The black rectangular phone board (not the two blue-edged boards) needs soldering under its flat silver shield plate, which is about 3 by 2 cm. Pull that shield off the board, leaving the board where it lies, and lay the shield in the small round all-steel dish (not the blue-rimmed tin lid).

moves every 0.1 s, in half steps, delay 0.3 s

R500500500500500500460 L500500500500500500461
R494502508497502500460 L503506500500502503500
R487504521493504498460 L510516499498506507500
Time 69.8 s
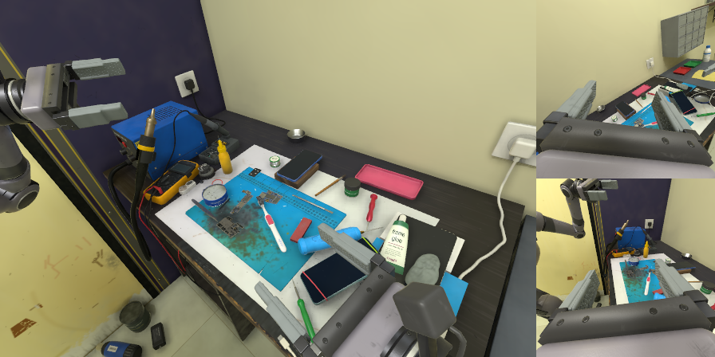C538 R497571294440508579578484561094e485609213 L432531357596506527521544413094e335582361

R478508538486508497500 L516528499496512513500
R469512552482512495500 L523540498495516518500
R461514566477514494460 L528548498495518524500
R455516574473516492460e505488537 L533554496494522525500
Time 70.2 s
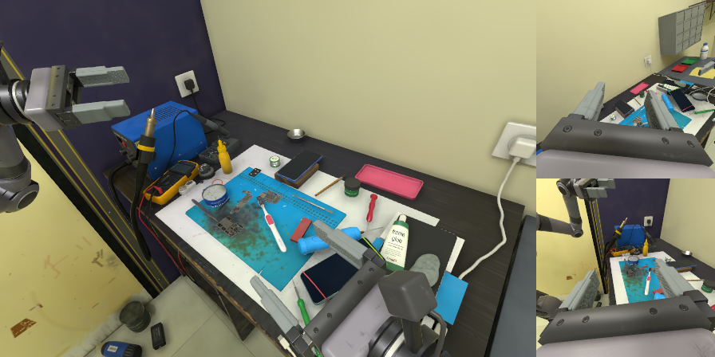C538 R496572297441511580579485560086e485609213 L433533357597510524517544412055e335582361

R452518580470516492464e506484547 L533558496494524528500
R451518581470518492500e506478555 L531562498492524530500
R451518581470518492500e505474562 L533560496492524530500
R451518581470518492500e500470569 L530560496492524530500
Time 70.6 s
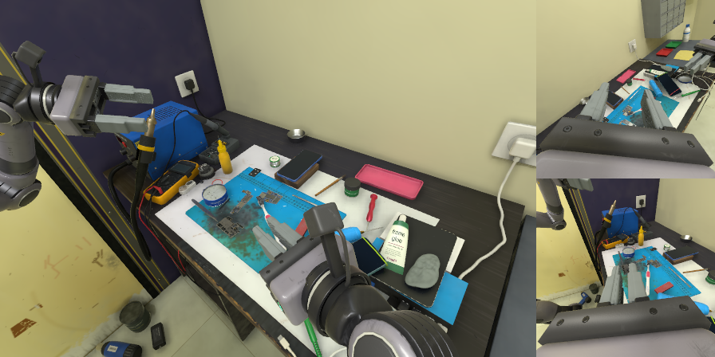C538 R487575311451529582584492553000e486607218 L440544356596527509497541409055e337580362

R453518578470518492500e496466573 L530560496494524528500
R456516573472516491500e490464573 L530558496494524528500
R459514564476514493500 L528558498492524530500
R464514557477514494500 L528558498492524530500
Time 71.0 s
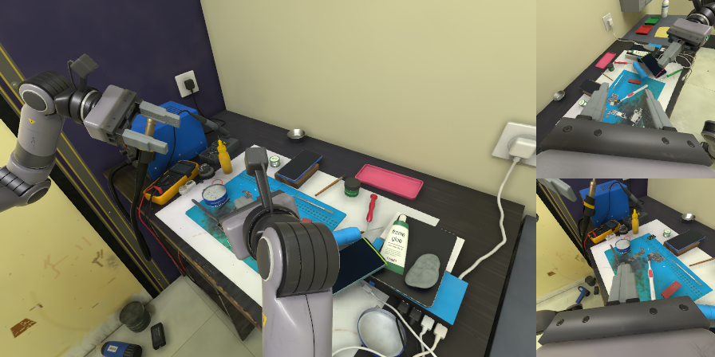C538 R476579329463549579590497543000e487602231 L446557356587548490472533410055e344579362

R471512548482512495500 L527556496494522528500
R477508539485510495500 L525554498495522527500
R481506529489508497500 L521548499495520524500
R485506522492504497500 L518542499495518521500
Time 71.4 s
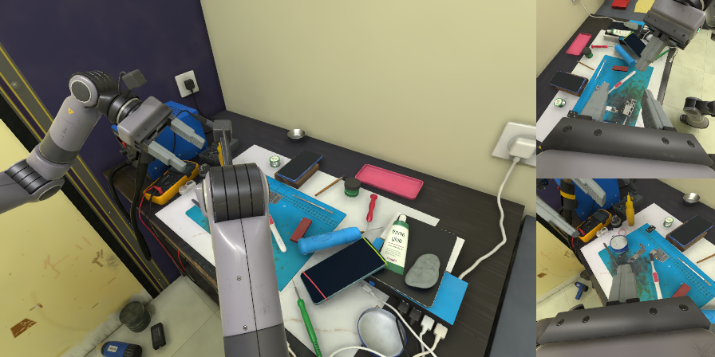C538 R468582342474564572594499534000e484594246 L453569355572564473451520415055e354577362

R491504514493502498500 L517534497495514518500
R497500506497502500500 L516528499495510515500
L511522500497508511500
L506516500500506508500
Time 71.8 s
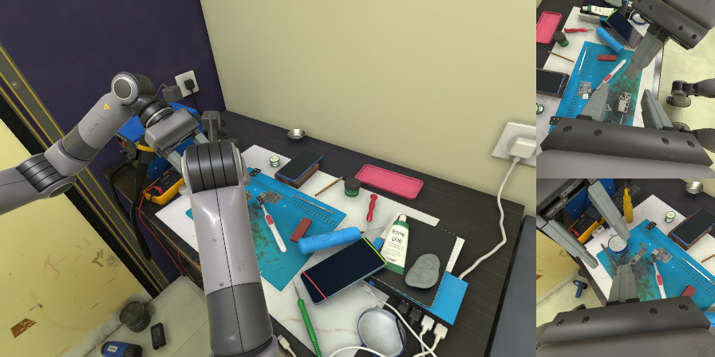C538 R465584348479570568596500530000e481589253 L457579355556573461437507423055e365574361

L504510499500504506500
hold
hold
hold
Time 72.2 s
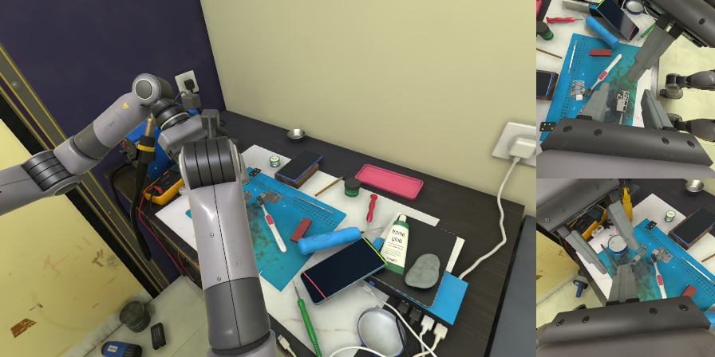C538 R464584349480571568596500529000e481588254 L460583355547577457432500427055e371572359

R500506500 L500504503
R500518500e496518501 L501516501e501518499
R500532500e497534503 L500532500e501534499
R499544501e499544501 L499546499e500546500
R500552500e500548497 L500554500e497550500
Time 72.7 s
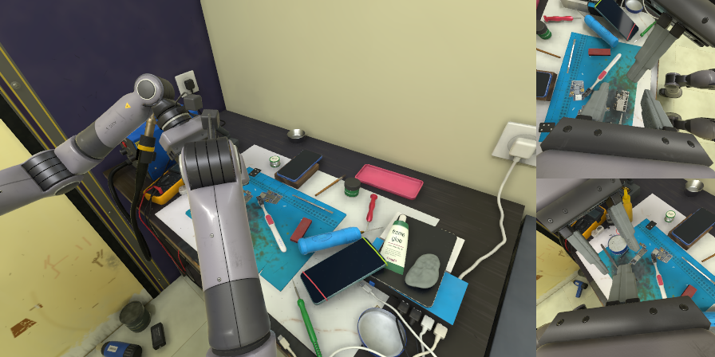C538 R464584349480571568596500529000e481588254 L460584355547577456432500427055e372572359

R500550500e500546497 L500550500e499546499
R500542500e500542500 L500542500e500542500
R500540500e500540500 L500538500e500540500
R500542500e500542500 L500542500e500540500
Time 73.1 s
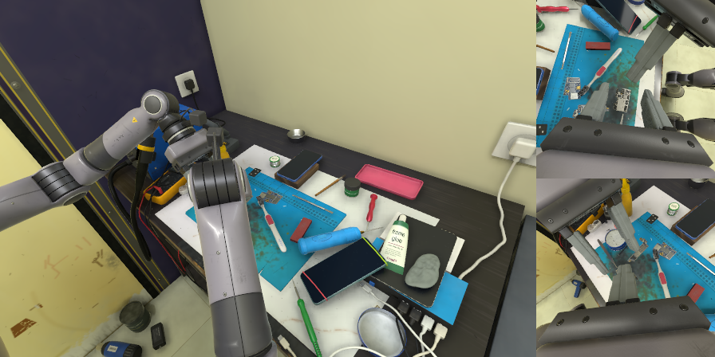C538 R464593349480571568596500529000e480597254 L460593355547577456432500427055e372581359

R500542500e500542500 L500542500e500542500
R500542500e500542500 L500542500e500542500
R500534500e500538503 L500534500e503538500
R500522500e501528504 L500522500e503528500
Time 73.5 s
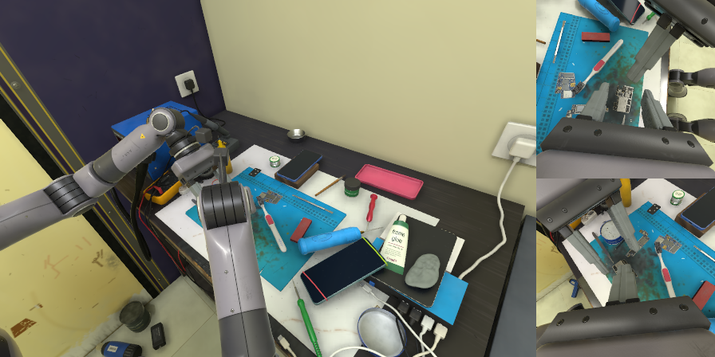C538 R464602349480571568596500529000e480606254 L460602355547577456432500427055e372590359

hold
hold
hold
R500502500
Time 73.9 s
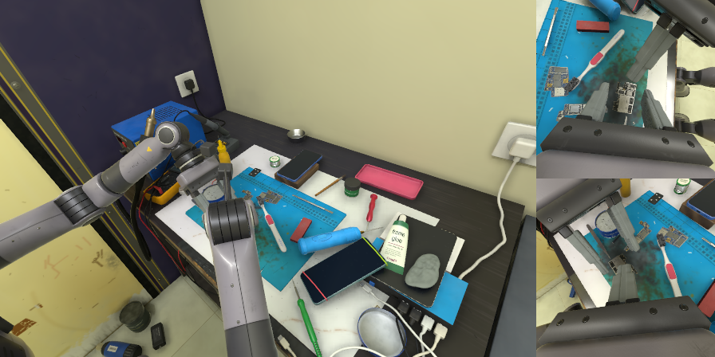C538 R464610349479571568596500529000e480614254 L460610355547577456432500427055e372598359

hold
R500502500 L499502501500500500475
R499506501 L497506503
R500510503 L496510504
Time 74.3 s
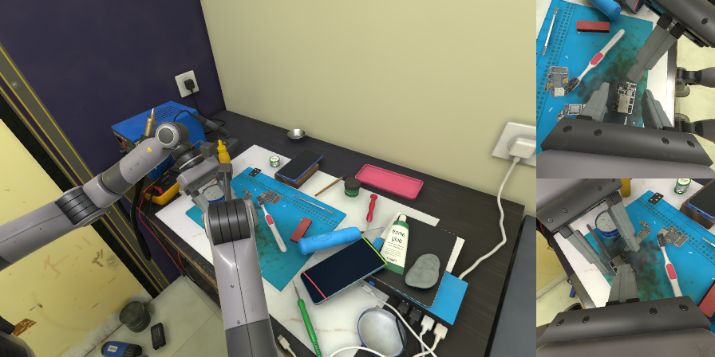C538 R464609349479571568596500529000e481614254 L460610355547577456432500427055e372598359

R499510504500498500500 L494510503
R499510504 L494510503500498500500
R497510503 L496510504
R497510503 L494510506
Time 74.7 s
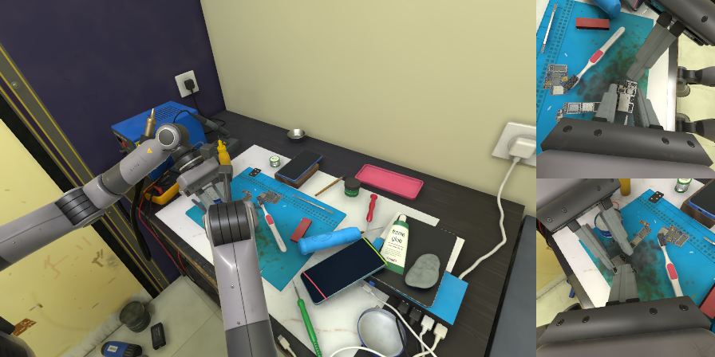C538 R464611349479571568596500529000e480615254 L459611355547577456432500427030e371598359

R497510503 L494510503
R499510504 L494510503500498500500
R499510504500498500500 L494510503
R497510503 L496510504
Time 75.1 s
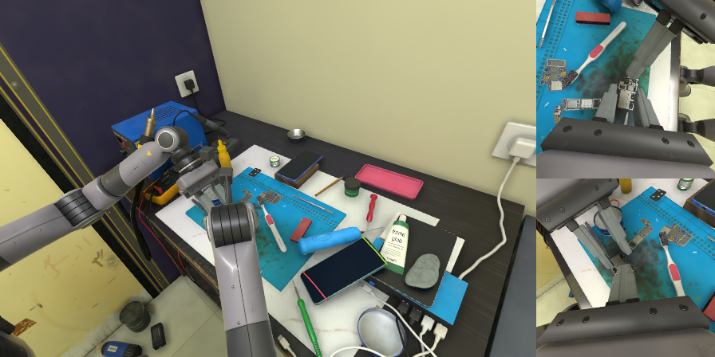C538 R464613350479571567595500530000e480615254 L458613356547577457433500426030e370600359

R497512503 L499510501
R499512504 L500510500
R499510504 L500508500
R500510503 L500506500
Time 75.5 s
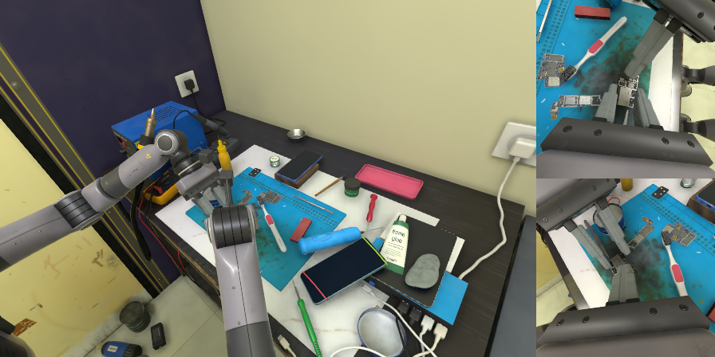C538 R463615350478571567595500531000e479616254 L457615357548577457433500426030e368601359

R499510501
R500512500
R500512500
R500512500
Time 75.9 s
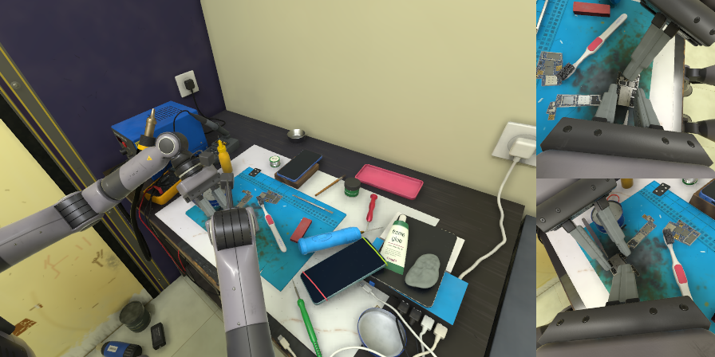C538 R463617351478571567595500531000e479617254 L457617357548577457433500426030e368602359

R500512500
R501512499
R501512499
R500500500
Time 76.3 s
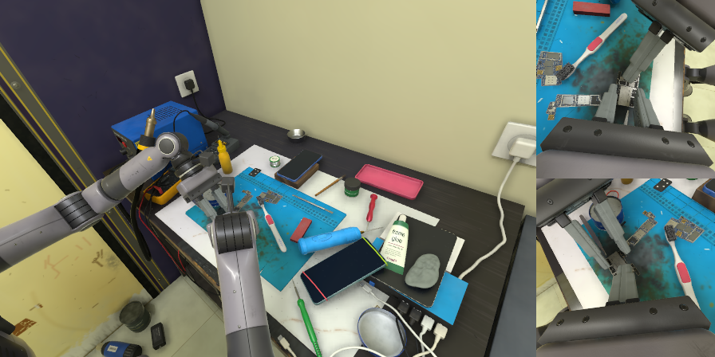C538 R463620351478571567595500531000e479618253 L457617357548577457433500426030e368602359

hold
hold
hold
hold
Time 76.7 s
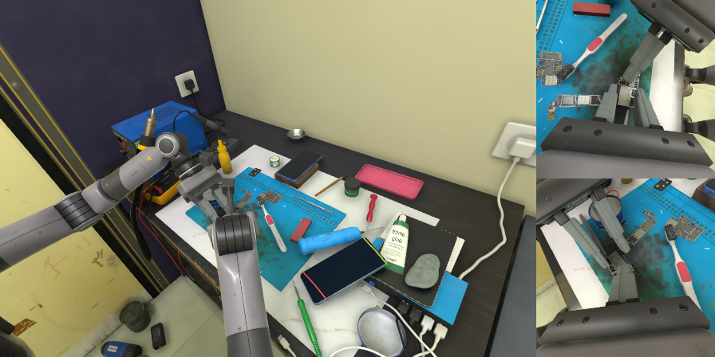C538 R463620351478571567595500531000e479619252 L457617357548577457433500426030e368602359

hold
R500504500
R500508500
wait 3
L500504500
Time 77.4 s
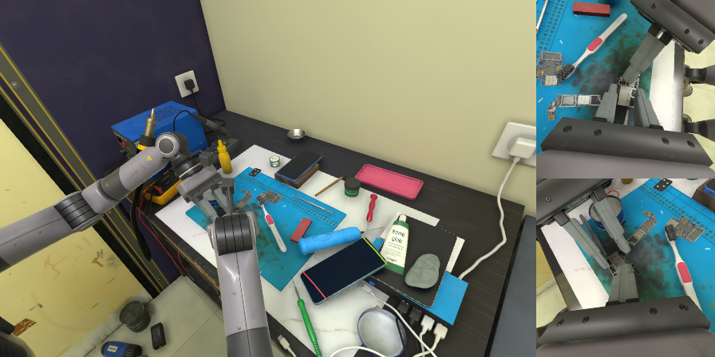C538 R463620351478570568595500531000e479619252 L457616357548577457433500426030e368602359

L500508500
L500510500
L501510501
L501510501
L500512500
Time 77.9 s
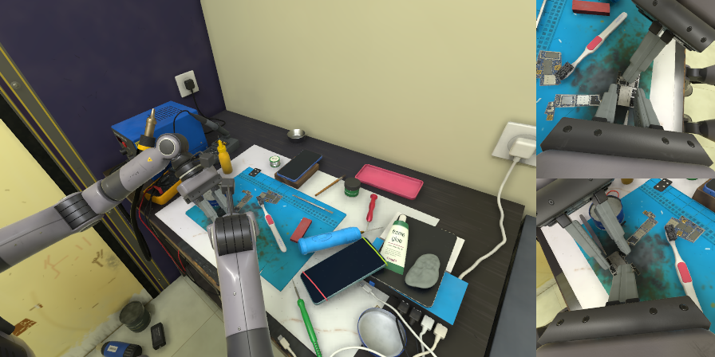C538 R463620351478570568595500531000e479619252 L457617356548577457433500426030e368602359

L500512500
R500500500500500500500 L500500500
hold
hold
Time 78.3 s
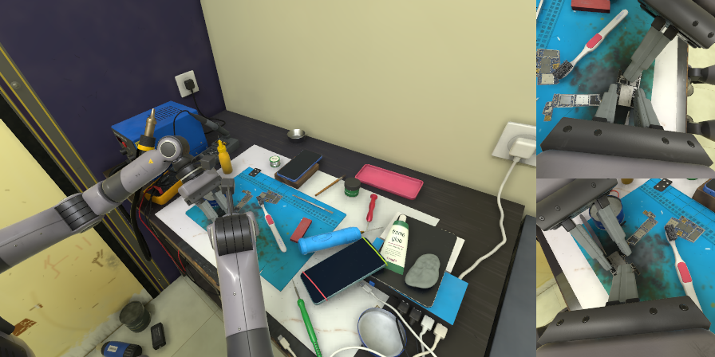C538 R463620351478570568595500531000e479619252 L457619357548577457433500426030e367603359

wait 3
R500508500
R500516500 L500500500500500500495
hold
hold
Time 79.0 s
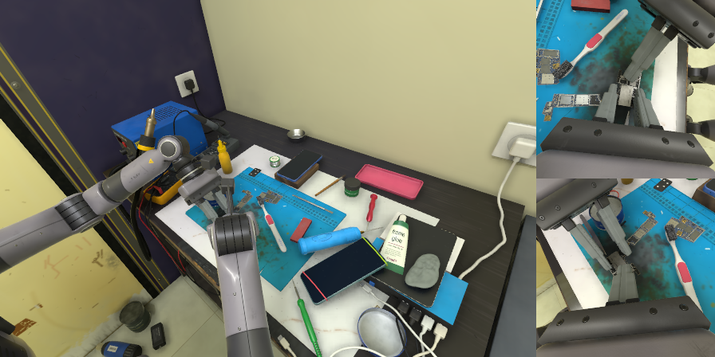C538 R463620351478570568595500531000e479619252 L457619357548577457433500426030e367603359

hold
hold
L500502500500500500495
hold
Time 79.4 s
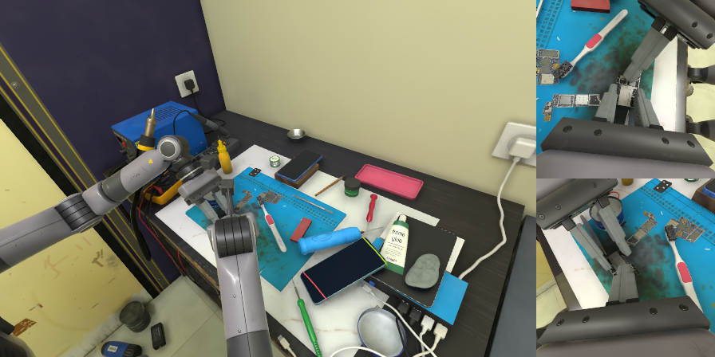C538 R463620351478569569595499531000e479619252 L457619356548577457433500426025e367603359

L501502501500500500495
hold
hold
hold
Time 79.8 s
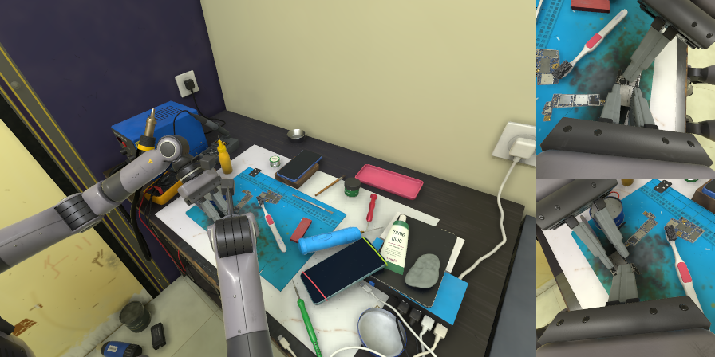C538 R463620351478569569595499531000e479619252 L457619356548577457433500426020e367603359

L501498501
L500496503
L500490503
L497486506
L493484507
L491484508
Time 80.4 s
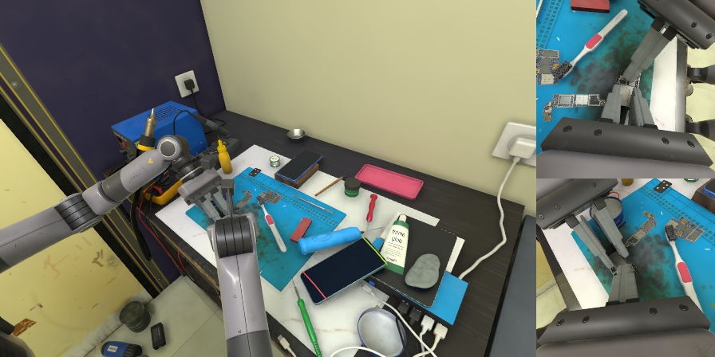C538 R463620351478569569595499531000e479619252 L457618356548577457433500426019e367603359

L494490506
hold
hold
hold
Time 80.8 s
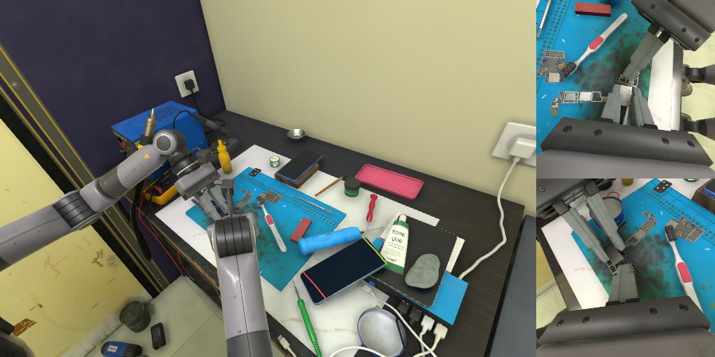C538 R463620351478569569595499531000e479619252 L456615358548577457433500426019e367601359

hold
hold
L503502500
hold
L501502501
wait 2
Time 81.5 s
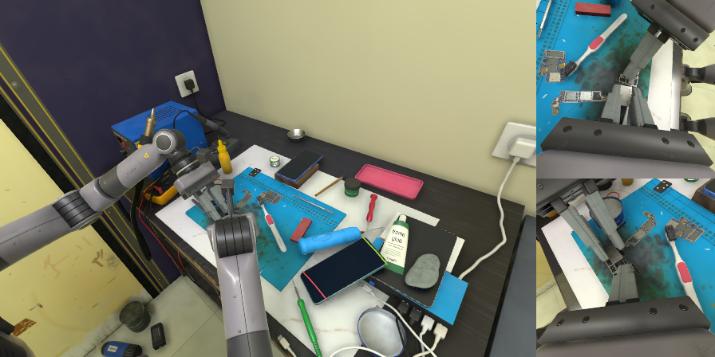C538 R463620351478569569595499531000e479619252 L456615358548577457433500426019e367601360

R503500500 L491492508
R509482497497500500540 L483482517
R530466502497500500540 L476472524
R554462507500498500540 L471468528
R569478511500498500536 L473470526
R571490510 L477474522
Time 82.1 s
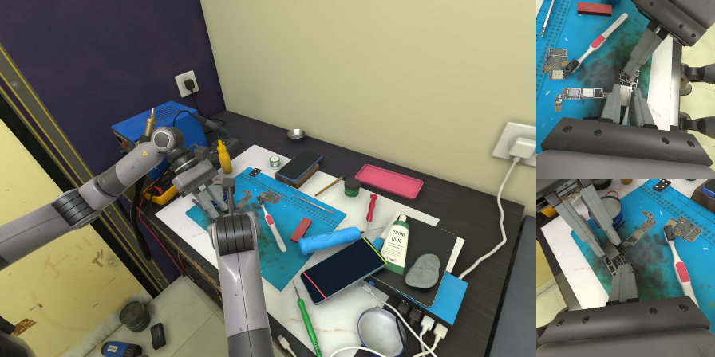C538 R464619351478570568595500531000e479618252 L454613359548577457433500426019e366600360

R563496511 L483480517
R554498509 L487486513
R539498506501498499500 L493494507
R527498505
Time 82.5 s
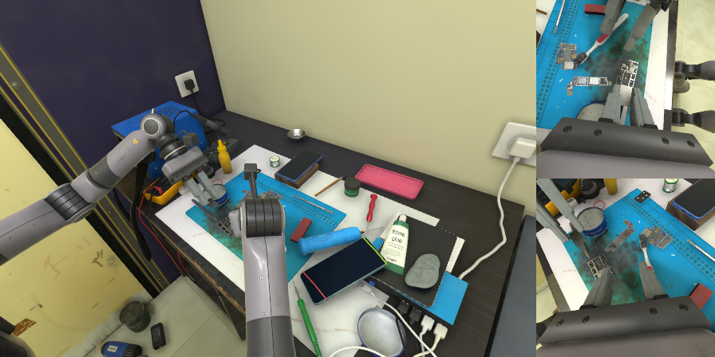C538 R476613353477570567595500532045e483611254 L448607365548577457433500426019e363597362

R514498503500500500500
R504500501
hold
hold
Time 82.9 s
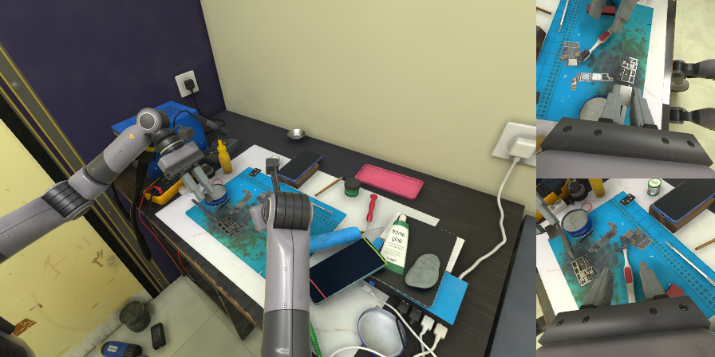C538 R485613354477570567594500533045e485607254 L446605366548577457433500426019e362595363

hold
R497512500500500500495
R497522500500502500500
R497528500
R499524499500502500500e492520497
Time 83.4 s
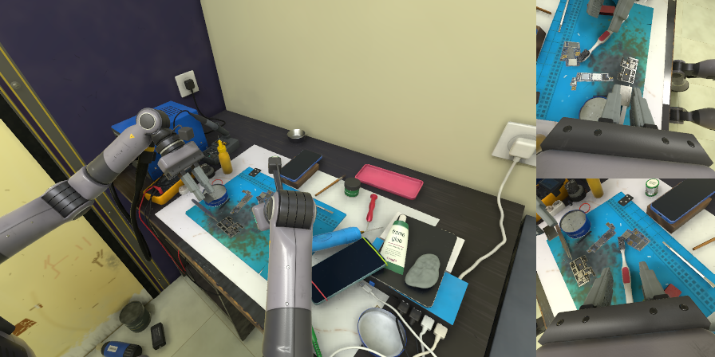C538 R486613354477570567595500532045e485607254 L446605366548577457433500426019e362595363

R500522500500502500495
R500516500
R500508500500500500495
hold
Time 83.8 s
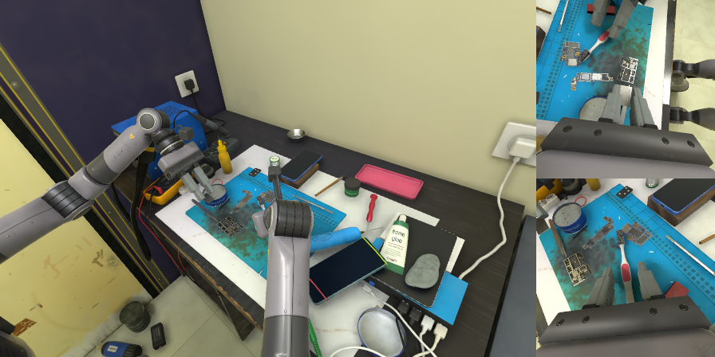C538 R485618354478570568595500531036e484610253 L446605366548577457433500426019e362595363

R500500500500500500497
hold
R500500500500500500495
hold
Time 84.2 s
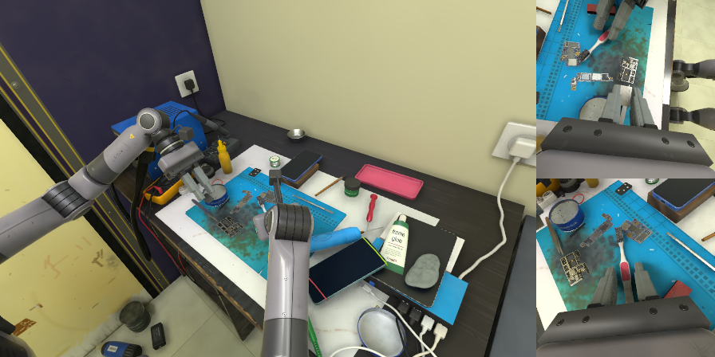C538 R486620354478570568595500531028e484612253 L447605366548577457433500426019e362596363

R500500500500500500495
hold
R500500500500500500495
hold
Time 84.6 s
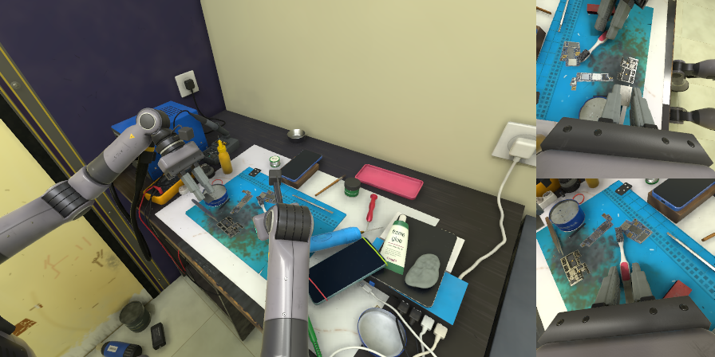C538 R485620354478570568595500531018e484612253 L447605366548577457433500426019e362596363

R500500500500500500496
hold
hold
hold
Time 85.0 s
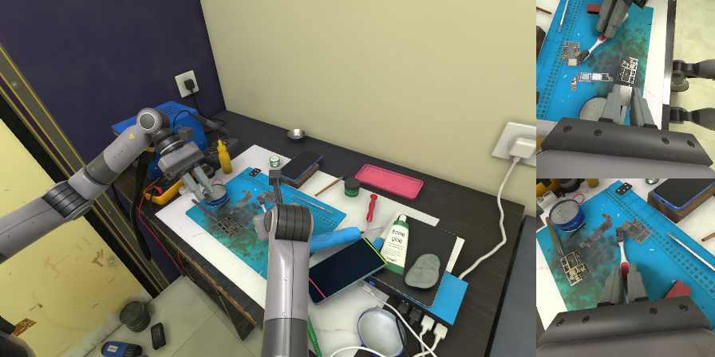C538 R485620354478570568595500531012e484612253 L447605366548577457433500426019e362596363

R500500500500500500497
R500500500500500500497
R500500500500500500497
R500500500500500500497
R500498500500500500497
R500484500500502500497
R497470500500504500497
R494472497500514500497
R492482494500524500497
R492494491500532500497
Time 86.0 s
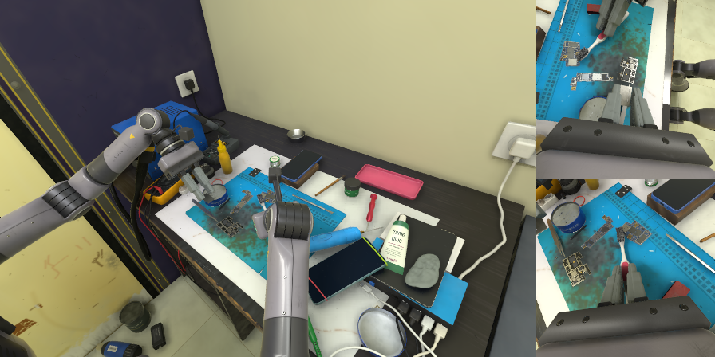C538 R485618354479570568595500530012e484611253 L447605366548577457433500426019e362596363

R490498490500534500497
R489502491499536501497
R489500491500538503497
R487500490499538501497
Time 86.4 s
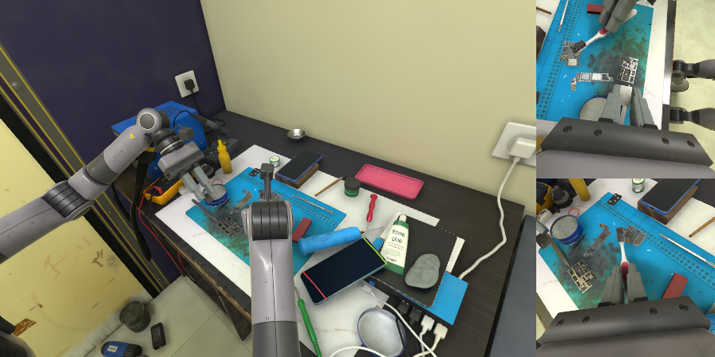C538 R484614353492570571599500512012e484612252 L446605366548577457433500426019e362596363

R489500488500536500497
R489500488500536500497e499496504
R489502488499538501505e506484506
R490500487499538501500e506480509
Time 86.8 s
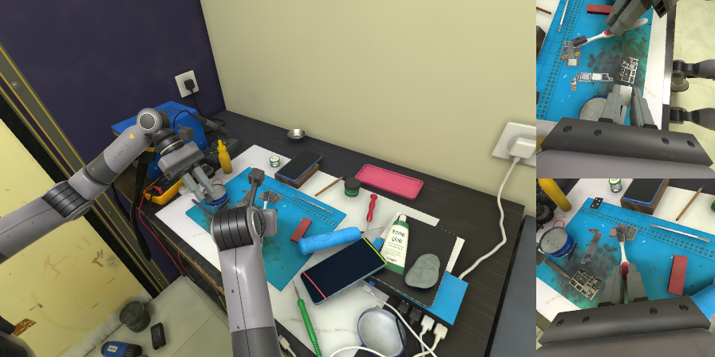C538 R481614351511570570599500484012e482615252 L447605366548577457433500426019e362596363

R487500487501536501500e501480513
R489500488501536501500e500478514
R489500488499532501500e500474517
R490502490499528501500e500474517
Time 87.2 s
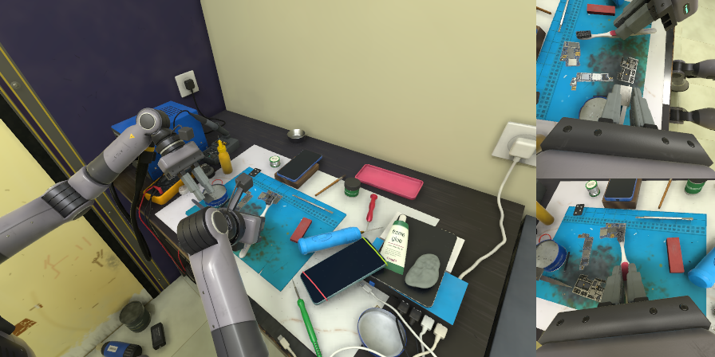C538 R479614348530570564591500458012e482613254 L447605366548577457433500426019e362595363

R492504491499524501500e501476513
R493512493500520500500e503480509
R496524496500514500500e506484503
R499528496e507492499
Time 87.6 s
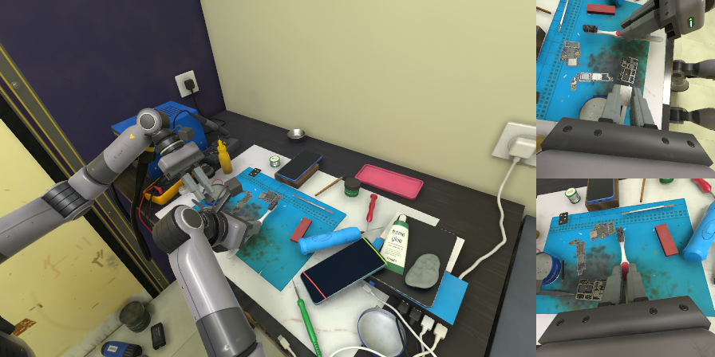C538 R477614346544570556578501438012e482608257 L447605366548577457433500426019e362596363

R499522499499502501518e507496496
R500512500
R500504500500500500500
hold
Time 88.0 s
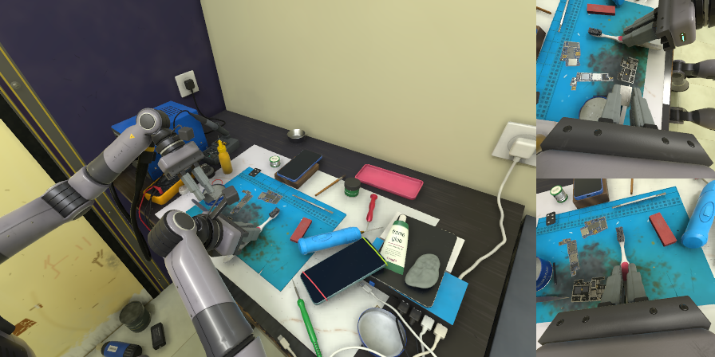C538 R476619345549570552573500431012e483605257 L446605367548577457433500426019e362595363

hold
hold
R500498500
R500482500e507480502
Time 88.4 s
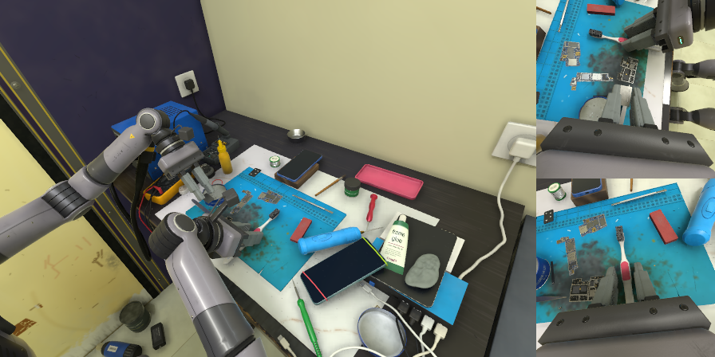C538 R476620345549570552573501431030e484605257 L446605366548577457433500426019e362596363

R501464499500498500510e515456505
R510448482500494500500e536446485
R519444462500488500500e553442463
R532448438501480499500e569452430
R541458421501474499500e572472405
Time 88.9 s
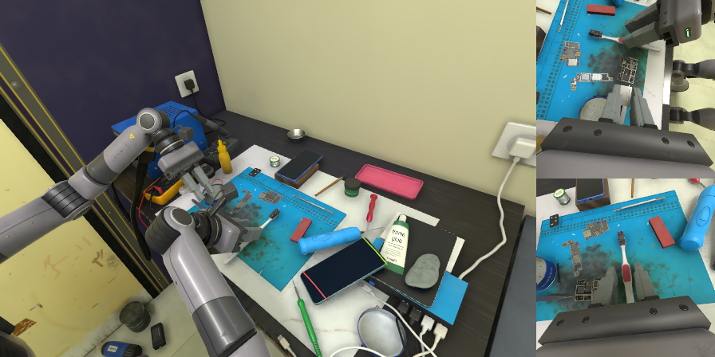C538 R477615344548570553573501432030e485601258 L447605366548577457433500426019e362595363

R545464412501472499500 L507500499500494500500
R545466412501472499500 L513500496500488500500
R545468412501472499500 L520500492500480500500
R547466410501472499500e530506379 L526500492500474500500
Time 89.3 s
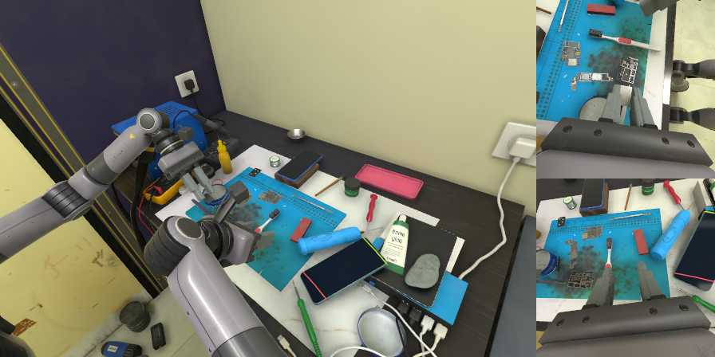C538 R484604330540569560583501444040e498591244 L447605367548577457433500425019e362596363

R544466413501472499500 L530500491501470499500
R542470420501474499500 L534500489500466497500
R538472427501476499500 L536500488500464497500
R534476437501480499500 L536500488501464499500
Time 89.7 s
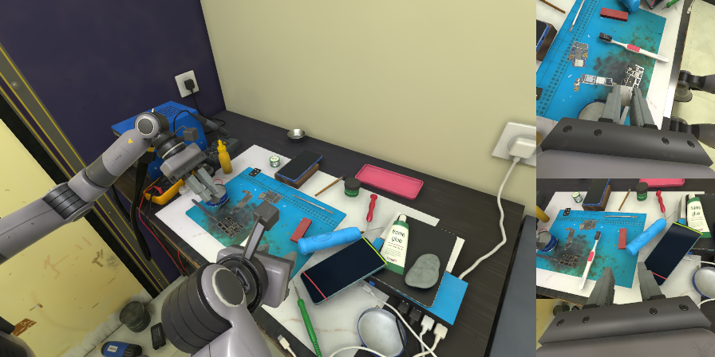C538 R493597311527568568593501462040e508591219 L451605365554577465446500416019e362597362

R526480447501482499500 L536500488501464499500
R521484458501486499500 L536500488500462500500
R516488468500490500500 L534500489499462499500
R513492476500494500500 L533498488500464497500
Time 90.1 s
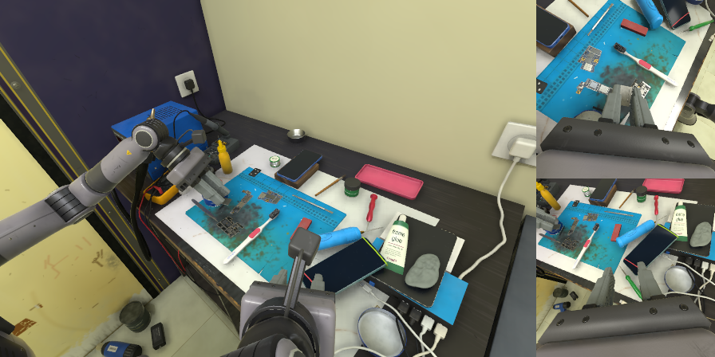C538 R501591296516567573598500478040e508589197 L459605362562576481470501405019e363598362

R507496487500496500500 L530500491501466499500
L530500491500468500500
L527502491500472500500
L527504491501474499500
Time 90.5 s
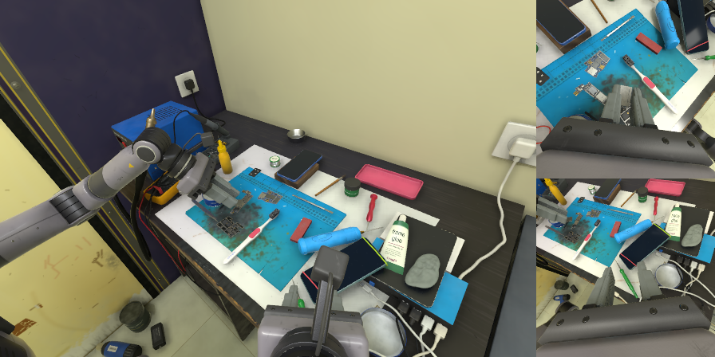C538 R504589290511566574599500485040e507588187 L466605360565576498496500400019e366598361

L530512491501480499500
L528520492500488500500
L524522493500494500500
L518518496
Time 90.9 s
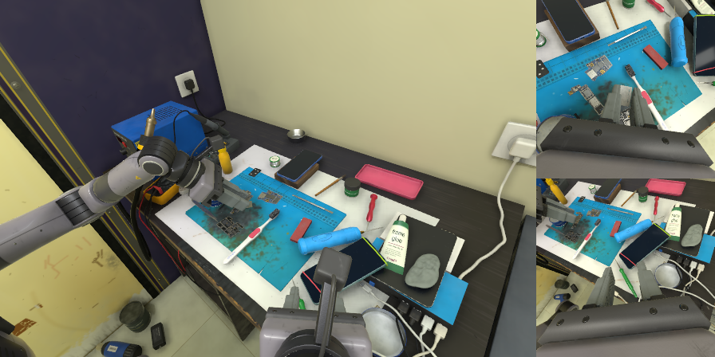C538 R504589290511566574599500486040e506588187 L472606358565576511517500401019e372597359

L510510499
L504504499
hold
hold
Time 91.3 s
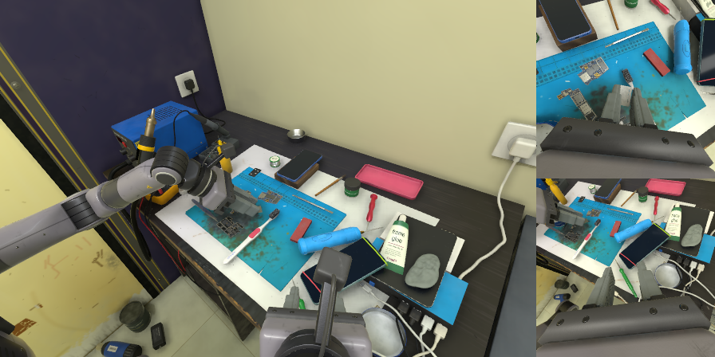C538 R504589290511566574599500486040e506588187 L477610357564576514521500402019e376598356

hold
hold
hold
L497498500
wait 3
L515502505
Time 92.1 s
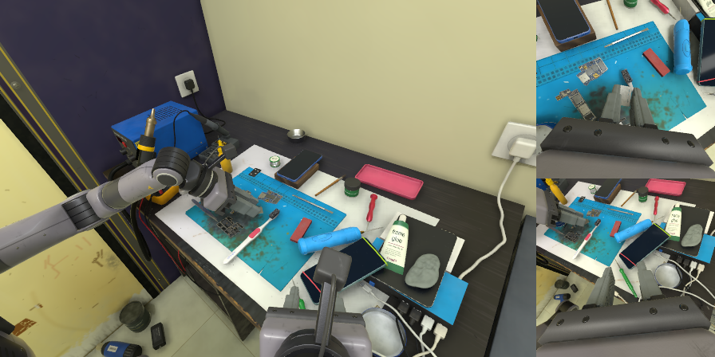C538 R504589290511566574599500486040e506588187 L477610357564576514520500402019e377598356

L530506508
L542508509
L544510511
L539512509
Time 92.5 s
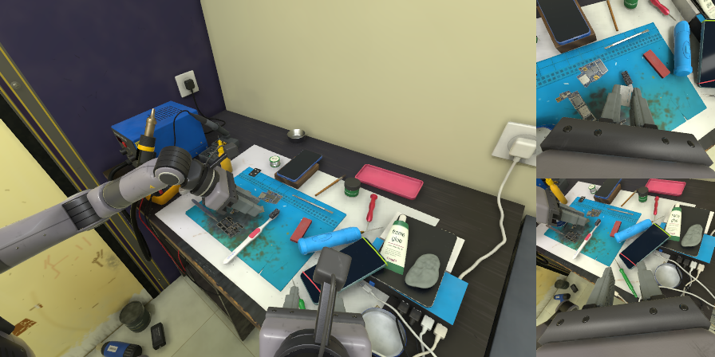C538 R504589290511566574599500486040e506588187 L479610357564576513520500402019e377598356

L530516508
L515516505
L506514500
L500510500
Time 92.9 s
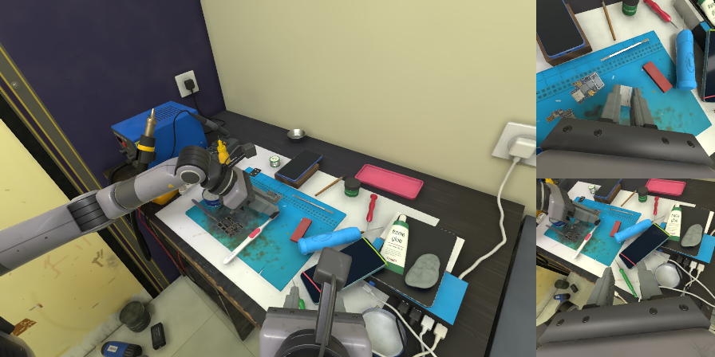C538 R504589290511566574599500486040e506588187 L487613359564576514521500402019e384596352

L500504500500500500514
L499500501500500500513
hold
hold
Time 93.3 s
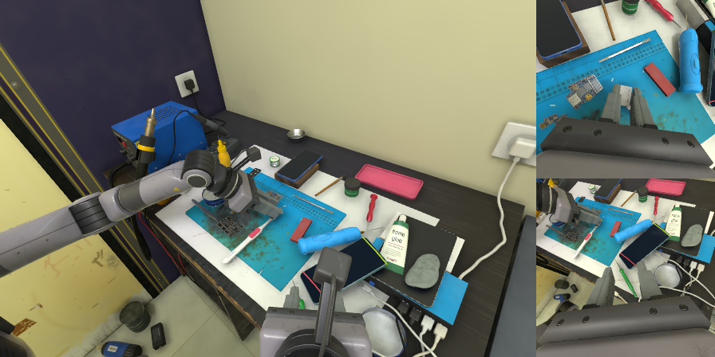C538 R504589290511566574599500486040e506588187 L489615360564575514521500402019e386597351

hold
L500492500
L500484500
L501472499
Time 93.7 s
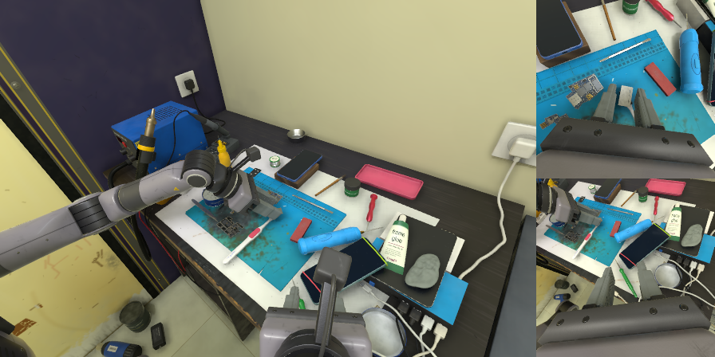C538 R504589290511566574599500486040e506588187 L489615360564575514521500402032e385597351

L500468497
L493472490502494493500e494506503
L485480484504490487500
L478484477507484482500
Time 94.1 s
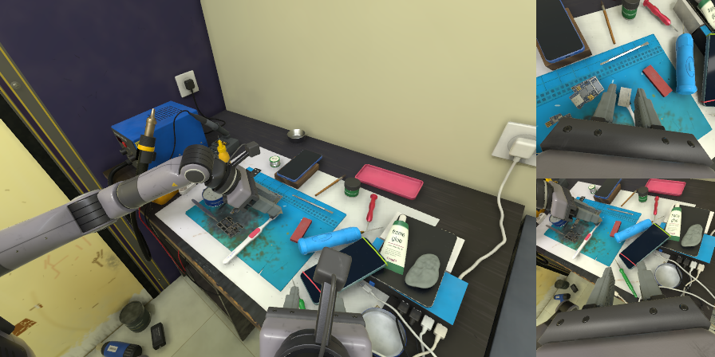C538 R504589290511566574599500486040e506588187 L489611359564576514521500402032e386595351

L475478471509482478500
L471478467510480473500
L471476467510480473500
L471478464510480473500
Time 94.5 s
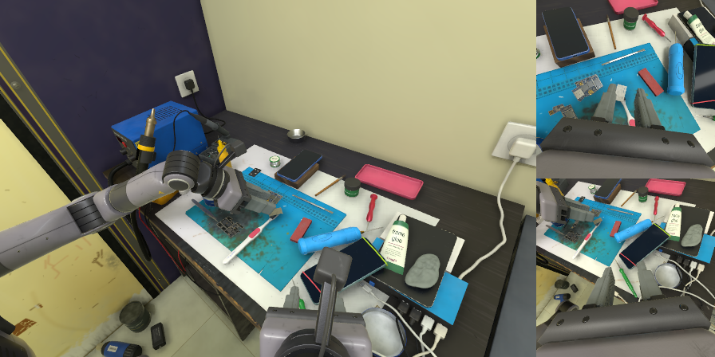C538 R504589290511566574599500486040e507588187 L485606355570568522529502404032e383598353

L471480467510478473500
L471492470510480479500e490518498
L478498469510486482500e491468517
L479504473510488482500e487404538
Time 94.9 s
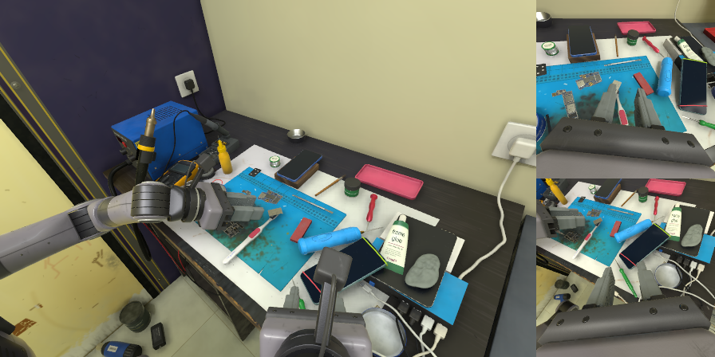C538 R504589290511566574599500486040e507588187 L479602348577551538543502410032e377604354

L479512478510488485500e499356534
Re500502500 L478520483509486486500e515344513
L478522483509486486500e533356485
L475524480509486486500e552374458
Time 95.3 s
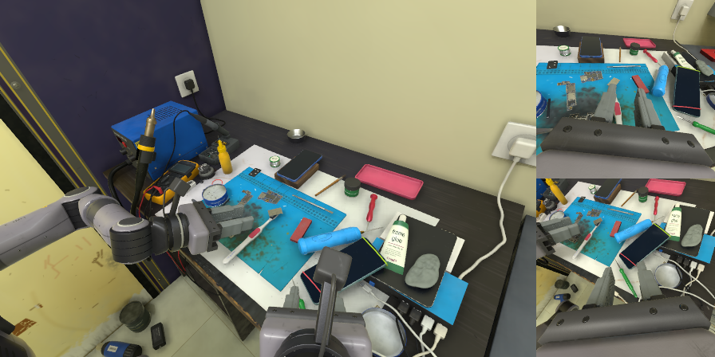C538 R504589290511566574599500486040e507588187 L473602342579536550553501415032e375597357

L472530477512484486500e566404439
L471526475513484485500e566448439
L474524476513484485500e560486447
R500498500 L478520480509486486500e549504458
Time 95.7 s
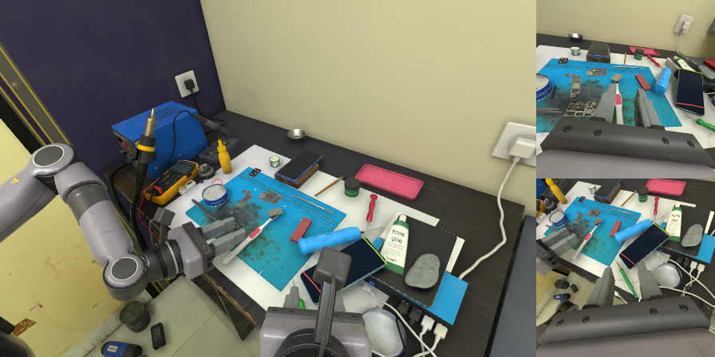C538 R504589290511566574599500486040e507588187 L468606337576524561562502422032e381567355

L482518481509490489500e540514464
L486514486506492492500e529516475
L490510487504494493500e523508478
L493506493e514502483
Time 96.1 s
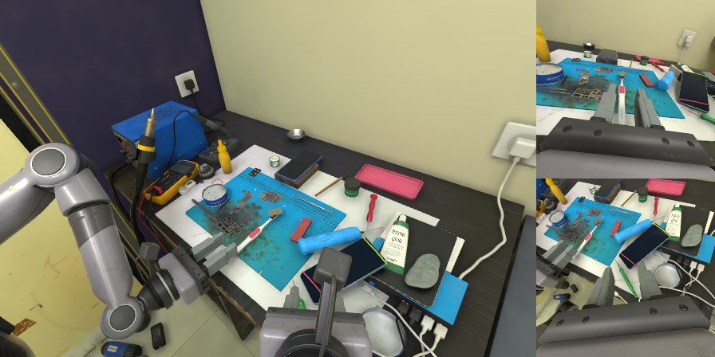C538 R504589290511566574599500486040e507588187 L463611333571510570570501429032e394561344

L497504497501498499500
hold
hold
L500500500499500501493
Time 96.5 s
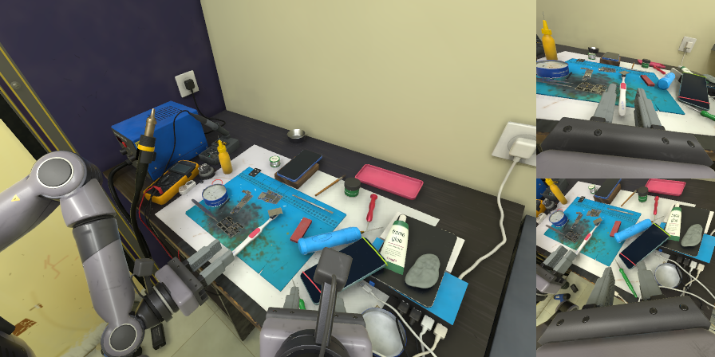C538 R504589290511566574599500486040e506588187 L461613331569505573573500431032e399563339

L500502500
L499506501e506494489
L499510501e509492486
L500508500e509492486
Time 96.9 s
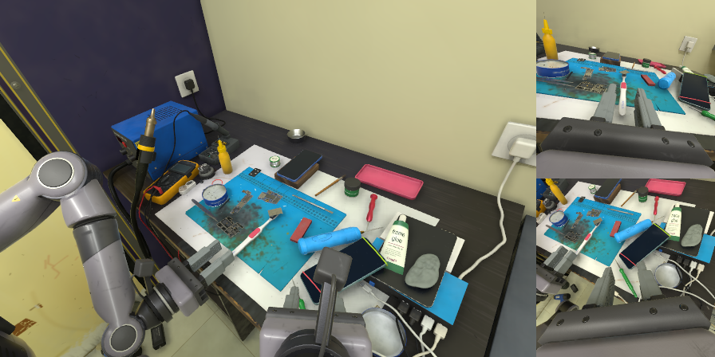C538 R504589290511566574599500486040e507588187 L461613331568505573573500432032e399563339

L500510500e509494486
L500510500e509496486
L500508500e507496487
L500508500e507494487
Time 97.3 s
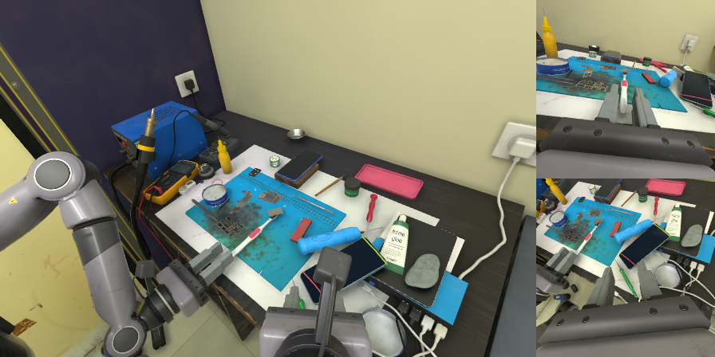C538 R504589290511566574599500486040e507588187 L461615331568506573573500432025e400562337

L500510500e506498492
L501508501
L500510500
L500510500
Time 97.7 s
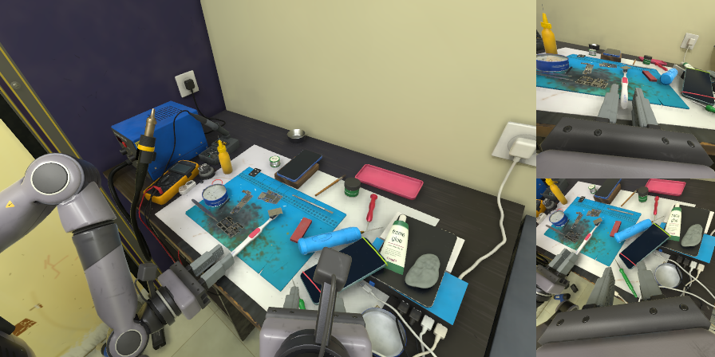C538 R504589290511566574599500486040e507588187 L461617331568506573573500432025e402561334

L500510500
L500510500
hold
L500500500
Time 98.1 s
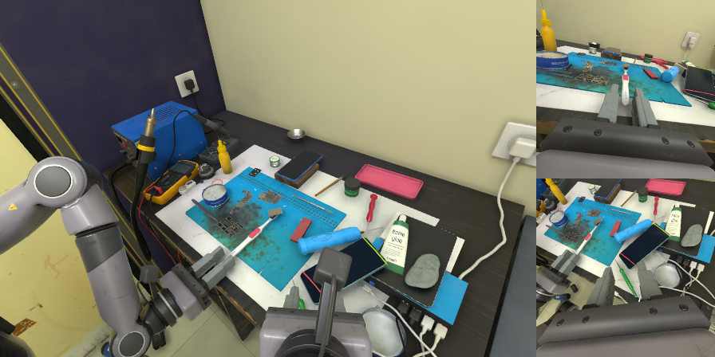C538 R504589290511566574599500486040e507588187 L461619331568506573573500432025e403562334

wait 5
L500500500500500500491
hold
hold
L500498500
hold
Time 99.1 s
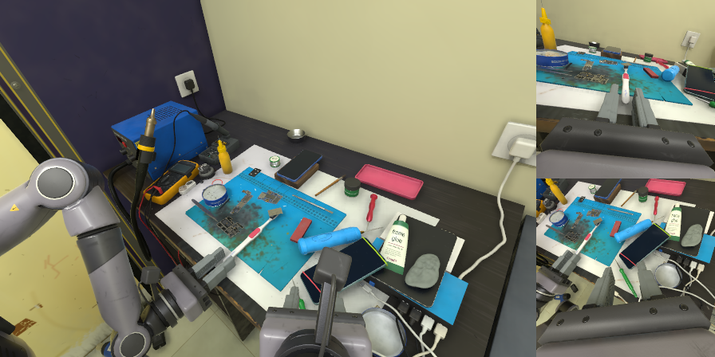C538 R504589290511566574599500486040e507588187 L461620331568506573573500432025e403562334

hold
L500500500500500500483
hold
hold
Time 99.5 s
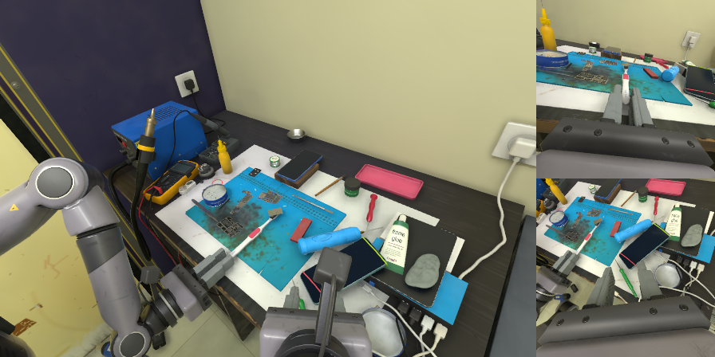C538 R504589290511566574599500486040e507588187 L461620331568506573573500432016e403562334

hold
L500498500
L500494500
L501488501
L501486501
L501482501
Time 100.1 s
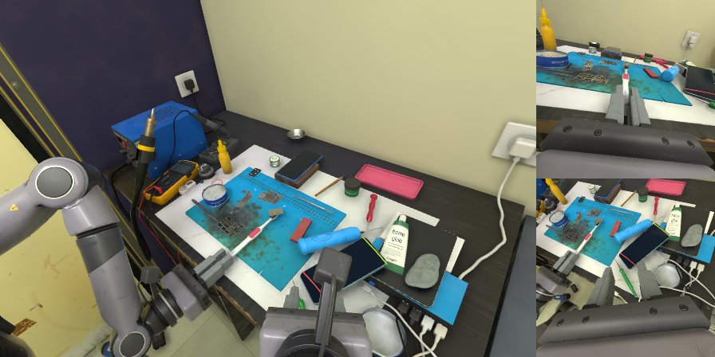C538 R504589290511566574599500486040e507588187 L461619331568506573573500432012e403562334

L503478503
L504474504
L503472506
L503472511
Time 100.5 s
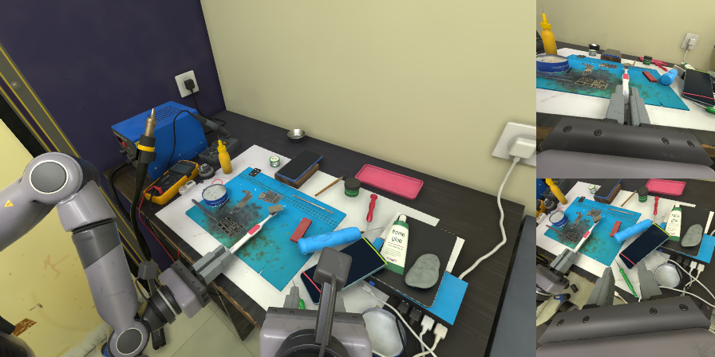C538 R504589290511566574599500486040e507588187 L461616331568506573573500432012e402560334

L503472517500498500500
L504472521499498501500
L504474524499498501500
L502476528499498501500
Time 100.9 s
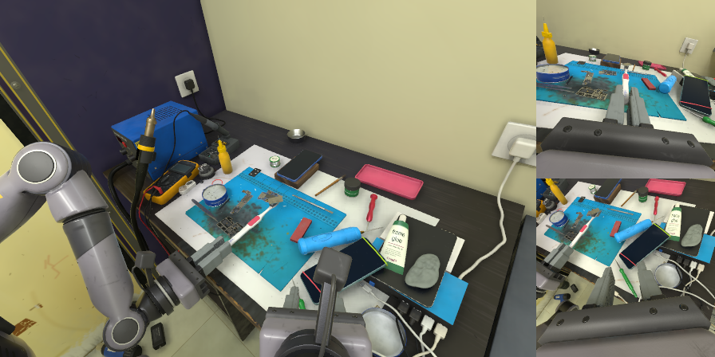C538 R504589290511566574599500486040e507588187 L462610333568506573573500432012e399556335

L502480531499496501500
L502482531499496501500
L502486534497496503500e480482508
L501488535497496503500
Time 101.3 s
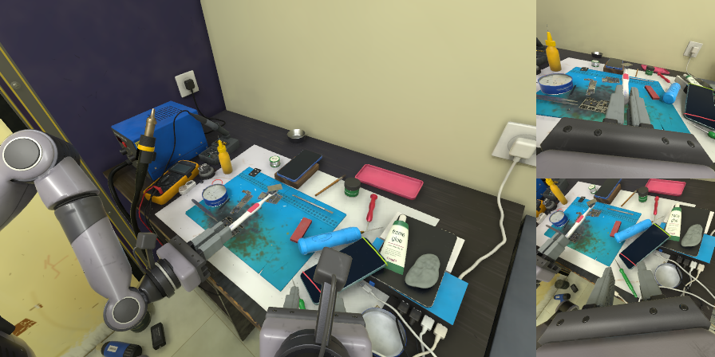C538 R504589290511566574599500486040e507588187 L463605339567507574574500433012e395551338

L501490535497496503500
L501494535
L501492538497496503500
L501492538
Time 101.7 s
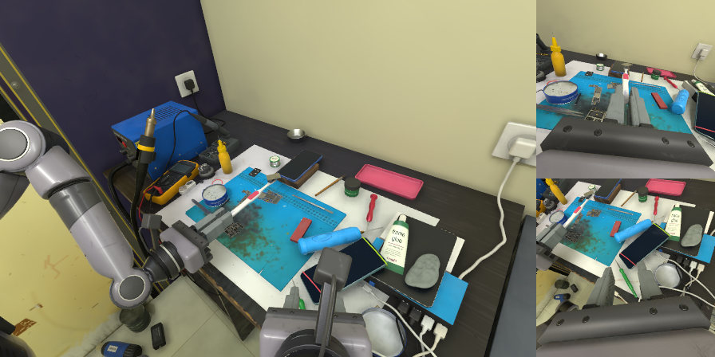C538 R504589290511566574599500486040e507588187 L463602346564510576576500435012e390548341

L501492535497496503500
L501494535497496503500
L501492535496496501500
L501492535
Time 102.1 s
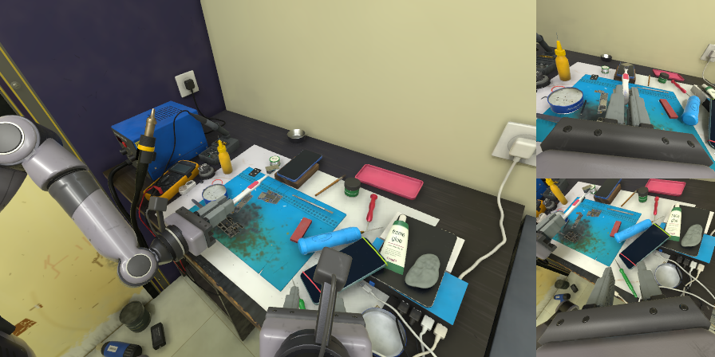C538 R504589290511566574599500486040e507588187 L463600354562512577578500437012e386546344

L501492535499496501500e486492505
L501492535497496503500e489490503
L501492535497496503500
L499492537497496503500
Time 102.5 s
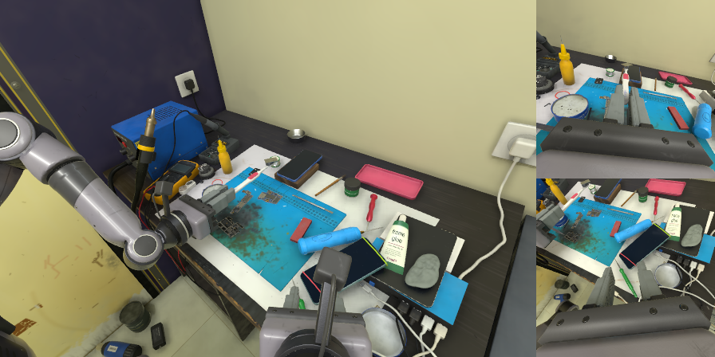C538 R504589290511566574599500486040e507588187 L463599361560515578579500439012e382546346

L501494535497496503500
L501492535497496503500
L502492537497496503500
L504492535
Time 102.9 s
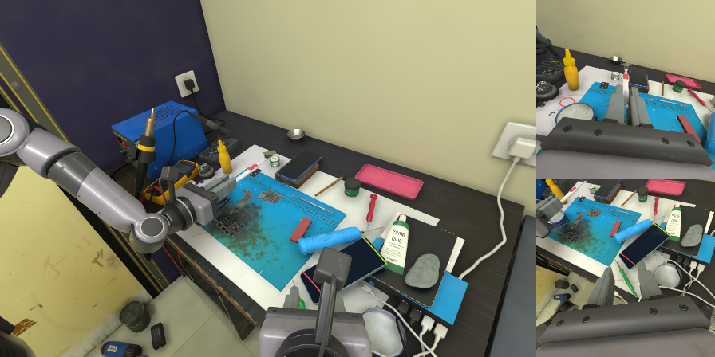C538 R504589290511566574599500486040e506588187 L464597369558518580581500442012e379544348

L505496534499498501500
L506496535497496503500
L509496536
L511496534499498501500e501500499
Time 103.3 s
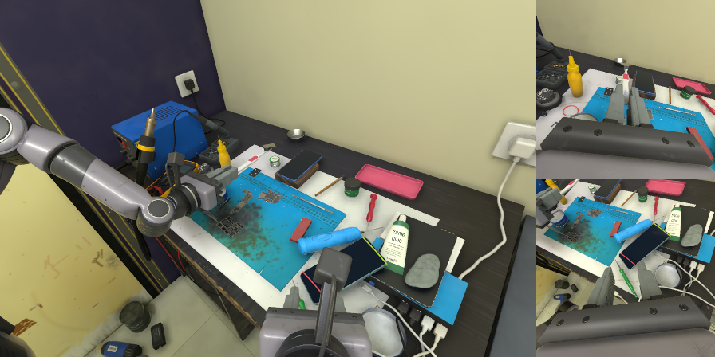C538 R504589290511566574599500486040e507588187 L464595377555520581582500443012e377544349

L512498533499498501500
L514496531496498501500
L514500531496498501500
L515500533499498501500
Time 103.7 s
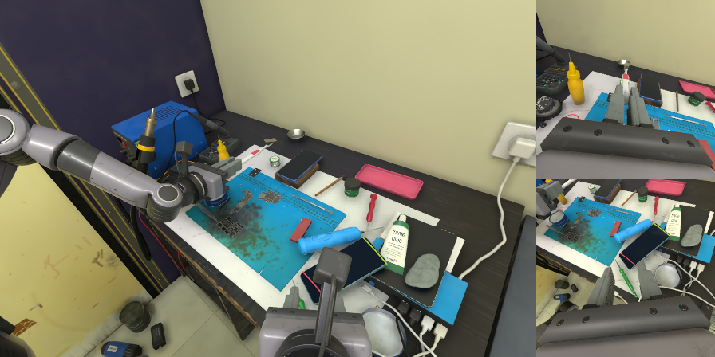C538 R504589290511566574599500486040e507588187 L466595384553522582584500445012e376545350

L518500530499498501500
L519500529499498501500e507526510
L519502529499498501500
L518504533499498501500
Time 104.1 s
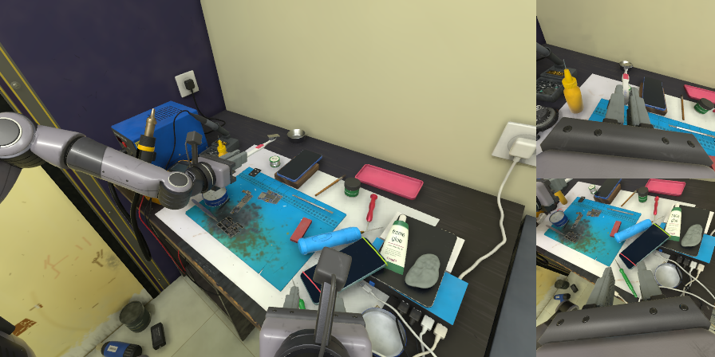C538 R504589290511566574599500486040e507588187 L470595391552525582585500447012e377547350

L519500529499500501500
L519500529499500501500
L518502527497500500500
L517502526497498500500
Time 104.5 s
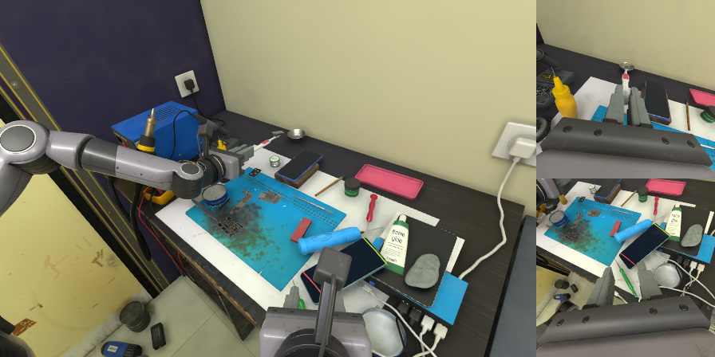C538 R504589290511566574599500486040e507588187 L474595398550526582585500448012e380552351

L515502524499498501500
L517502523499500501500
L515500521499500501500
L512500519
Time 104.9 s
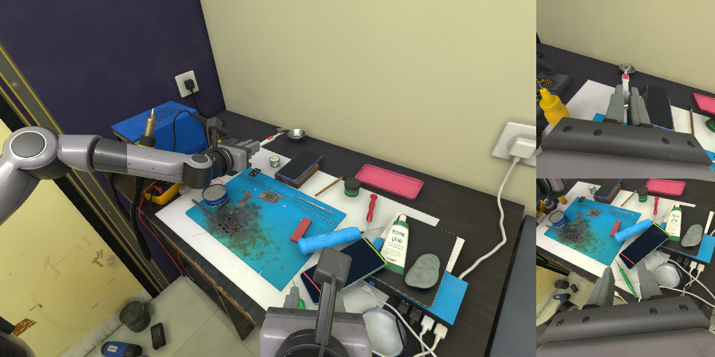C538 R504589290511566574599500486040e506588187 L478595404549528582586500449012e383555351

L511500517499500501500
L510500516
L508500514
L507502513500498500500
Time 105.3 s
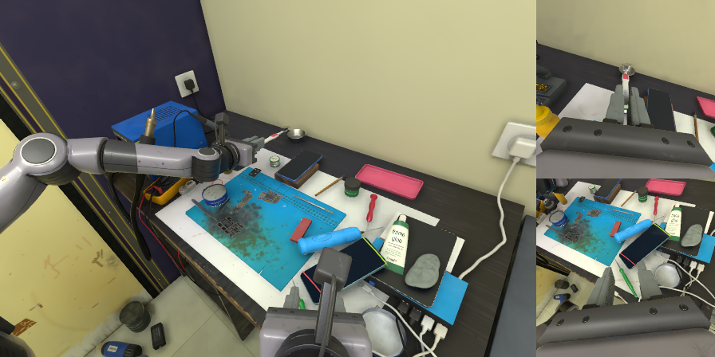C538 R504589290511566574599500486040e506588187 L481596408549530582586500449012e386558350

L508500511
L507500507
L504500507499500501500
hold
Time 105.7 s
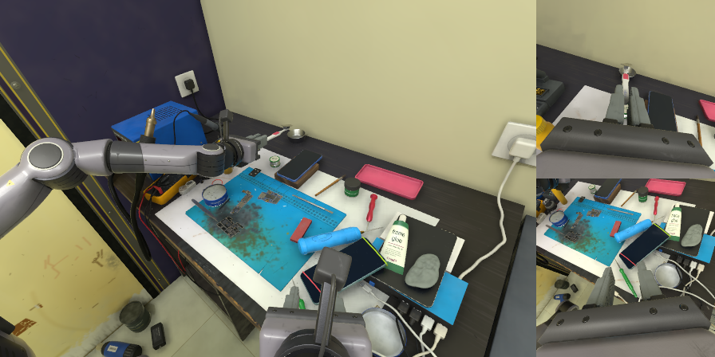C538 R504589290511566574599500486040e507588187 L483596411548530582586500449012e388561349

L501500501
hold
hold
L503504506
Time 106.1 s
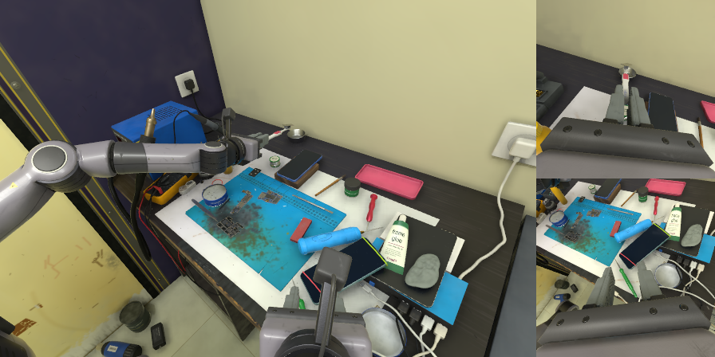C538 R504589290511566574599500486040e506588187 L483596412548531582586501449012e390562348

L505510511497500500500
L508518517496500501500
L512522521496500504500
L515526527494500506500
L515526527496500507500
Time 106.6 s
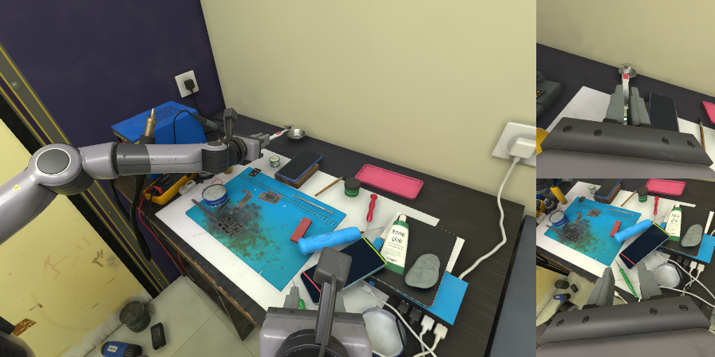C538 R504589290511566574599500486040e506588187 L484597414548532582586500449012e391564348

L510518519500502508500
L504508507504504513500
L499500504507506513500
L500500500507506513500
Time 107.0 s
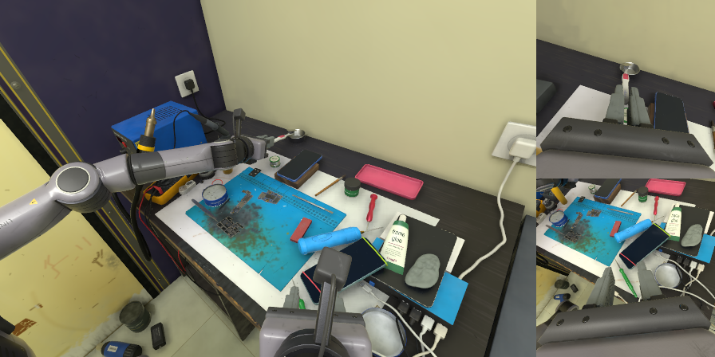C538 R504589290511566574599500486040e506588187 L487603420547537580586502449012e397572344

L499498501507506513500
L500500500507506513500
L499500501508504511500
L499500501508504511500
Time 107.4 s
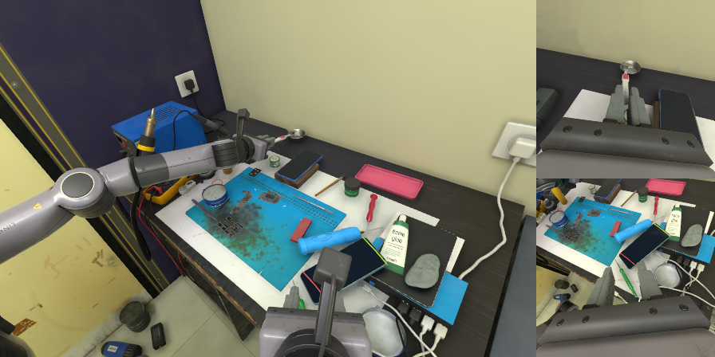C538 R504589290511566574599500486040e506588187 L487603420546538580583513446012e399575342

L500500500508506514500
L499498501508506514500
L500498500507506513500
L499500501507504513500
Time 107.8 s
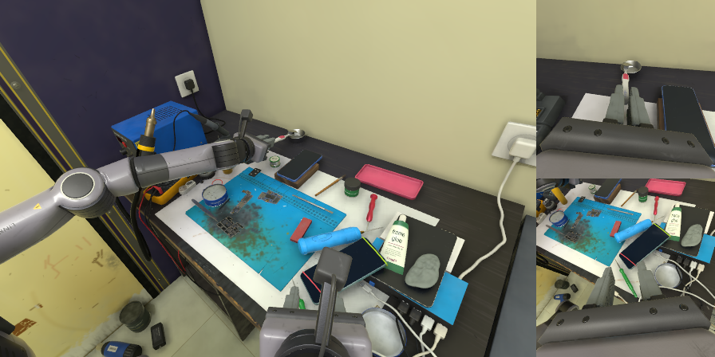C538 R504589290511566574599500486040e506588187 L487603420546537581579523444012e399575342

L499500501507504513500
L500500500507506513500
L500500500508506511500
L499500501508506511500
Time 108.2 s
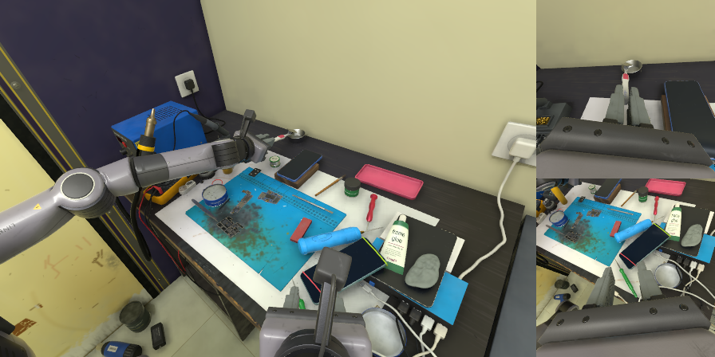C538 R504589290511566574599500486040e507588187 L487603421545537581574534442012e399575342

L499500501507504513500
L499498501507504513500
L500500497507506513500
L499500501507506513500
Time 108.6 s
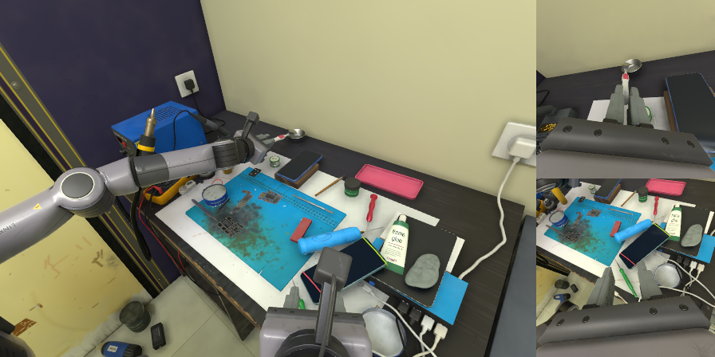C538 R504589290511566574599500486040e506588187 L487603421546537581568544442012e399574342

L499498501507504513500
L500500500507504510500
L500500500506504509500
L499500501504504507500e496506507
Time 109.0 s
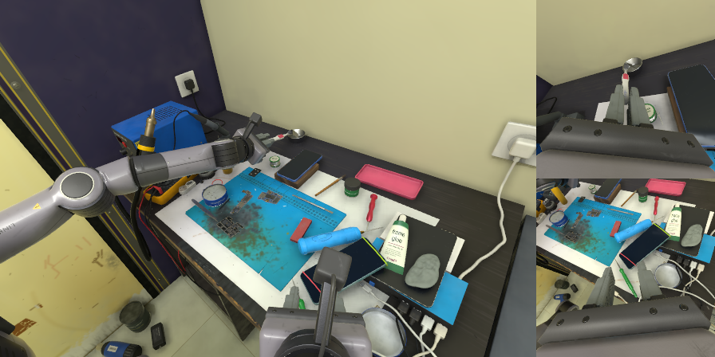C538 R504589290511566574599500486040e507588187 L486603421545537581561553442012e399574342

L500500500503502506500
L499500501503500503500
L501498499501500501500
hold
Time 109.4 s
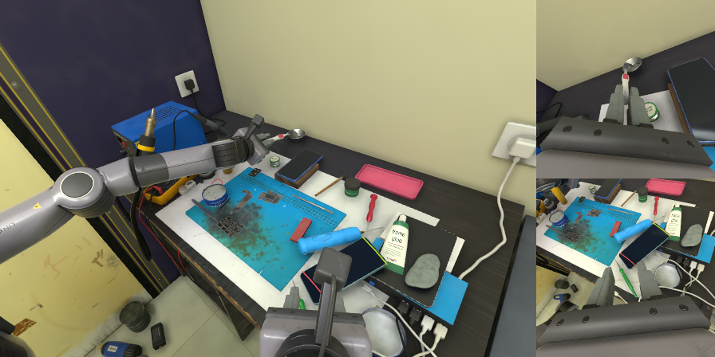C538 R504589290511566574599500486040e507588187 L486603421545537581556559442012e398575342

hold
hold
L500500500
hold
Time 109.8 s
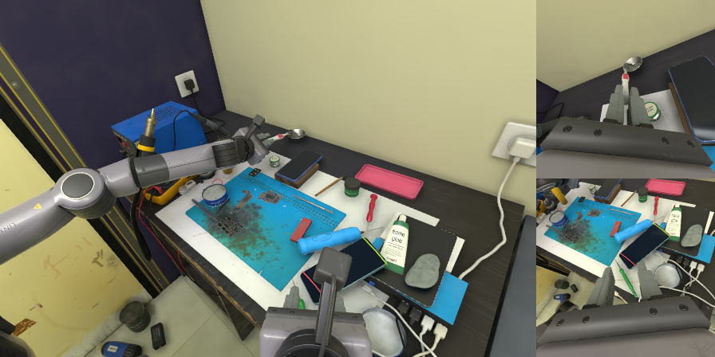C538 R504589290511566574599500486040e507588187 L486602421544537582555560443012e399575342

hold
hold
L496488496
L493476490
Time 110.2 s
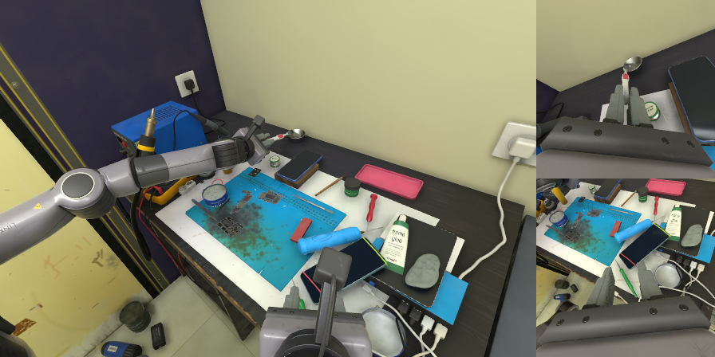C538 R504589290511566574599500486040e507588187 L486603421545537582555560443012e399575342

L492470486497498491500
L493474484493496484500
L493482487489492477500
L497492489486490471500
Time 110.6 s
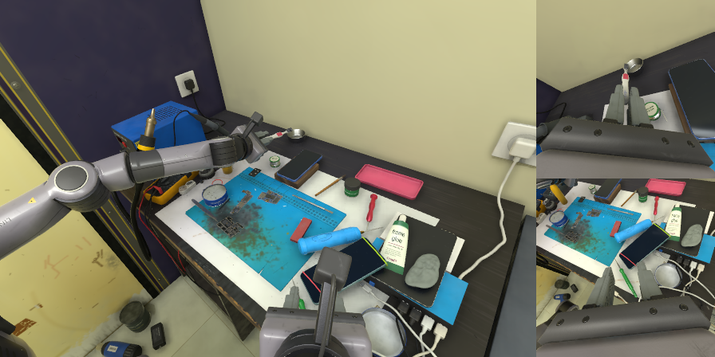C538 R504589290511566574599500486040e507588187 L485599419545537582556560443012e397572344

L499500490486488469500
L499500490486488469500
L497498489485490467500
L497498489485490467500
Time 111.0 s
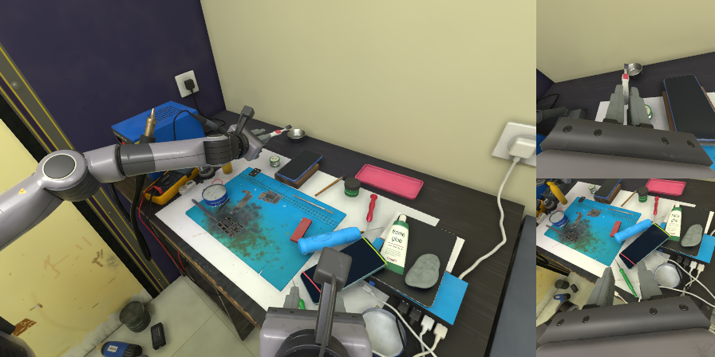C538 R504589290511566574599500486040e507588187 L485596416546535581569544442012e392567347

L497498489486490469500
L495500486488490470500
L481500466491492473500
L466496444495496477500
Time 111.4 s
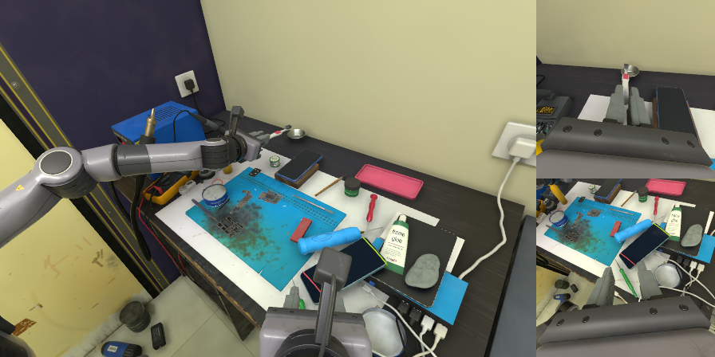C538 R504589290511566574599500486040e507588187 L484596414548533582581519445012e390566349

L452494424500500486500e443464527
L443494416504502493500e446464522
L443496413507502496500e456470515
L445498411507504496500e463478511
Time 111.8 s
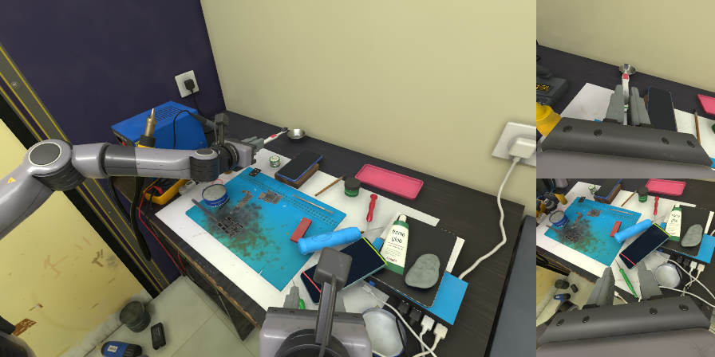C538 R504589290511566574599500486040e507588187 L479595405550529582585501448012e383564353

L455502407507506496500e477484505
L468508403507506496500e499494499
L483518399509508494500e520502492
L493524395509510494500e534508486
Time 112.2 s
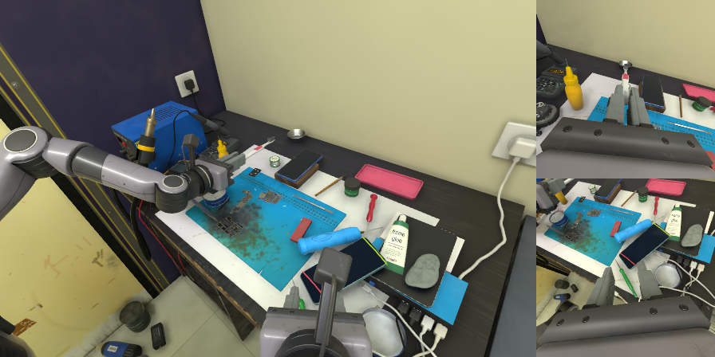C538 R504589290511566574599500486040e507588187 L467594386553523582584500445012e373557357

L498524394509510494500e546514481
L499524392509510494500e553512474
L499524395509512494500e562492457
L497524397509512494500e570474438
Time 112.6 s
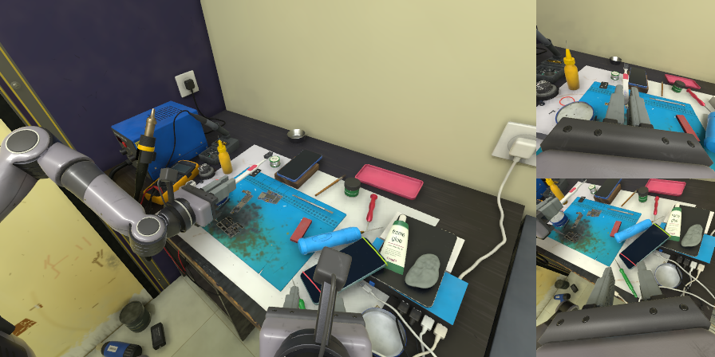C538 R504589290511566574599500486040e507588187 L463598364559516579580500440012e375557356

L497526405507510493500e573472426
L496534421504508496500e566486428
L495546446504504499500e555502442
L493554470503502500500e539528468
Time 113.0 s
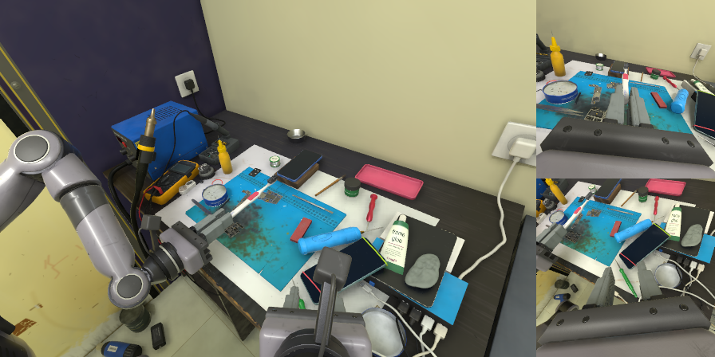C538 R504589290511566574599500486040e507588187 L463603342566508575575500434012e388556347

L495552486e526538486
L496546493e517536495
L497534494e514528492
L497524497499500499520
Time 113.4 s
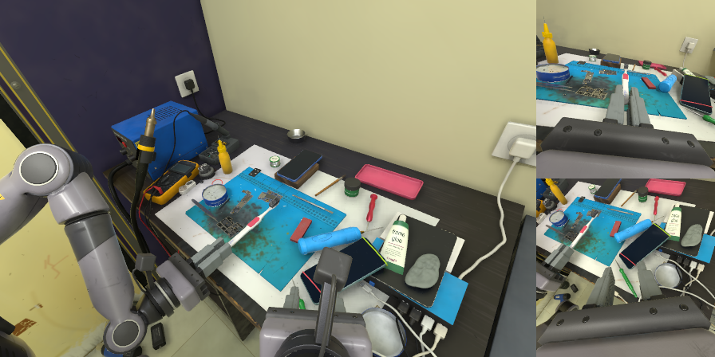C538 R504589290511566574599500486040e507588187 L462613332568505573573501432012e400556335

hold
hold
L500500500
hold
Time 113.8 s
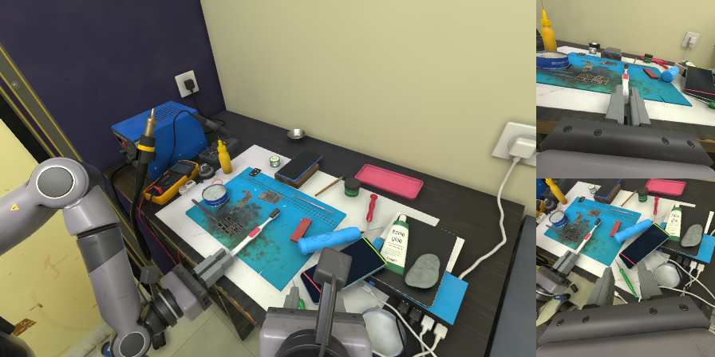C538 R504589290511566574599500486040e507588187 L461620331568505573573500432012e403563334

hold
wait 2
L499484499
L496464499500500500538
L486446500497502506500
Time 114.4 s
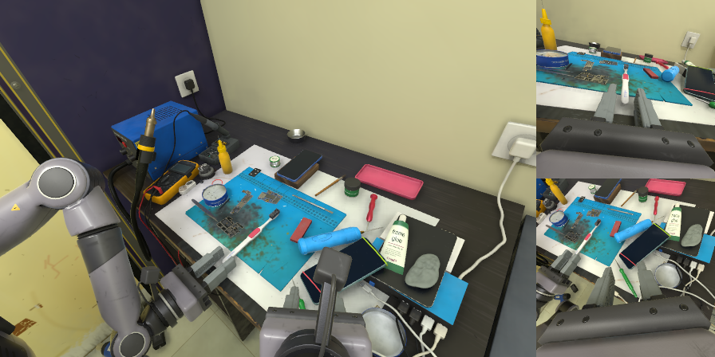C538 R504589290511566574599500486040e507588187 L461620331568505573573500432032e403563334

L473436507493504510500
L456432515487508515500
R499500501500500500505 L440432522483510520500e392412546
R494504514500504500500 L432432524480512522500e362414547
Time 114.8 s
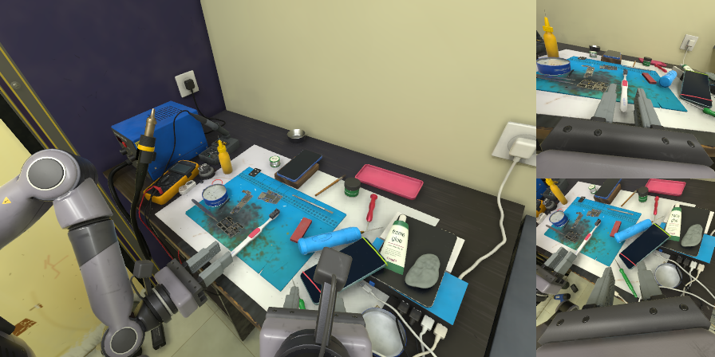C538 R504589290511566574599500486040e506588187 L459613331569507573573501431032e400557336

R487510529500510500500 L430438529478512524500e341430545
R478516546499516501500 L433452540480510522500e332458540
R472520558499520501500 L437464550483508520500e338484531
R465524573497524500500 L445480556487506515500e358506523
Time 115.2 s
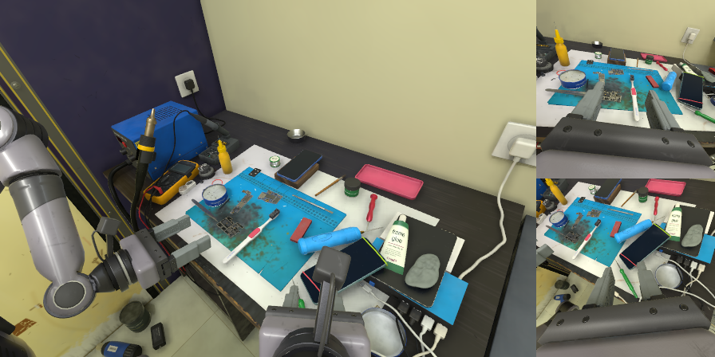C538 R504589291512566574599500485040e507588188 L448598334571524566567501426070e378540345

R462528581497528500500 L455492554490504513500
R460530586497530503500 L465498550493502510500e411534517
R460530586499530501500 L471498545494502508500e429542519
R460528586499530501500 L477500534494500506500
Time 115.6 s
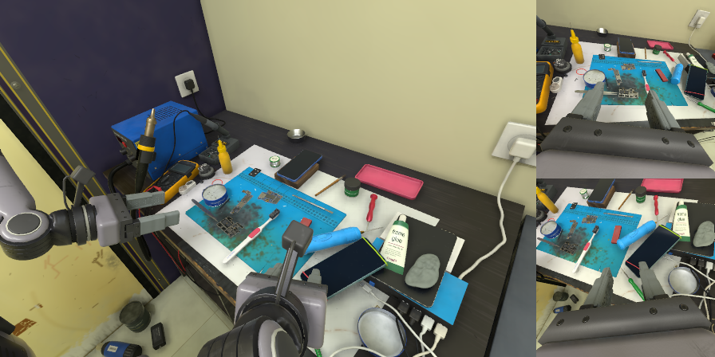C538 R498593303521567571596500471045e509590205 L434590344571542556562501421070e344535352

R459528584499528501500 L483500522496500504500
R460528580499528501500 L491500511
R463528574499526501500
R468528562499520501500e454492573
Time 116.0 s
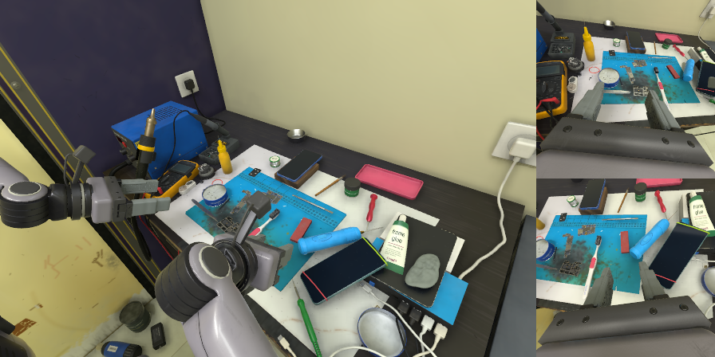C538 R489599321536569563587501450045e504591231 L428590353570549552560500420070e328542355

R471530550499514501500e464480555
R477532539499510501500e472486538
R480530531
R483526520500502500500
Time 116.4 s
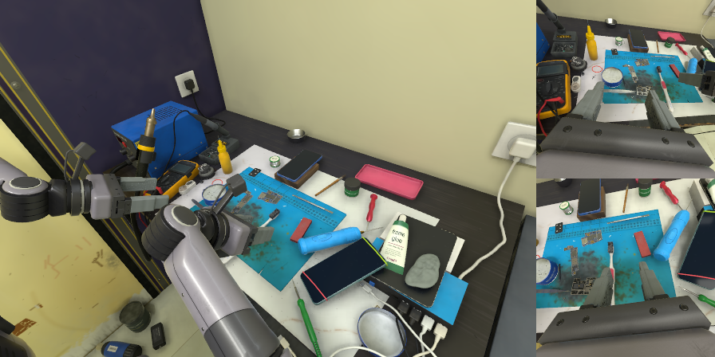C538 R482605337546570555576500435045e494591251 L427590354569550552560500420070e326543355

R488520511
R494512506
hold
hold
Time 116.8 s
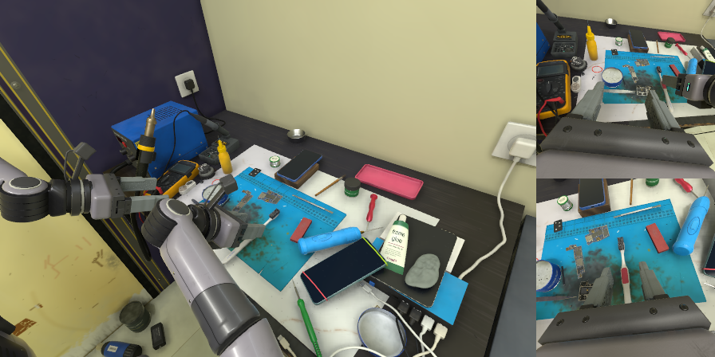C538 R477612344549570552573500431045e489590257 L427589354569550552560500420070e326543355

hold
R501510501500502500495
R503522503
R503528503500502500500
R503526503
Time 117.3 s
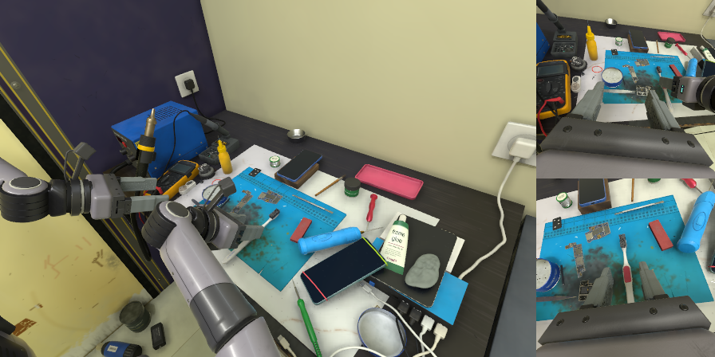C538 R476613345549570552573500431045e488590258 L427589354569550552560500420070e326543355

R501520501500502500495
R500514500
R500508500500500500495
hold
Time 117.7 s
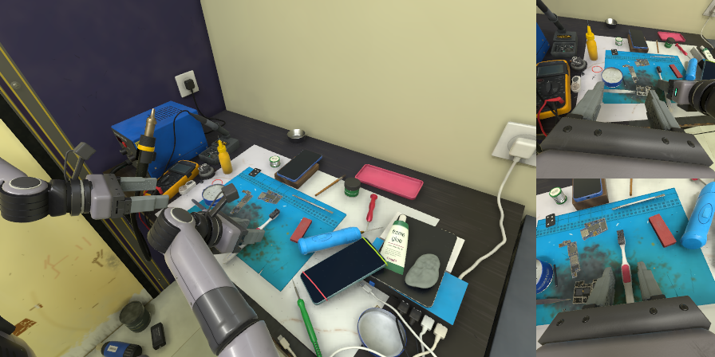C538 R477618345550570551572500430040e488593258 L427590354569550552560500420070e326543355

hold
R500504500500500500495
hold
R500504500499500501495
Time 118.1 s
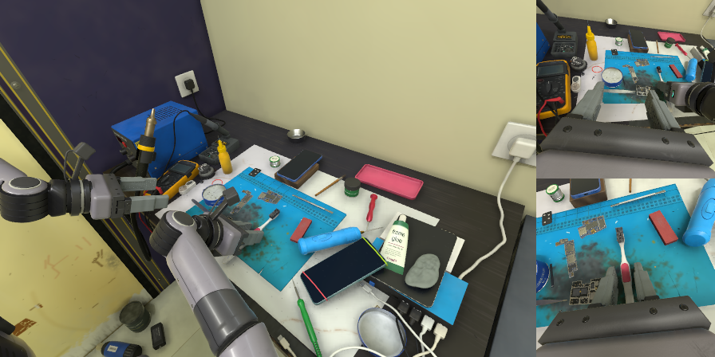C538 R477620345550570551571500430030e487594258 L427589354569550552560500420070e326543355

hold
R500504500499500501495
hold
R499504501501500501495
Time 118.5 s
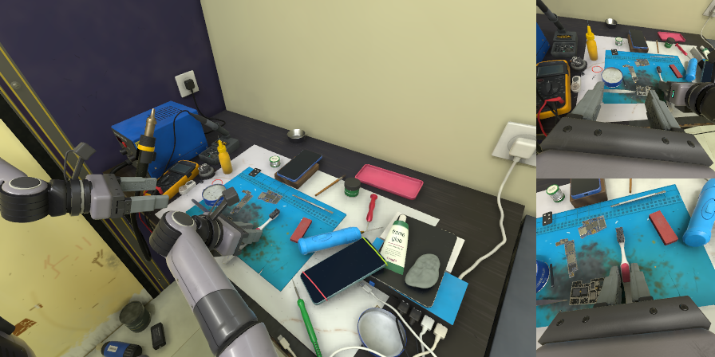C538 R477620345550570551571500430020e487594258 L427589354569550552560500420070e326543355

hold
R499504501500500500497
hold
R499504501499500501497
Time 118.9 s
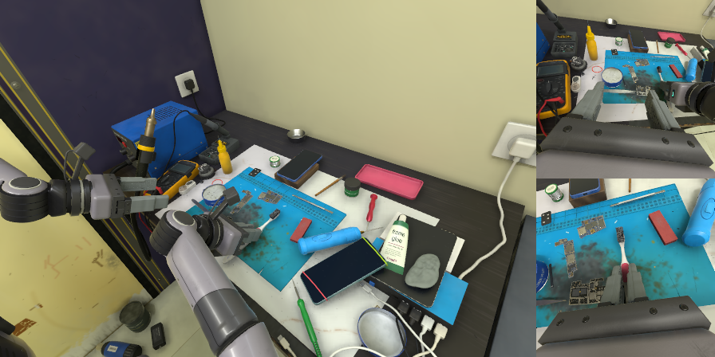C538 R477620345550570551571500430012e487594258 L427589354569550552560500420070e326543355

R499504501500500503497
R499504501501500501497
R499504501500498500497
R499504501500498500497
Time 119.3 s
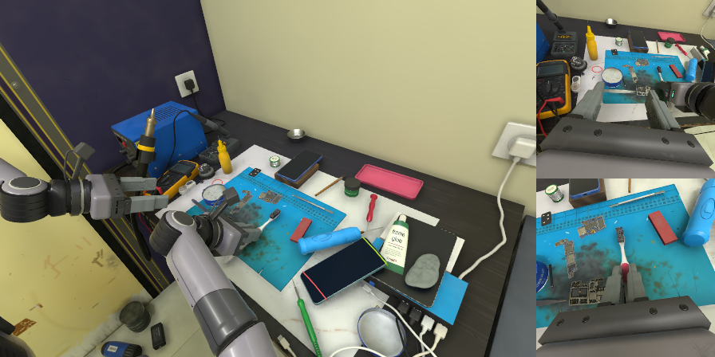C538 R477620345550570550571500429012e487594258 L427589354569550552560500420070e326543355

R499504501500500500497
R499502501499500501497
R499488501499498501497
R500472503501494501497
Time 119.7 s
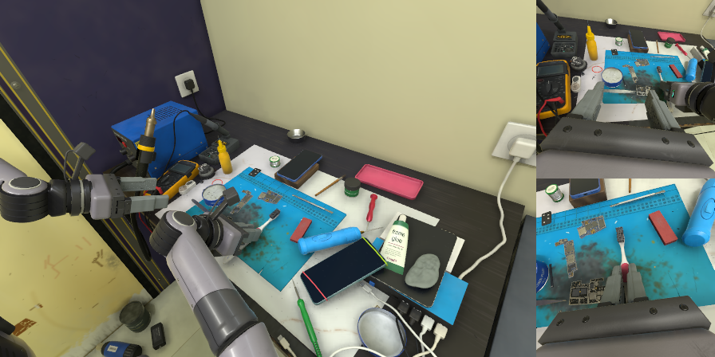C538 R477620345550570551571500430012e487594258 L427589354569550552560500420070e326543355

R504470504503486500497
R507482507500476500497
R510492510500468500497
R508496511500464500497
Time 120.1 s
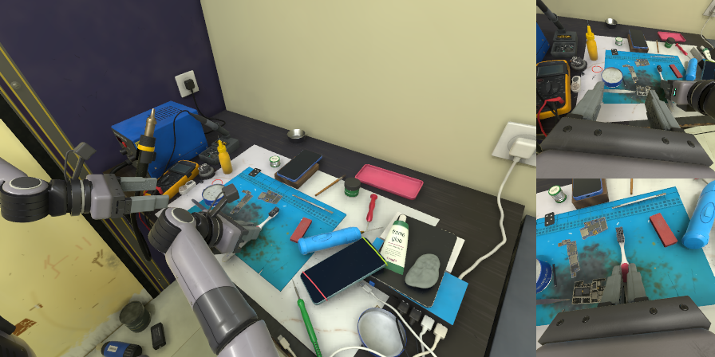C538 R477617346549570552572500431012e488592258 L427590354569550552560500420070e326543355

R508498511500462500497
R510500513500462500497
R511500512501462499497
R510500510501462499497
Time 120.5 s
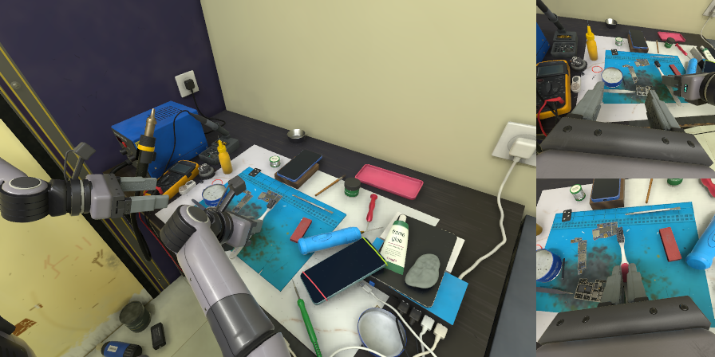C538 R479614348537570561585500448012e492592253 L427589354569550552560500420070e326543355

R508498509500462500497
R510498510500462500497
R510498510500462500497
R508498509501462499497
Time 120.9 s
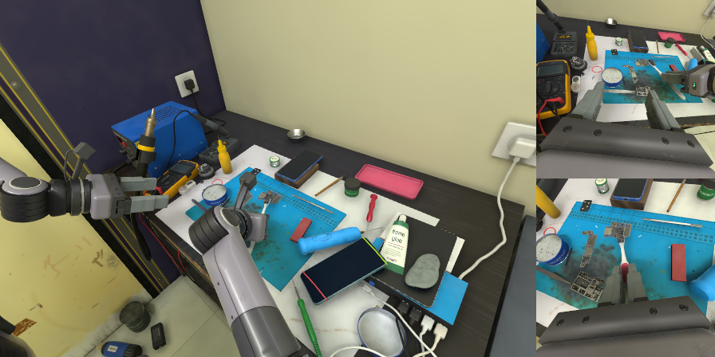C538 R481614350519570569597500474012e496592247 L427589354569550552560500420070e326543355

R508500509501464499497
R510500507500466500497
R507500507500470500497
R506500506501474499497
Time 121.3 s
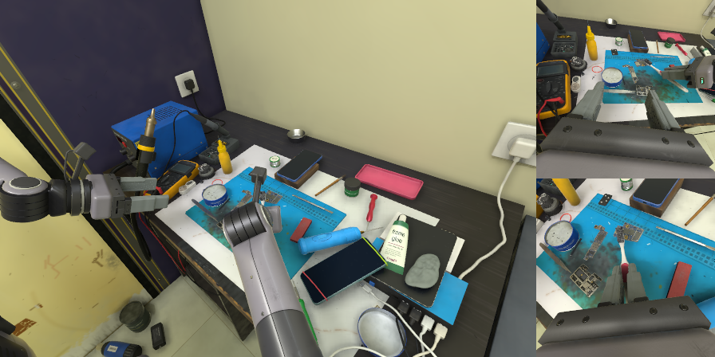C538 R482614352499570571600500502012e498592245 L427589354569550552560500420070e326543355

R504512504501480499497
R503522503500486500497
R501526501500492500497
R500522500500496500518
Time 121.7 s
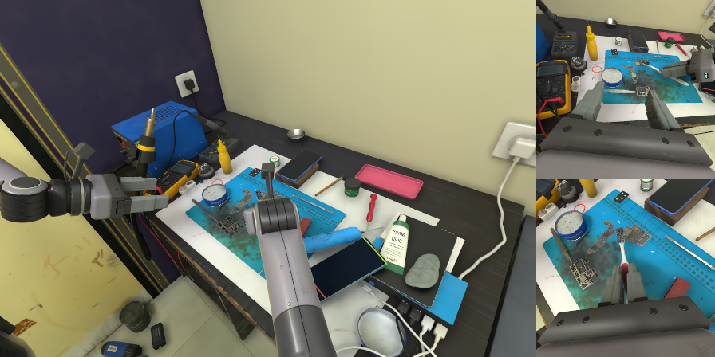C538 R484614354483570569597500524012e497592246 L427590354569550552560500420070e326543355

R500514500
hold
hold
R501498499
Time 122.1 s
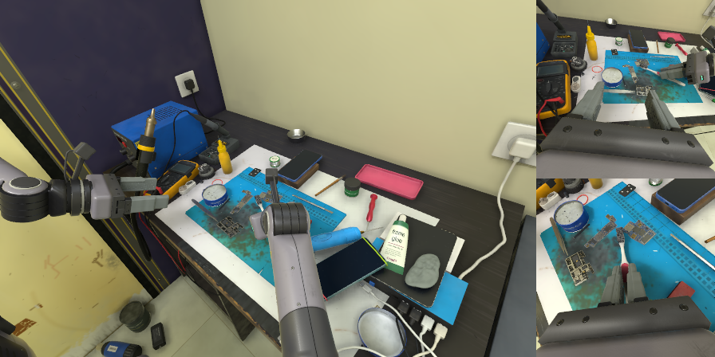C538 R484619354478570568595500532012e496595246 L427589354569550552560500420070e326543355

R501484496
R503466489500502500530
R508452473
R514444454500504500500
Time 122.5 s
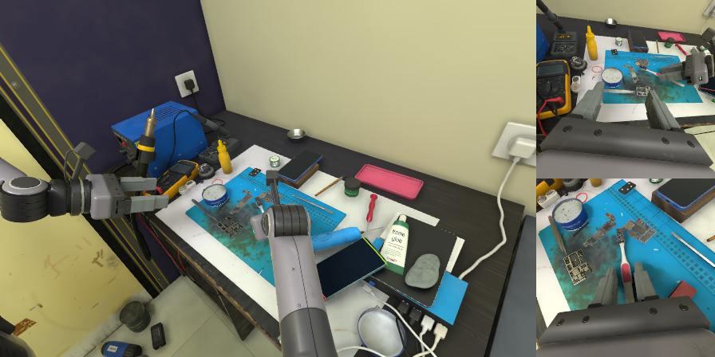C538 R484620354478570568595500532030e496595246 L427590354569550552560500420070e326543355

R521448430500506500500
R527456410500508500500
R529464400500510500500
R529466397500512500500
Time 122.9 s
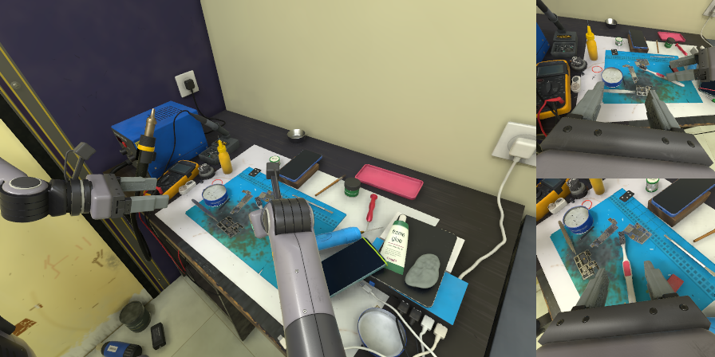C538 R486610348479570568595500530060e500591241 L427590354569550552560500420070e326543355

R529468397500510500500
R529468397500510500500
R529470400499510501500
R527470407499510501500
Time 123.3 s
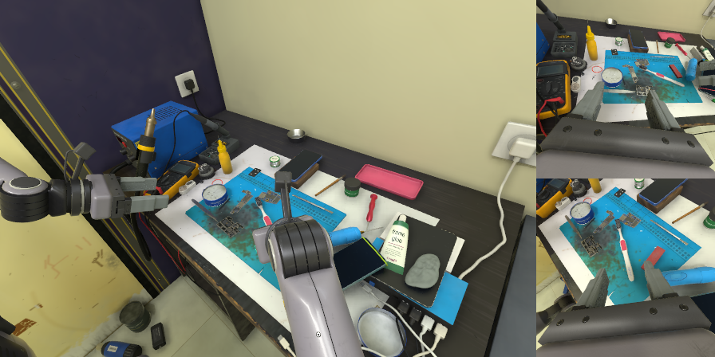C538 R492602328485570570597499522060e507589223 L427590354569550552560500420070e326543355

R525472417500508500500
R521476427500508500500
R518482438499506501500
R514484448499504501500
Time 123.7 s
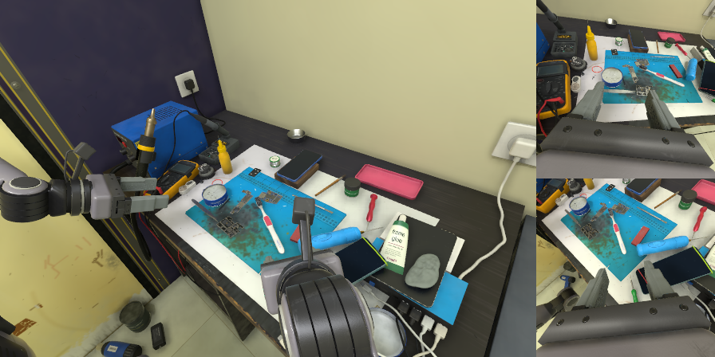C538 R498595307490569572599499515060e509587203 L427590354569550552560500420070e326543355

R512488461500504500500
R509492472500504500500
R505496485
R501498496
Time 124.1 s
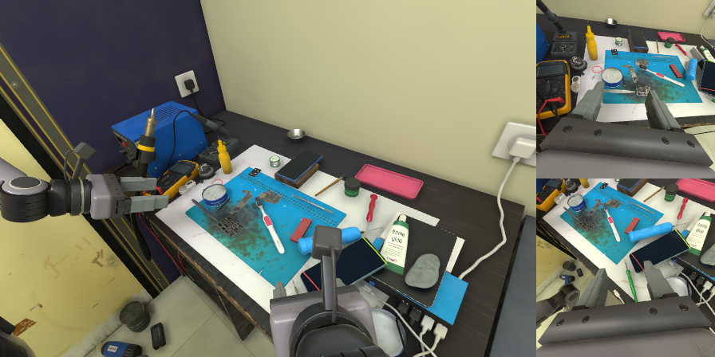C538 R502590293493569572600500510060e507585190 L427590354569550552560500420070e326543355

hold
hold
hold
hold
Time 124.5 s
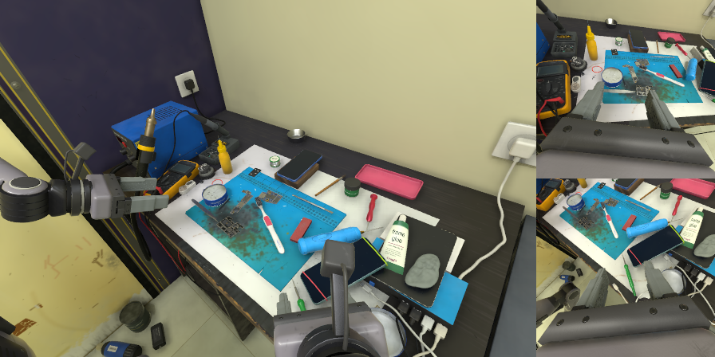C538 R503589289494569572600500508060e507584186 L427589354569550552560500420070e326543355

hold
hold
hold
hold
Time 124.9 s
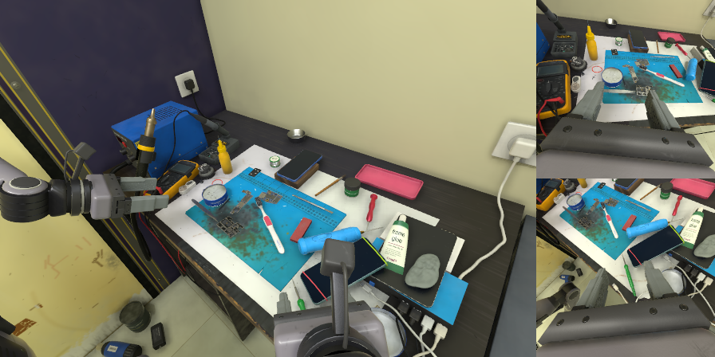C538 R503589290494569572600500508060e507584186 L427590354569550552560500420070e326543355

hold
hold
hold
hold
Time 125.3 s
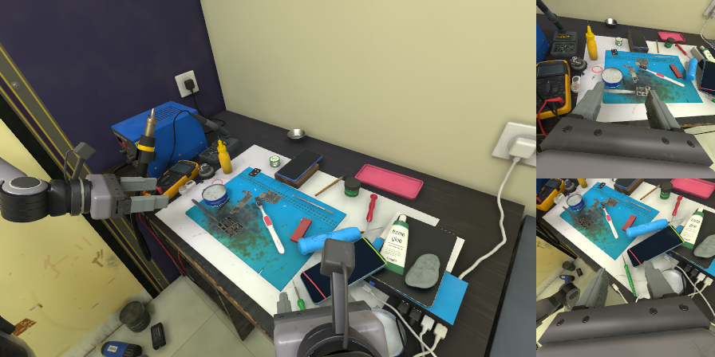C538 R503589290494569572600500508060e507584186 L427590354569550552560500420070e326543355

done
